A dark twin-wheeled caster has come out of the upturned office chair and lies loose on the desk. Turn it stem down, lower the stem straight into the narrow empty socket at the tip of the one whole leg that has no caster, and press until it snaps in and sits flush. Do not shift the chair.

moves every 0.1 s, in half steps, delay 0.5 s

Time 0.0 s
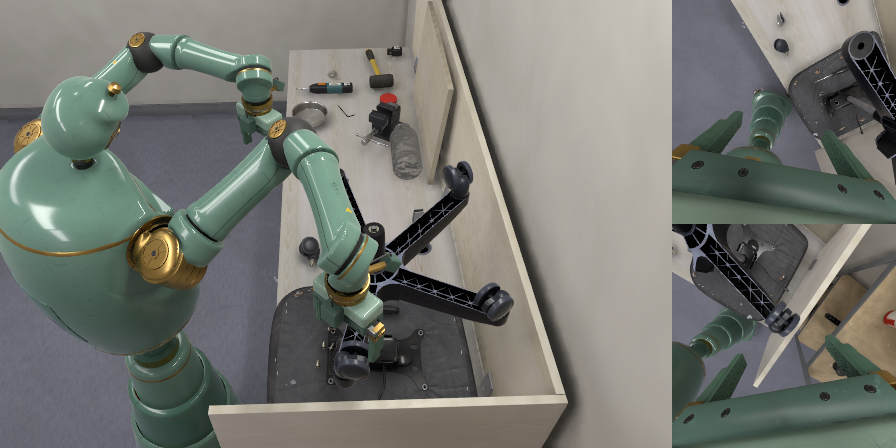C548 R503720381501600500573499432110e478670452 L451732523499600500572500430110e387684552

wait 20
R500496500
R499482498496500495500 L501500504500496500500
R499468498493500491500 L502502509500490500497
R499458498490500490500 L500502513502486499500
R498456497490500490500 L498502514502486499500
R498452494489500489500 L501502514502486499500
R499446493487500487500 L504504515502484499500
R501440492486500485500 L505504516502482499500
R503434490485500484500 L505504519502480499496
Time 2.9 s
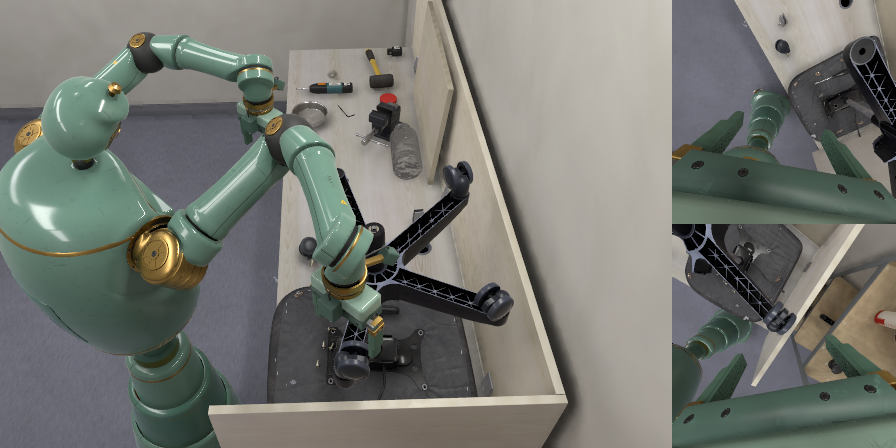C548 R503715381506600495573492432110e476669454 L451733525500600500576501435107e387684552

R503424488482500481500 L504506522502478499500
R503416488480500480500 L504506525503476500500
R501408492478500479500e471482512 L505506526503474500500
R502404493477500477500 L507506528503472498497
R504398492476500476500 L505508529503470498500
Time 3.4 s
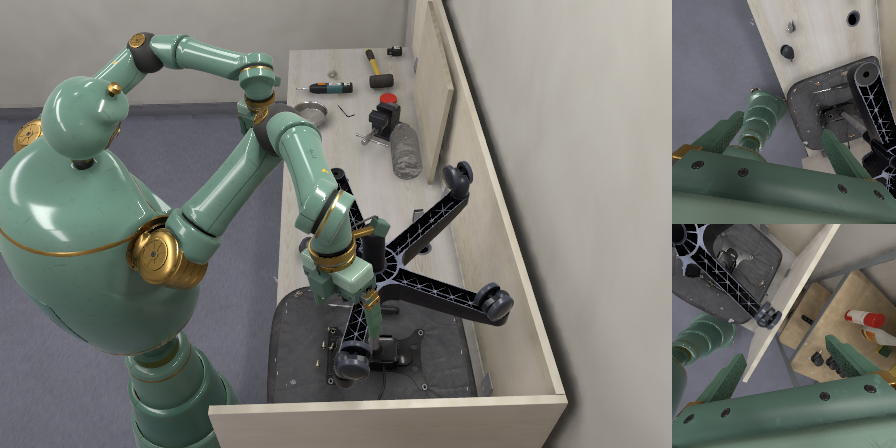C548 R503701379517597485571477433110e472666456 L452734528500600501584501446106e387685553

R506394488475500474500 L505508532503468498500
R507386487473500473500 L505508532502466499500
R506380488473500473500 L505508532502466499500
R501376492472500471500 L506508533504466499500
R501376494472500471500e481480492 L505508532504466499496
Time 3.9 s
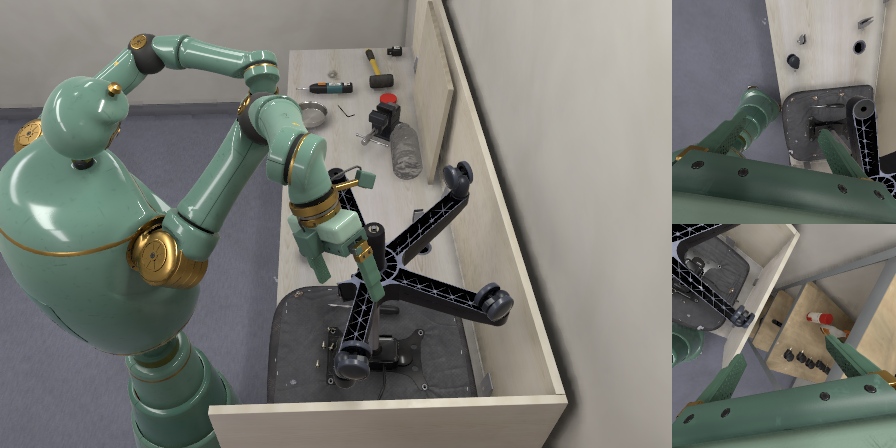C548 R503677377535588467564452440110e466662459 L453736534500600504594501467100e387686554

R501378494473500473500 L506506531503468498500
R501382494473500473500 L506504531503468498500
R501388492476500473500 L507504532503470498500
R504392489477500474500 L509506531503472498500
R504402489476500476500 L508508527503472500500
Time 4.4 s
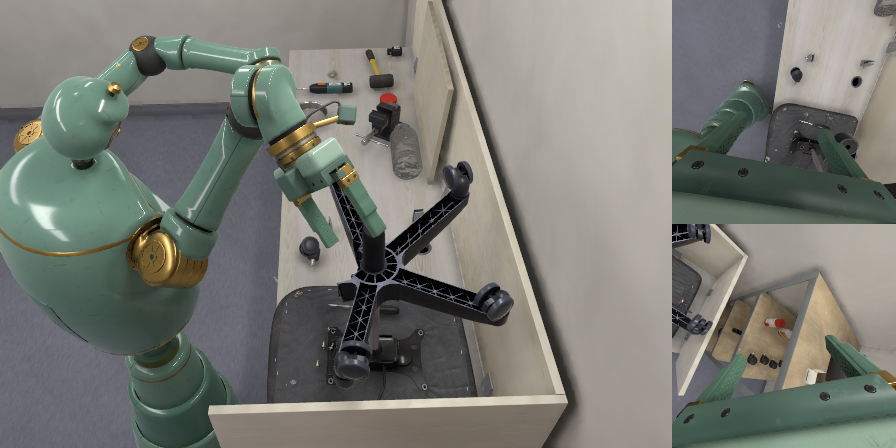C548 R504642375557563447546423457110e461657458 L455738543499600506600501502096e387688555

R503410490477498477500 L506506521503474500496
R498418491481498479500 L505504519502478499500
R495422494482500481500 L504504518503478498500
R493430495485500484500 L501504517503480498500
R496436495486500485500 L502502516502484499497
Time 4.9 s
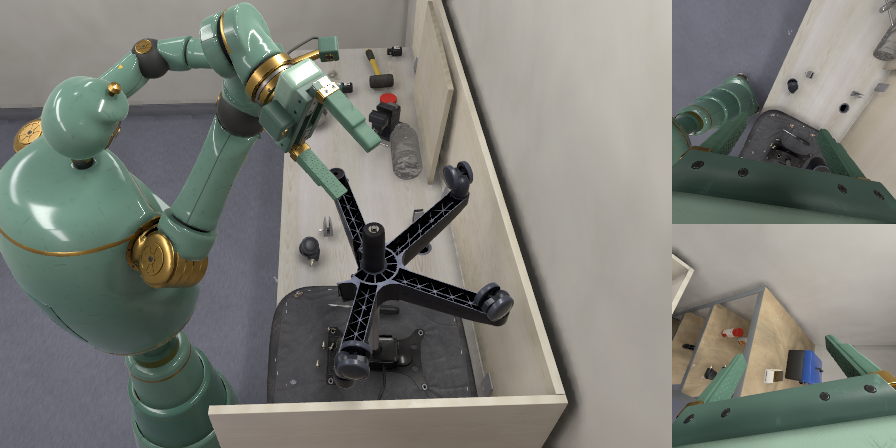C548 R504615374567539437528408473110e459653453 L457740550499600508596499527096e388690555

R498446494486500485500 L502502516502486499500
R501452494487500487500 L501502512502486499500
R502456496489500489500 L501504512502488499500
R500460497490500490500 L500502510500488500500
R499476498 L499502506
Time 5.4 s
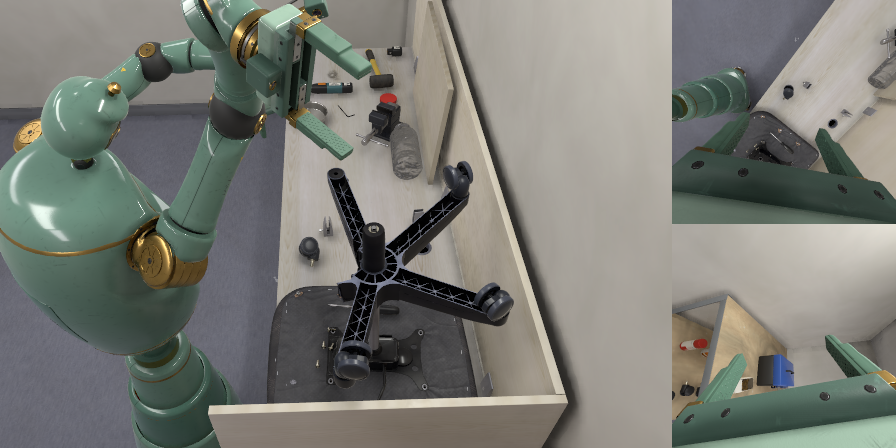C548 R503594373572517433513402488110e457649447 L459741555498599510589497546089e389691554

hold
hold
hold
hold
hold
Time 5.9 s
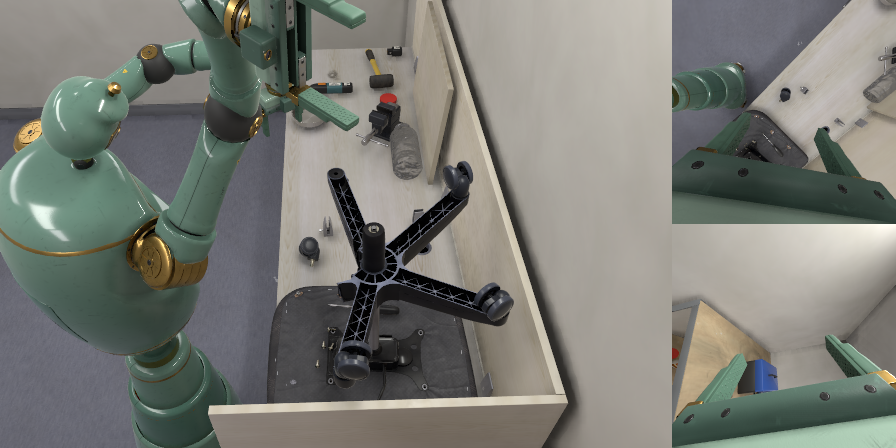C548 R503583372573503432503400498110e456647442 L459742558497599510583497556089e390692554

R500502500 L497502500
R500506500e497508500 L497508500e500510503
R500514500e496516498 L497516500e500516500
R498524501e499526498 L499524498e500522500
R500530500e503532500 L500530500e501526502
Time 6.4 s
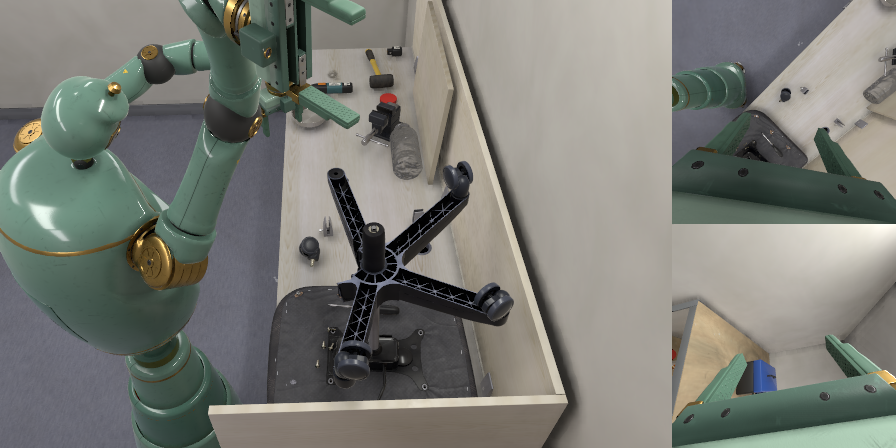C548 R503582372573503432503400498110e456647442 L459742558497599510583497556089e390692554

R500538500e504538502 L500538500e501534502
R500544500e505544506 L500544500e501538504
R498550501e507548512 L500550500e501542507
R498550501e507546512 L498548501e501542507
R500544500e504542505 L497544500e501540507
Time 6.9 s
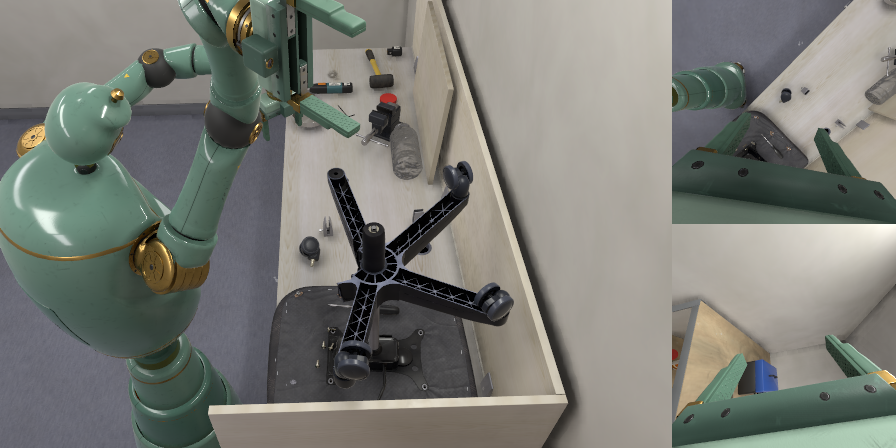C548 R503586373573503432503400499110e456650442 L459747558497599510583497556089e390695554

R500542500e502542503 L500542500e502538506
R499542498500500500500e502542503 L500542500e502538506
R500542500e502542503 L500542500e502540506
R500540500e504542502 L498542501e502540509
R498542501e505542503 L499544498e502540509
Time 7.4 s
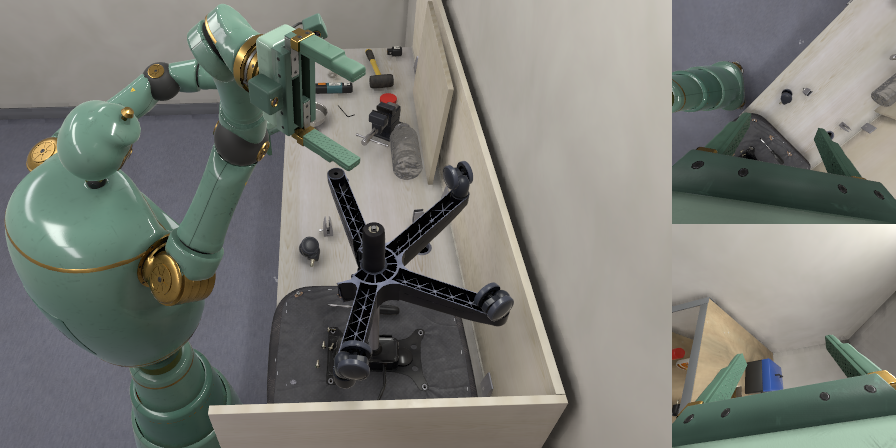C548 R503600373573503432503400499110e457664445 L459760558497599510583497556089e390708556

R498540501e504540502 L499542498e503540508
R500542500e504542505 L500542500e503540508
R499542498e505540503 L500540500e502538509
R499540498e504540502 L497540500e502538509
R500542500e504540505 L498542501e503540510
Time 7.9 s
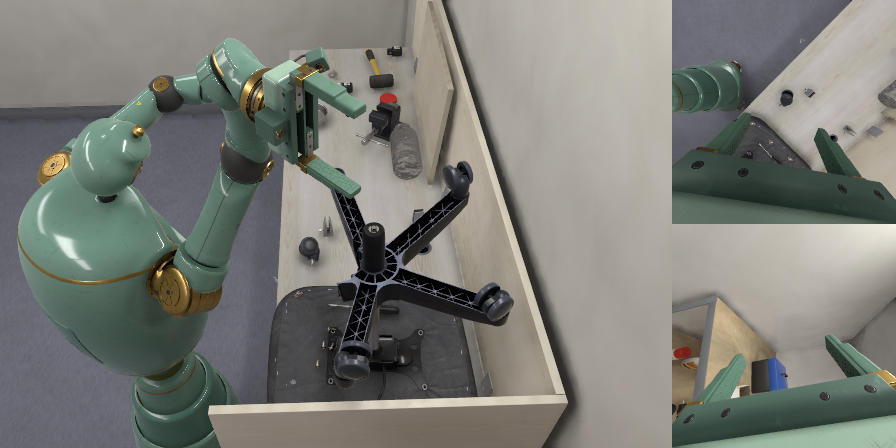C548 R504610373573503432502400499110e458673445 L459771558497599510583497556089e390716558

R500542500e505540506 L500542500e503540510
R500540500e504540505 L500540500e505538509
R500540500e504540502 L499540498e503538510
R500542500e507542505 L499544498e504540512
R498542501e507540505 L500542500e504540512
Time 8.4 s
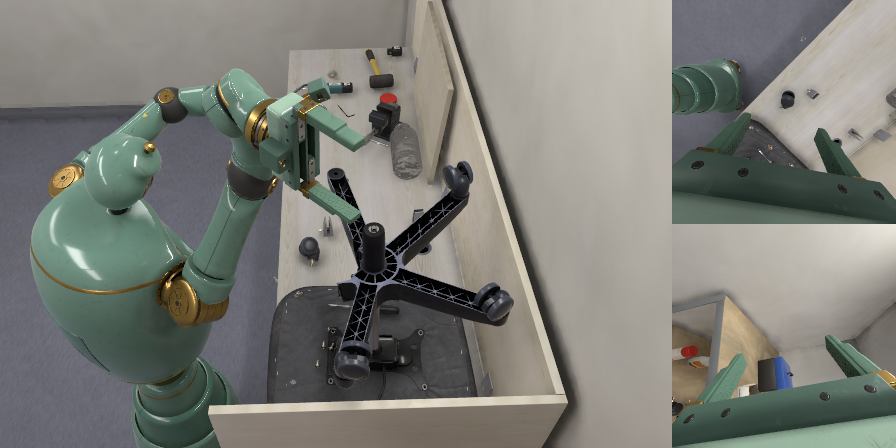C548 R504623373573503432503400499110e459686447 L459784558497599510583497556089e391729561

R498540501e505540503 L498540501e504538512
R500540500e505540503 L498540501e504540512
R499540498498500501500e505540503 L497540500e504540512
R499542498e505540506 L499542498e504540512
R499544498e506540508 L499544498498500501500e506540511
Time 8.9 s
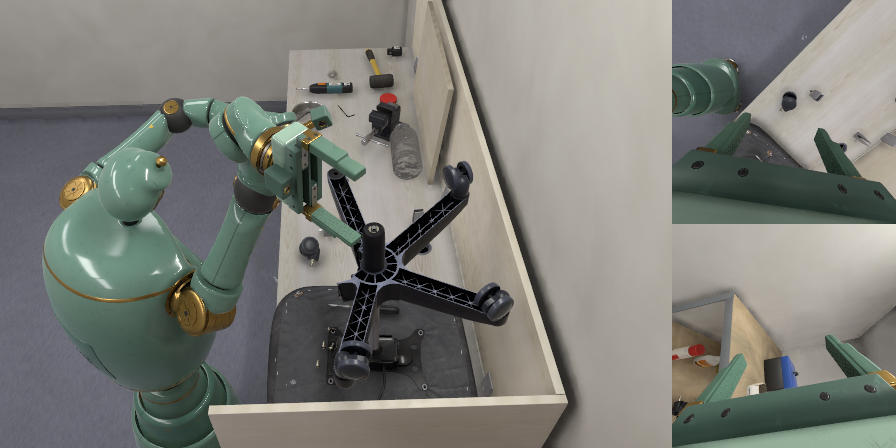C548 R504634374573503432503400499110e461697448 L460795558497599510583497556089e391739564

R499540498e505538503 L500540500e506538511
R498538501e504538502 L500538500e504538512
R497542500e507540505 L499540498e504540515
R499542498e507540505 L499542498e504540515
R499540498e505538503 L500540500e504538515
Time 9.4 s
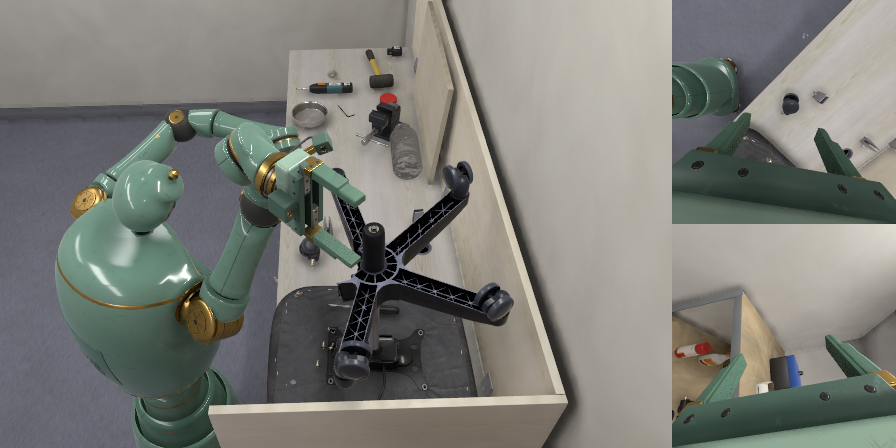C548 R504645374573503432503400499110e462707449 L459806558497599510583497556089e392750568

R498542497e507540505 L499542498e507540515
R499540498e505538503 L499538498e504538515
R498540497e505538503 L499540498e504538515
R496540498e505538503 L498538501e504536515
R496538498502500499500e506538501 L498536501e504536515
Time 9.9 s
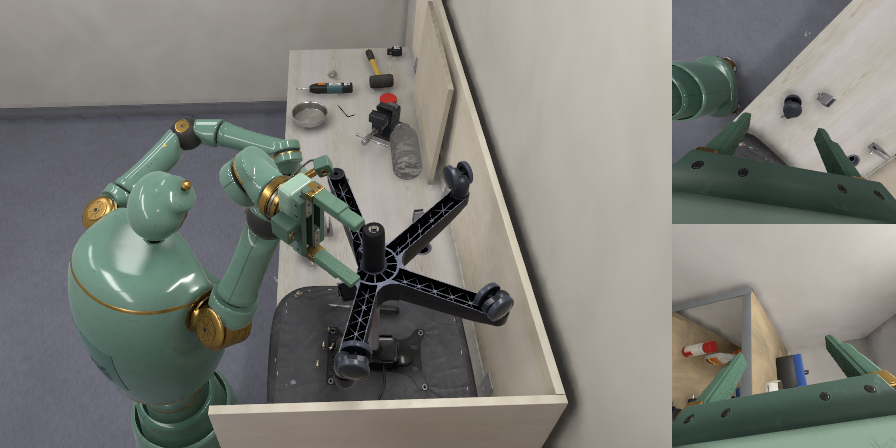C548 R504656374573503432503400499110e464718450 L460817558497599510583497556089e393760572

R498532497e503536495 L499532498503500500500e505534513
R496526495e506532488 L499524498e504528512
R495520494e515526486 L498516497500500500500e502518509
R493512495e520518487 L498510497
R495506497e517510492
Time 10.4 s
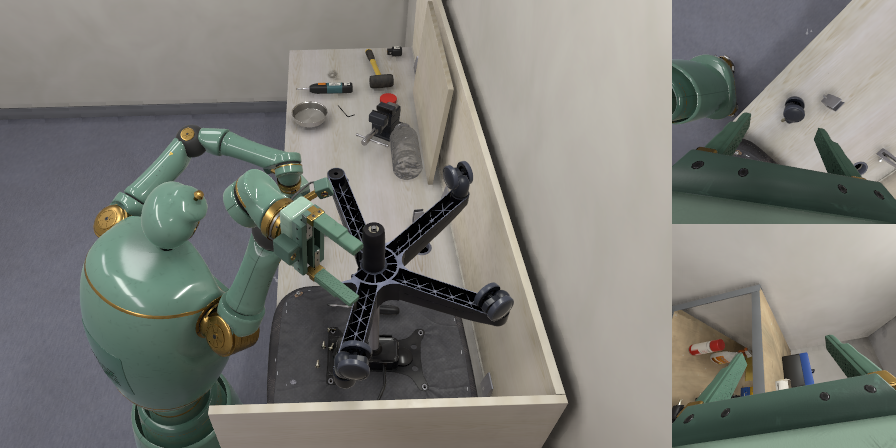C548 R504666374573503432503400499110e465726451 L459827558497599510583497556089e394768575

R498502497 L499500498
hold
hold
hold
hold
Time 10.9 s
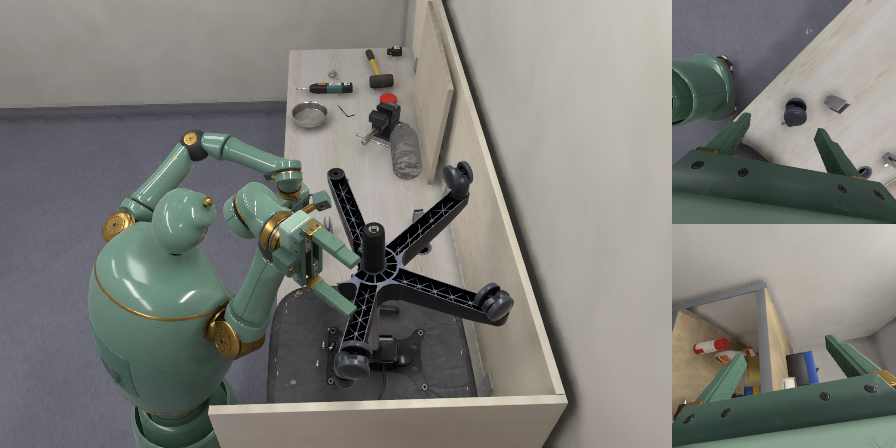C548 R503672373573503432503400499110e467733448 L459832558497599510583497556089e394774578

L507510502
L514518502502500499500
L517524502
L518528501
L520534502
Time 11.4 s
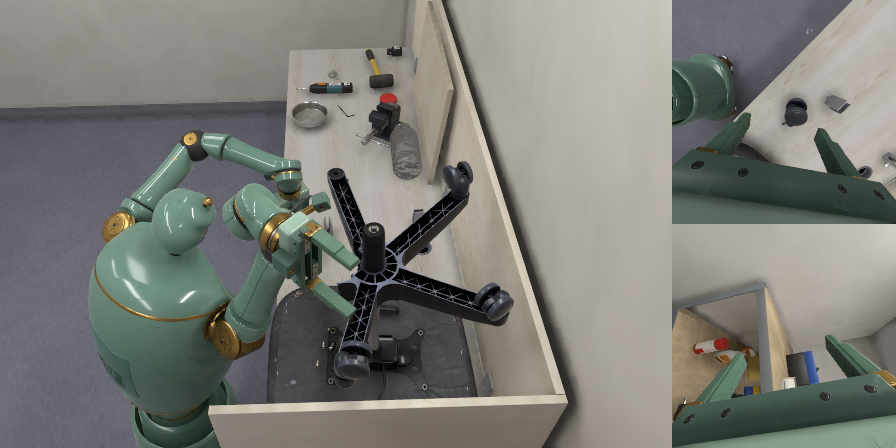C548 R503672372573503432503400499110e468734448 L459832557497599510583497556089e394774578

L521540504
L519548505
L519554505
L518558506502498499500
L513560507
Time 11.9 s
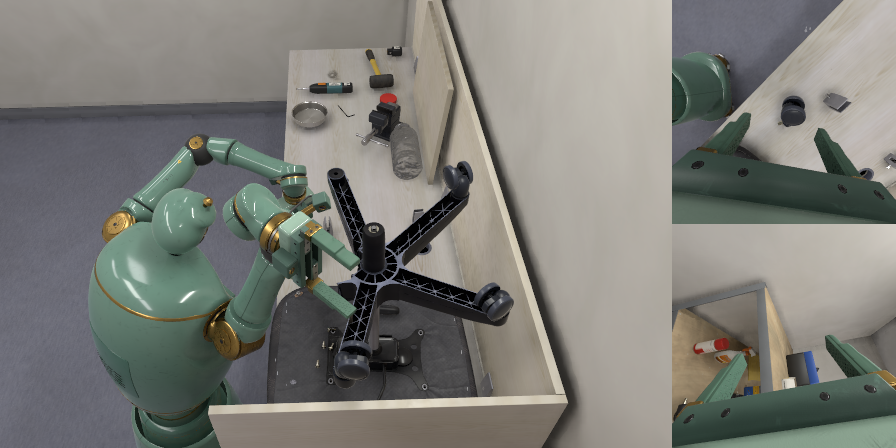C548 R503672372573503432503400499110e468734448 L464839558497599511583496556089e399778576

L512560506
L511562504
L507558505
L501552504500500497500
L501546504
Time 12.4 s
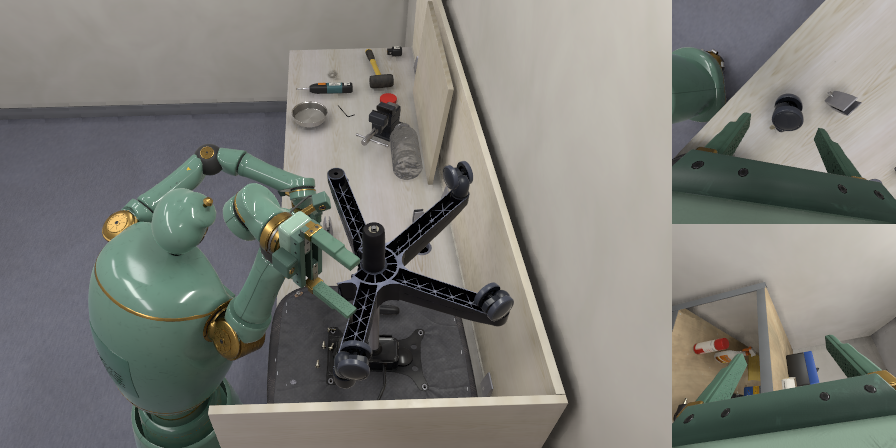C548 R503672372573503432503400499110e468734448 L469853560497599511582496557089e404788575

L500540503
L501532504
L498526504
L498522504
L498520504500498500500
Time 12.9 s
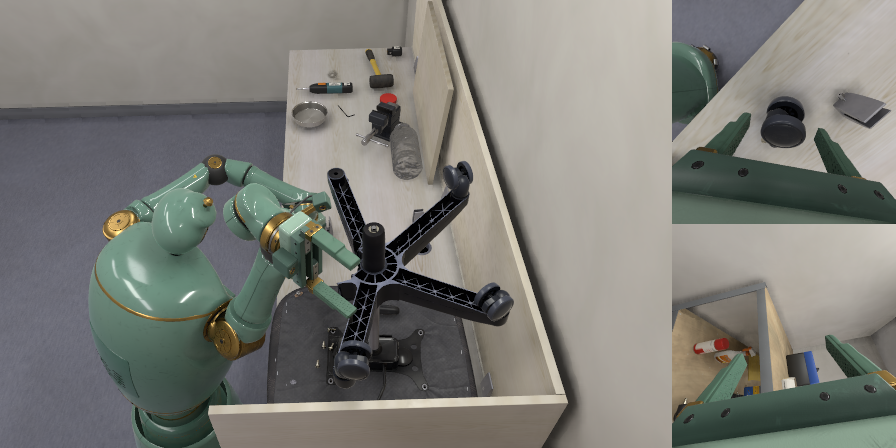C548 R503672372573503432503400499110e468734448 L470867561498599511582495557089e406796575

hold
L500502500
hold
hold
hold
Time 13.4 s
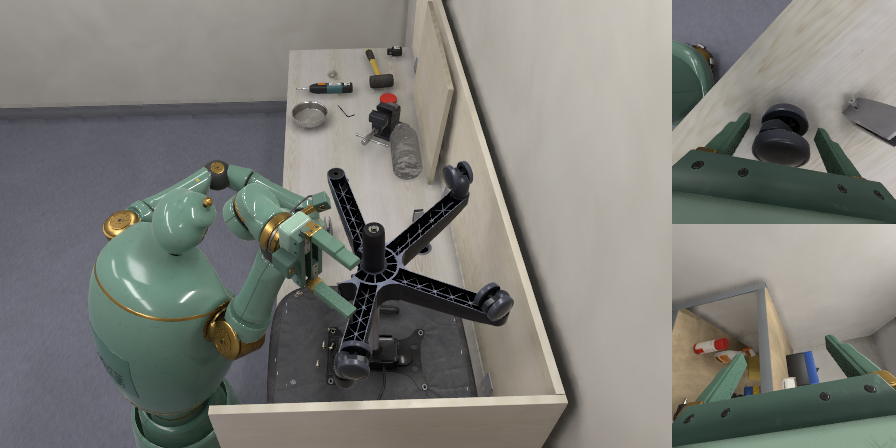C548 R503672372573503432503400499110e468734448 L470876563498599511582495557089e406802575

L499500498500500500460
L499498498500500500460
L499498498500500500460
L500498500500500500460
L500498500500500500490
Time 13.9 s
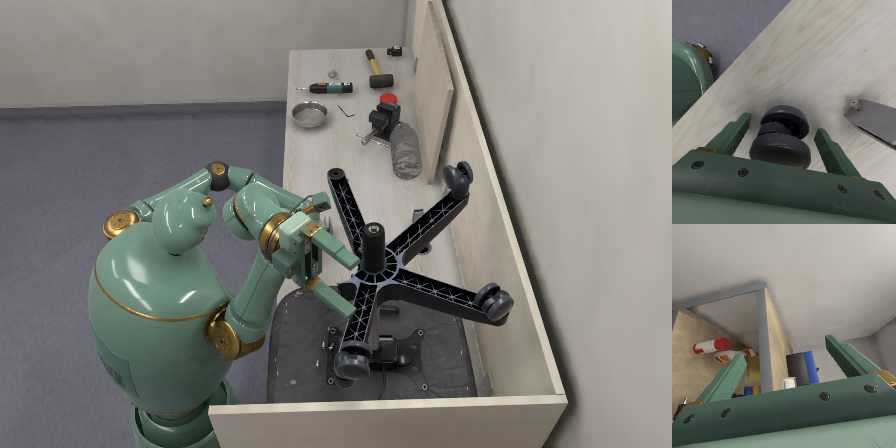C548 R503672372573503432503400499110e468734448 L470876563498599511582495558089e406802575

L500498500500500500490
L499498498502500499490
hold
hold
hold
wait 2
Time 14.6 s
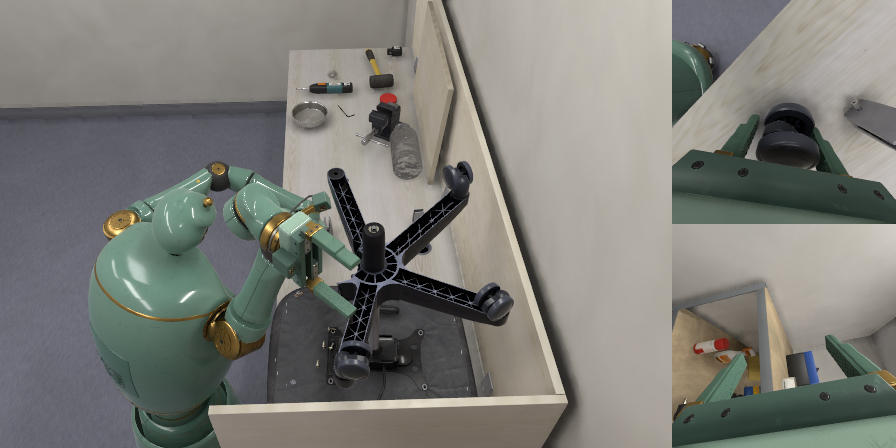C548 R503672373573503432503400499110e468734448 L470876563498599511582495558067e406802575

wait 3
L498490501
L499480498
L498470497
L498464497
L496460498
L497462500
L497476500
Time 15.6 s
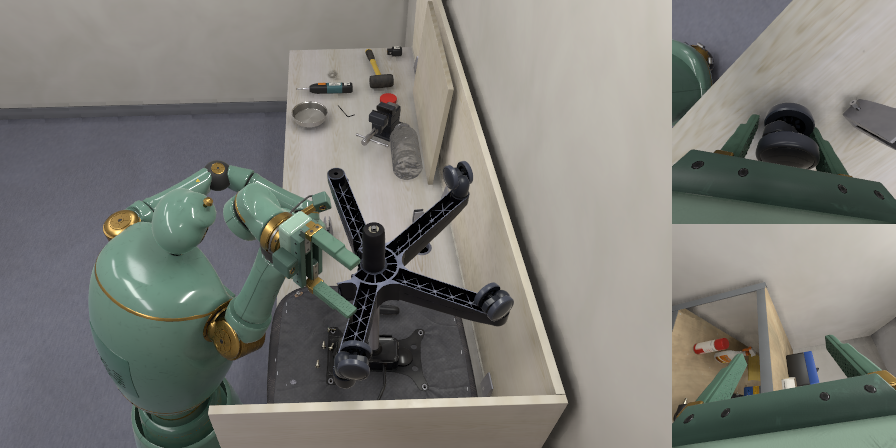C548 R503672373573503432503400499110e468734448 L470875563498599512582494558067e406802575

L499490498498500501500
hold
hold
hold
hold
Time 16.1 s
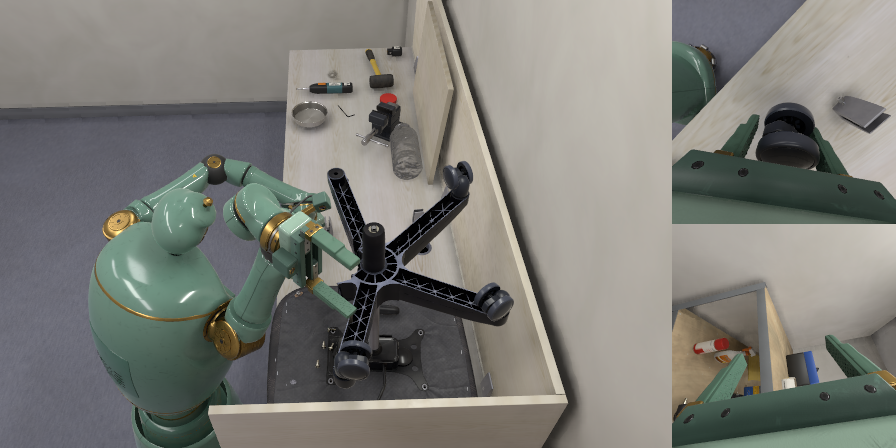C548 R503672372573503432503400499110e468734448 L470866562498599512582494558067e405795576

R498500497 L499478498
R499502496 L500456497
R501504494 L502444496500502497500
R501506494503502500500 L503444498503506495500
R501506494 L502440499505508493500
R501504494501500502500 L500436497505510493500
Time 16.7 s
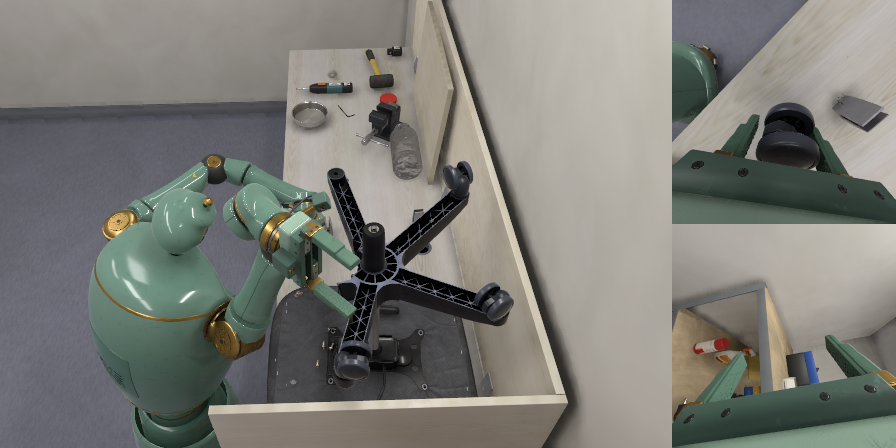C548 R503672373573503432503400499110e468734448 L470864562498599511582495557067e405794576

R499504493 L499434498505512493500
R499506493501500502500 L497432500507512492500
R502506493501502502500 L498426501507514489500
R504506492501502502500 L500424500507514489500
R504506489501502502500 L502416499507516489500
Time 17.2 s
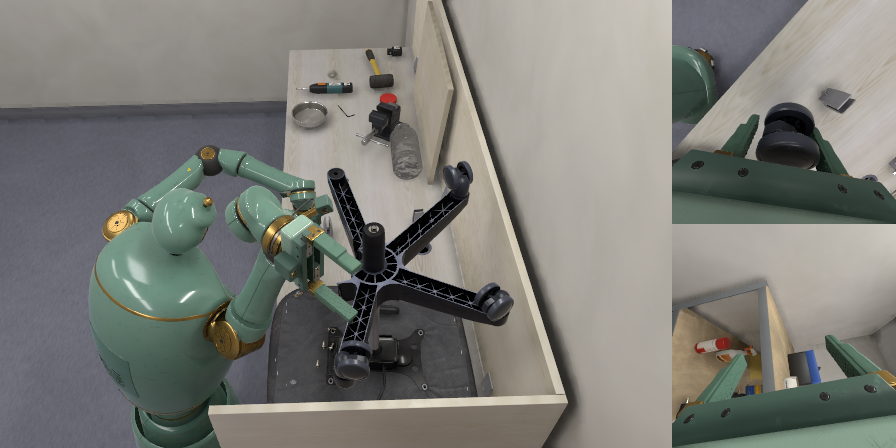C548 R504673371573504431503400498110e469734448 L470851561502599514584491553067e403787576

R503508488 L502408496510516490500
R503508488501500502500 L499402493510518487500
R503508488502502503500 L499398488510520487500
R500508487 L499398488512520486500
R503510488501502502500 L501398489512522486500
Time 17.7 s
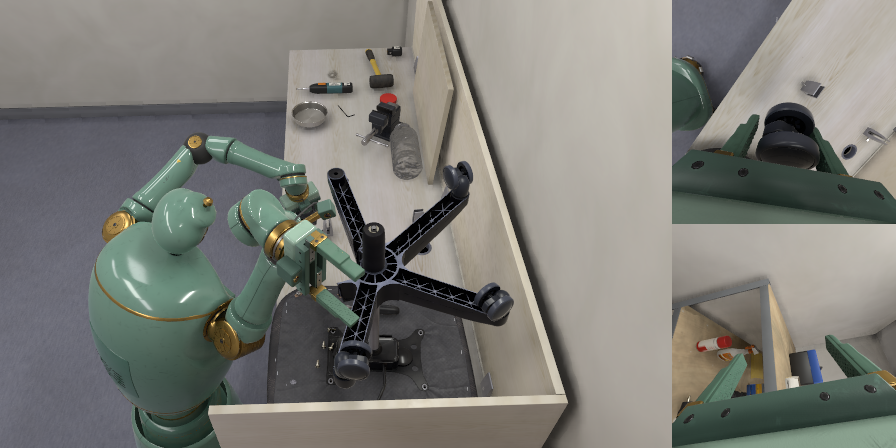C548 R505675370572506431505400497110e470735447 L470830562514597519589479540067e396773576

R505512486502502503500 L504394489510522484500
R506512485 L509390488512524483500
R505510483504502502500 L509390485514524482500
R505510483 L508392481514524482500
R503512485502502503500 L511396481514526482500
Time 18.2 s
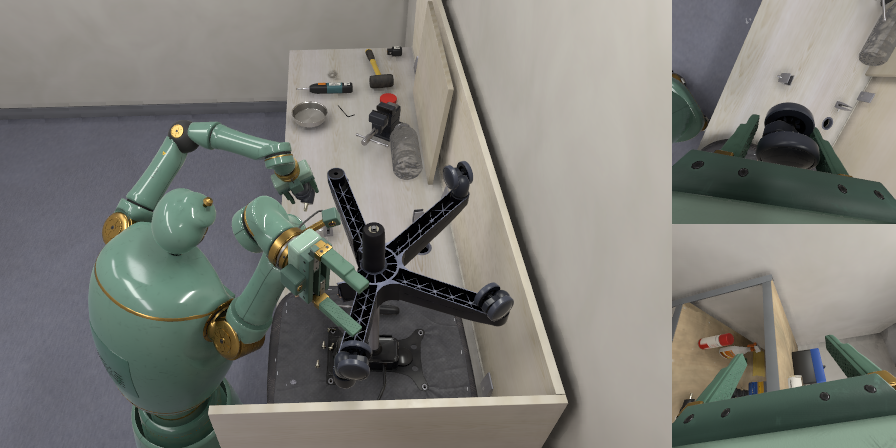C548 R506677367571508430506400496110e471735446 L469806560528593525591466523067e390762573

R503514485 L515402483514528482500
R506514485502502503500 L519408482515528480500
R506512485502502503500 L521414478514526479500
R505514483502502503500 L524416476514528479500
R503514485 L523424474515528480500
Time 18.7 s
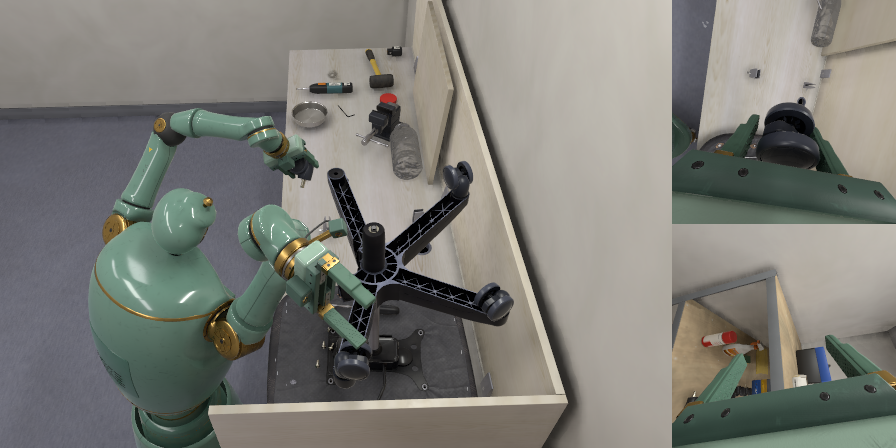C548 R508681362569511429509401493110e473736444 L471776556550583526586450495067e382751567

R506512485502502503500 L524432476515528480500
R506512485 L526442475512526480500
R503512485504502502500 L526452472512526480500
R505512486504502502500 L528460471514526482500
R503510488502502503500 L527468473514526482500
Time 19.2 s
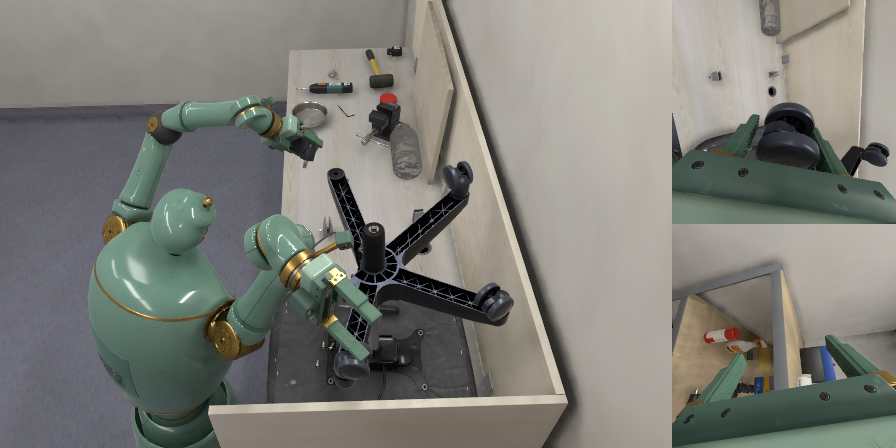C548 R509685359568514428511401491110e475737442 L477754552569569521571438466067e381747564

R505512486 L526474475514526482500
R505512486501502502500 L523480477512524483500
R506510488502502503500 L521486478510522484500
R504508489 L521490478510522484500
R501508489501500502500 L521494478509520485500
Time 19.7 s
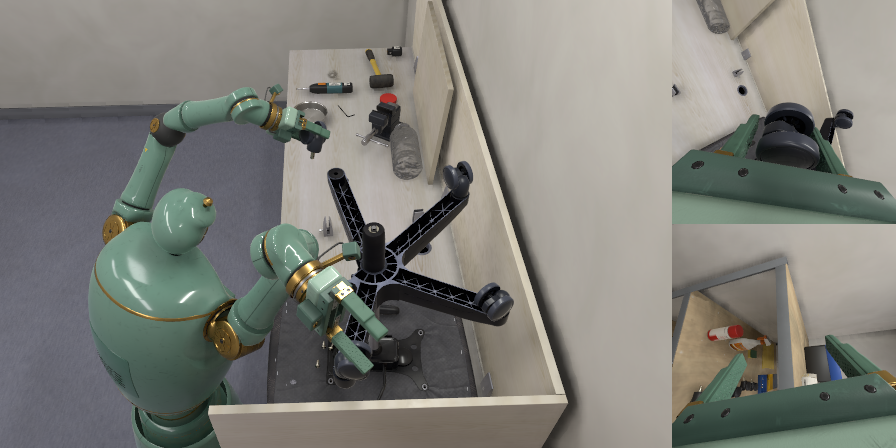C548 R511688355566517427513402488110e476737440 L484743546582556512552434445067e384748563

R501508489501502502500 L518496481509518485500
R503508490501502502500 L515498483510518487500
R503506490 L513500485509518488500
R501506492501500502500 L512502486507516489500
R501506492 L512504486507514489500
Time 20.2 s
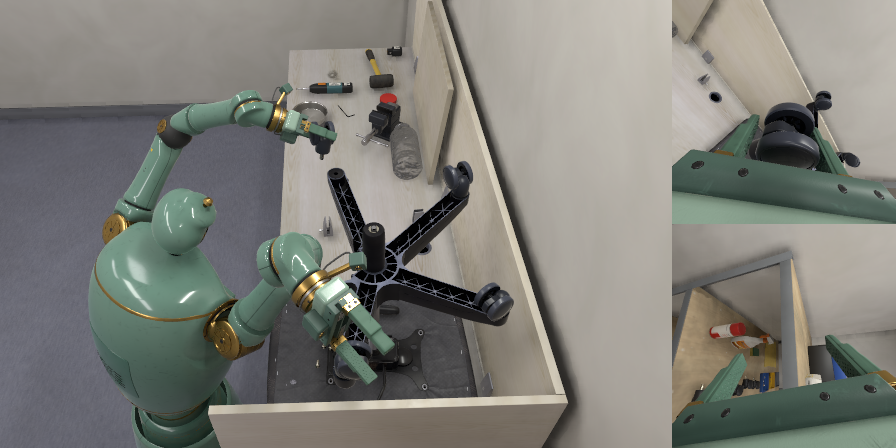C548 R513691352565520427515402487110e477738438 L492740541591541497527435429067e387753566

R504504492501502502500 L509504485505514491500
R502504493501502502500 L506506488505512491500
R501504494 L505506491507510492500
R498504494 L504506492505510493500
R499504496501500502500 L504506492503508495500
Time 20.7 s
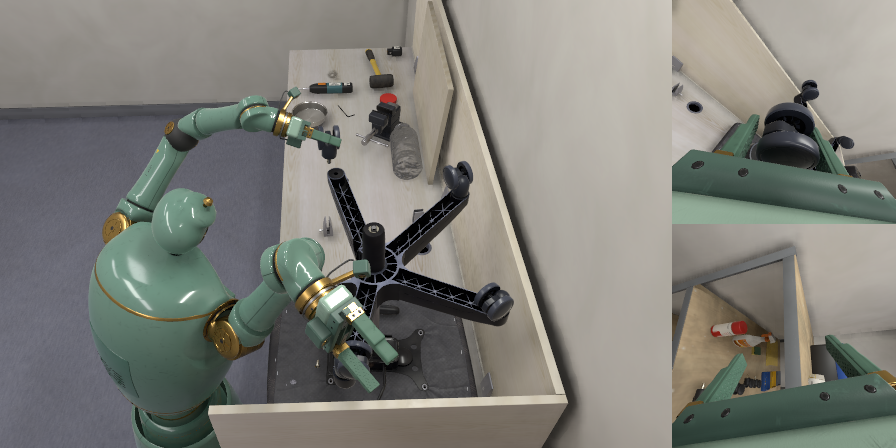C548 R514693350564522427517402486110e478738437 L496740538594533487510439421067e390757569

R500504497 L506506495
R499504496501502502500 L505506496
L502504496
hold
hold
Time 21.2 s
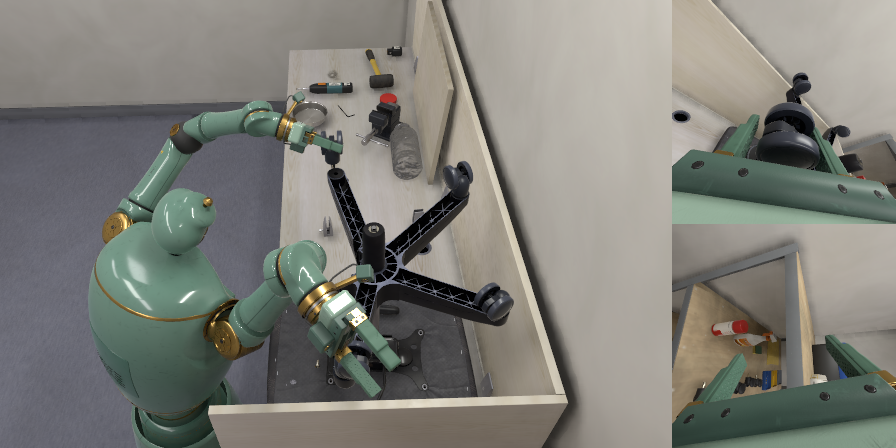C548 R514694348563523426518403485110e479739436 L498743535594527478497443418067e392762572

hold
hold
hold
R498498497
hold
hold
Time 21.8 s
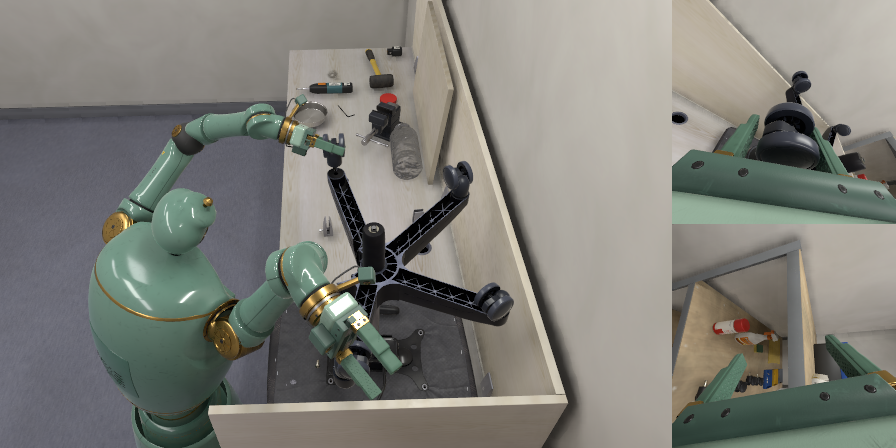C548 R515695348563524426518403484110e479739436 L499744535594526478497443418067e393763571

hold
L500502500
L500504500498500501500
L500506500
L502508499
L502508499
hold
L499502498
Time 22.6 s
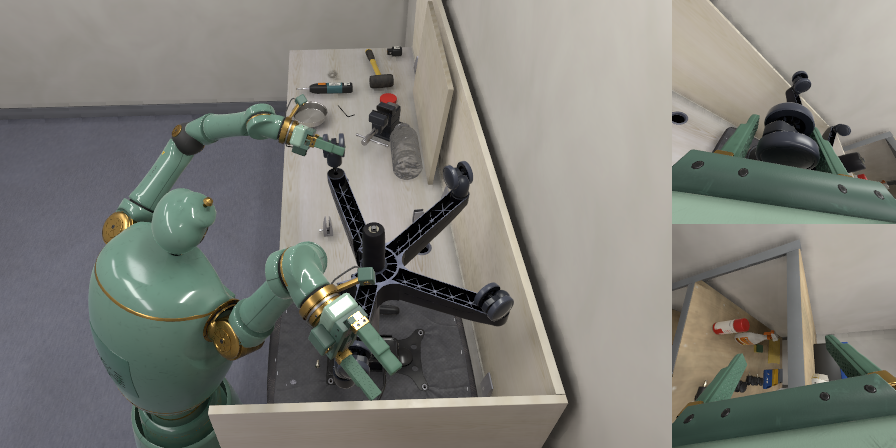C548 R514695348563524426518403484110e479739435 L499744535594526478497443418067e393763572

hold
L497500500
hold
hold
hold
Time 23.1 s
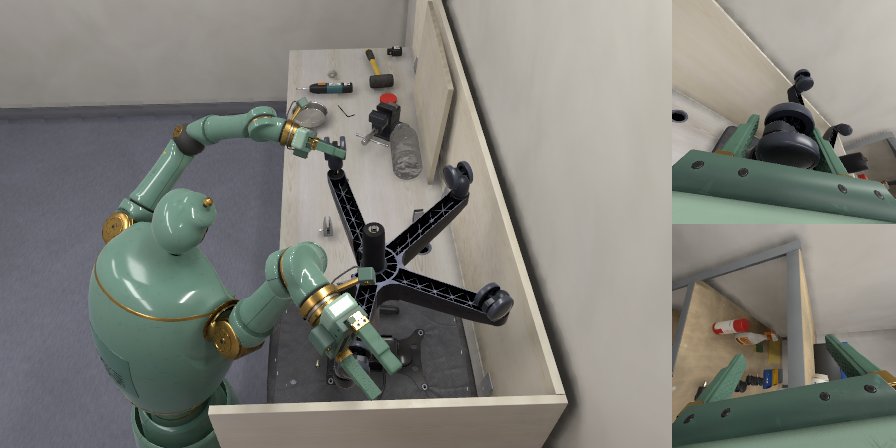C548 R515695348563524426518403484110e479739435 L500746534594527478497443418067e393764572

hold
L498500501
L498502501
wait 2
L499500498
L499502498
L498502501
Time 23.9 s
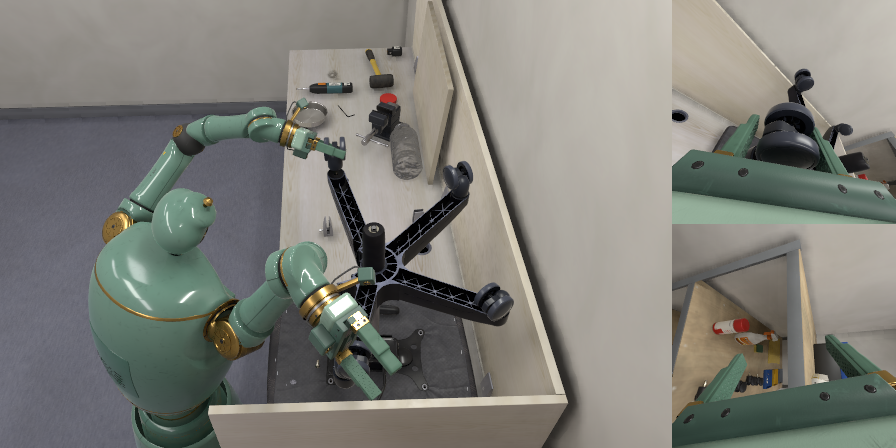C548 R514695348563524426518403484110e479739435 L500746535594527478497443418067e393764572

L498502501
L498502501
L500504500
L500504500
L497504500
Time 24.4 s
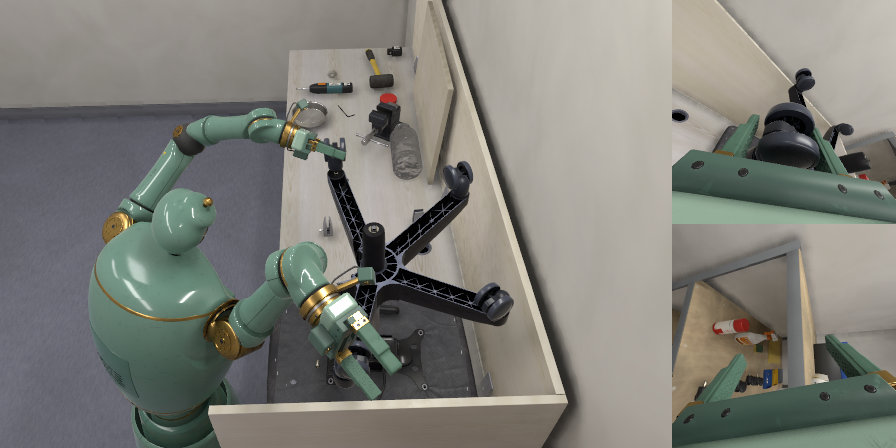C548 R515695348563524426518403484110e479739435 L500747535594527478497443418067e393765573

L497504500
hold
hold
hold
hold
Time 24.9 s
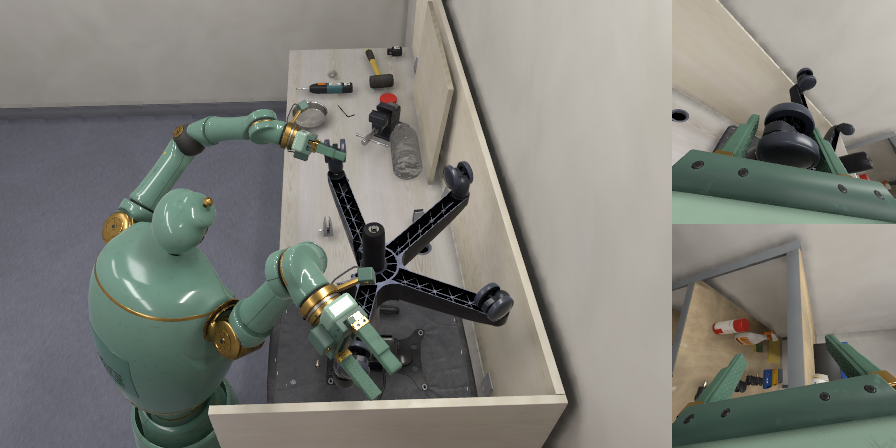C548 R515695348563524426518403484110e479739435 L500749535594527478497443418067e393765573

L499500498
L497502500
L497504500
L498504501
L498504501
L500504500501500502500
L500504500
L497504500
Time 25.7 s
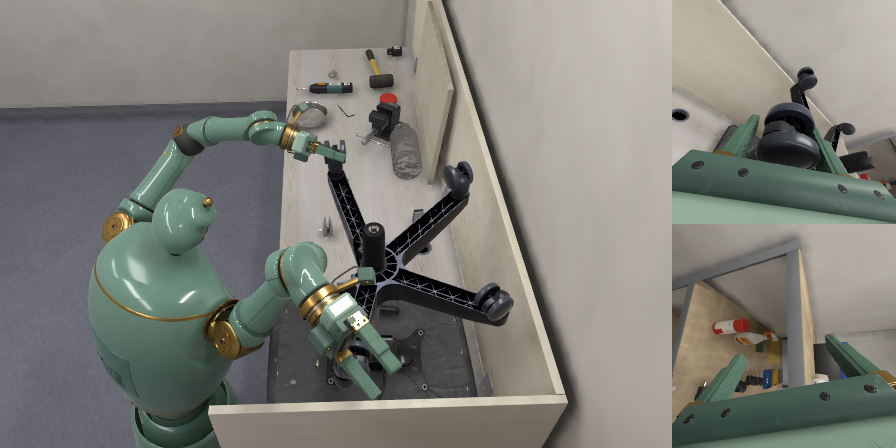C548 R515695348563524426518403484110e479739435 L500749535594527478497443418067e393766574

hold
L497502500
L499502498
L499504498
L498504501
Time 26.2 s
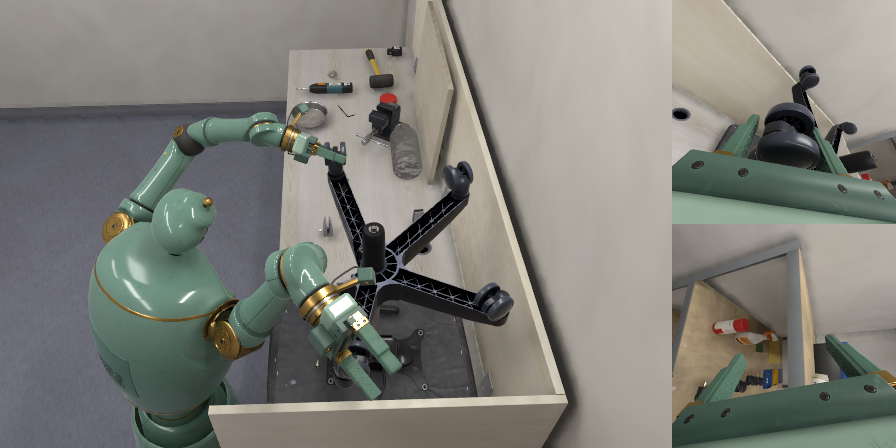C548 R515695347563524426518403484110e479739435 L500751535594528478498443418067e392766574

hold
L500504500
hold
L500506500
hold
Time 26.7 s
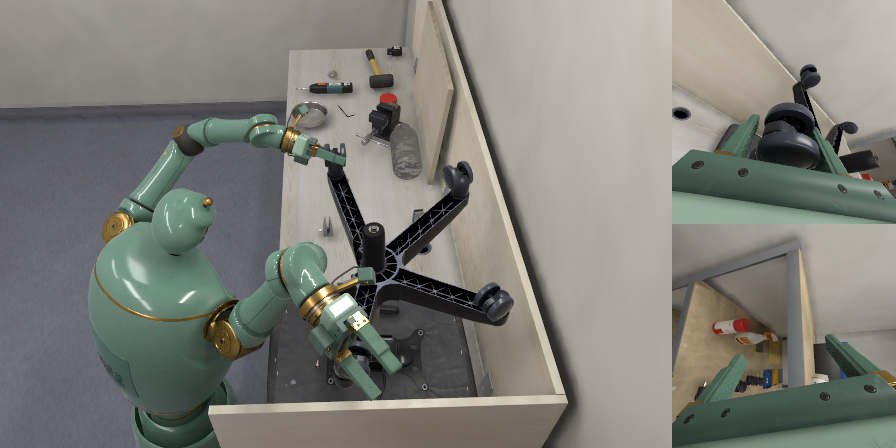C548 R514695348563524426518403484110e479739435 L500752535594527478497443418067e392767574

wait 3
L502506499
L502508499
L500510500
L500512500
hold
L501512502
hold
hold
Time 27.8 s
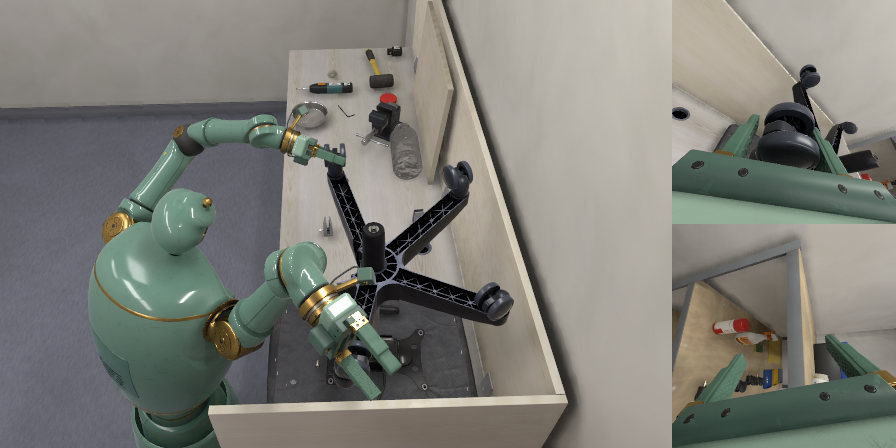C548 R514695347563524426518403484110e479739435 L500752535594527478497443418067e392767575

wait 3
L504508502
L504506502
L503504500
L501502502
hold
L500500503
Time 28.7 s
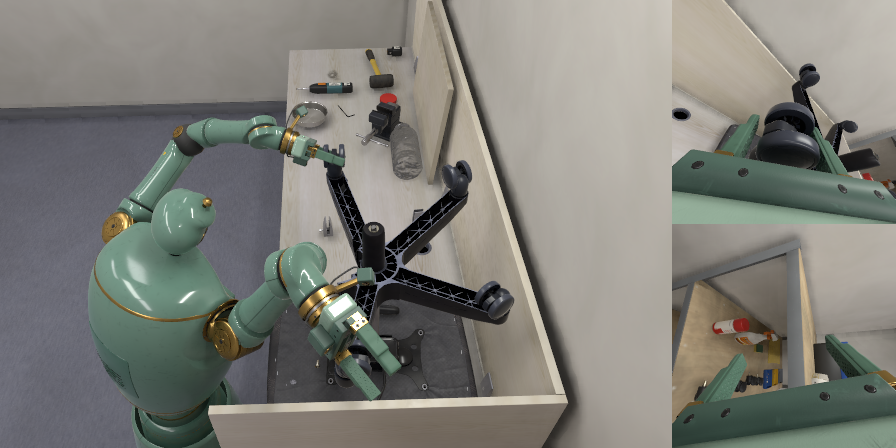C548 R514695347563524426518403484110e479739435 L499752535594527478497443418067e392767575

L498498504
hold
L498496501
hold
L496494501
L496494501
hold
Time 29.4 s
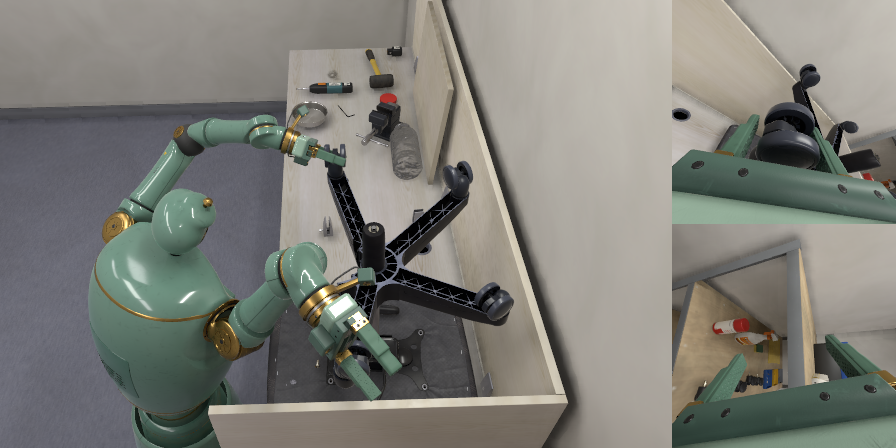C548 R515695347563524426518403484110e479739435 L500752535594527478497444417067e392767575

hold
L496496501
L496498501497500500526
hold
hold
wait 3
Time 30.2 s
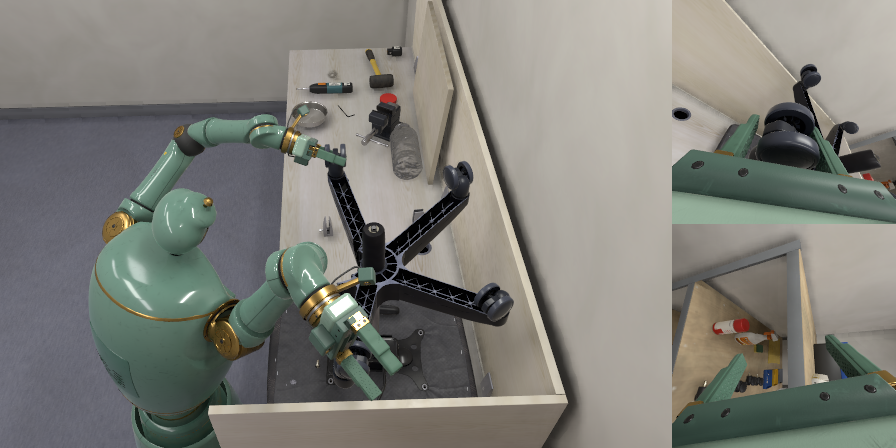C548 R515695347563524426518403484110e479739435 L500752535594527478497443418067e392766574

hold
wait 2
L496498501
L491498502
L484494505
L475492507
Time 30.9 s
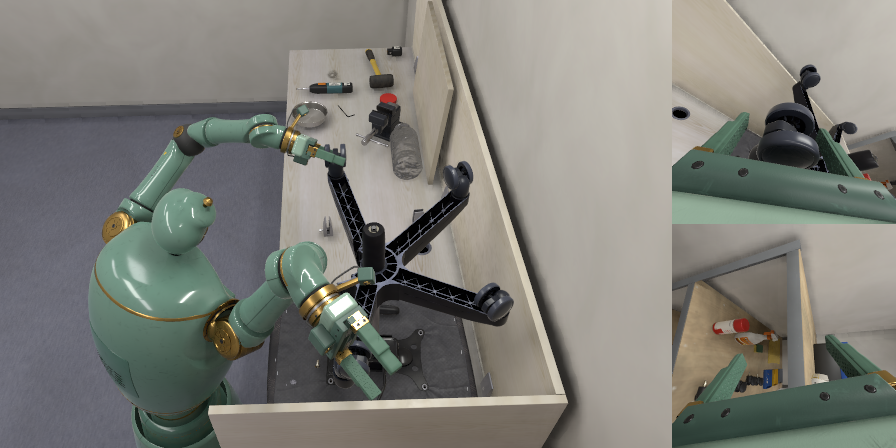C548 R514695348563524426518403484110e479739435 L500752535594527478497442418093e392767575

L466490509
L459488509
L449484512
L441480513
L439474512
L441470513
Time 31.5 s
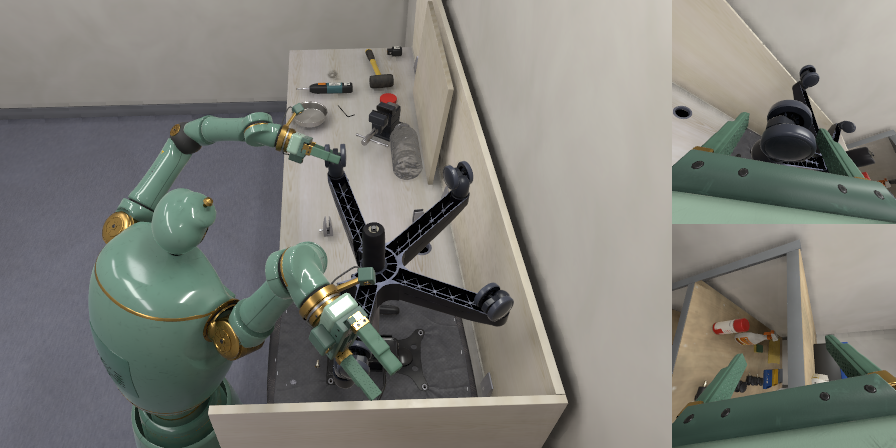C548 R514695348563524426518403484110e479739435 L495751536594527478497442418093e388766577

L449470512
L457472510
L466478509
L477486506
L487492503
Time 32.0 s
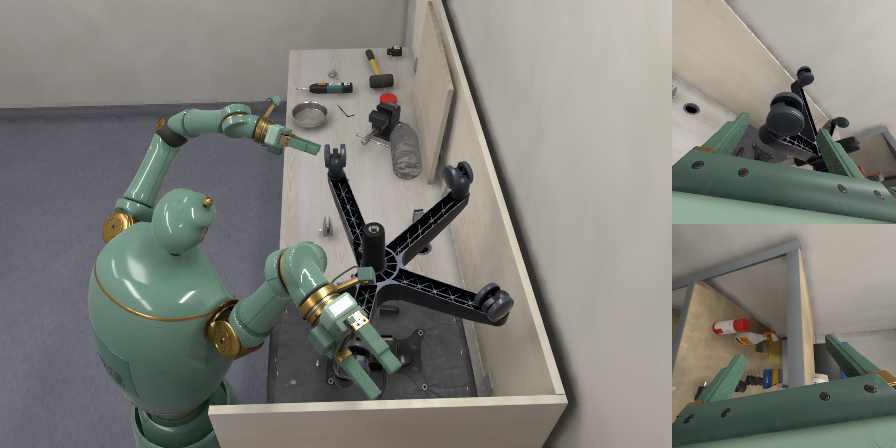C548 R514695348563524426518403484110e479739435 L480745540594527478497442418093e377764582

hold
L499498498
hold
hold
hold
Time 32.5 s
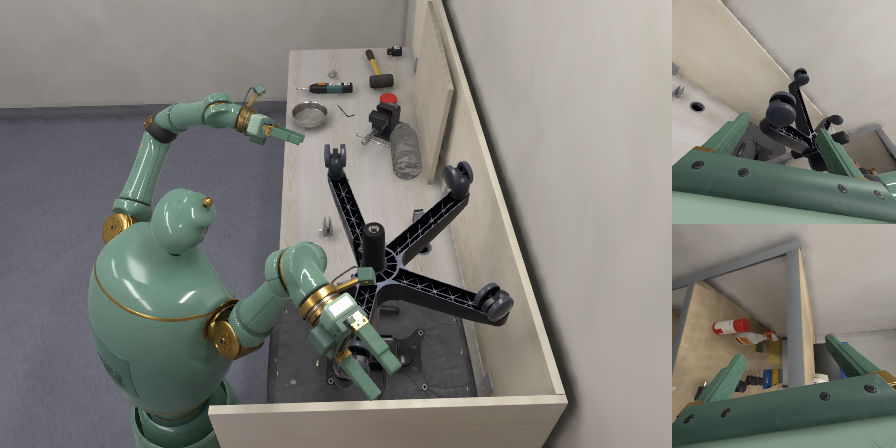C548 R514695348563524426518403484110e479739435 L472740542594527478497442418093e371763584

hold
hold
hold
hold
hold
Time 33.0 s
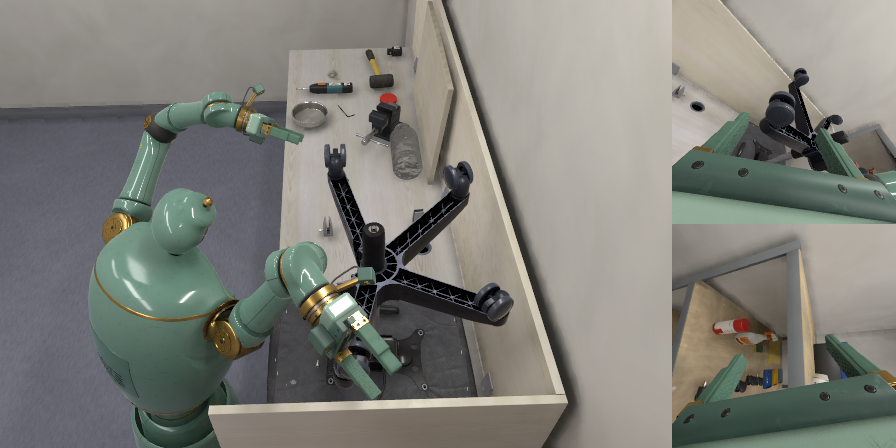C548 R514695348563524426518403484110e479739435 L472740542594527478497442418093e371763584

hold
hold
hold
hold
hold
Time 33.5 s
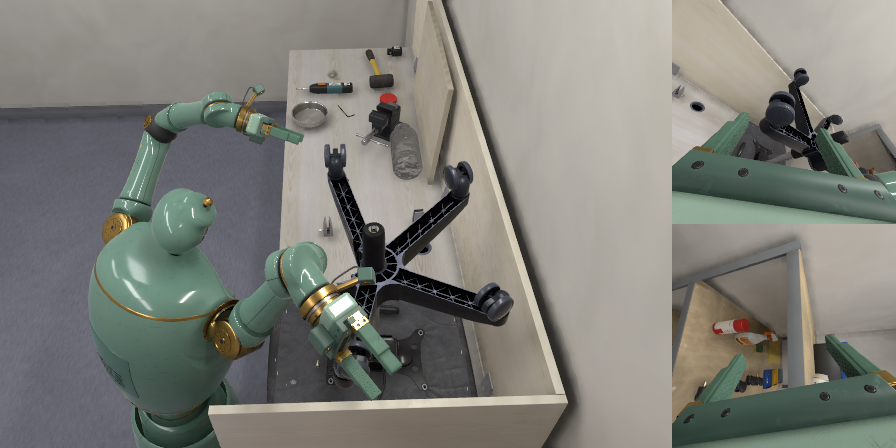C548 R514695348563524426518403484110e479739435 L472740542594527478497442418093e371763584

done
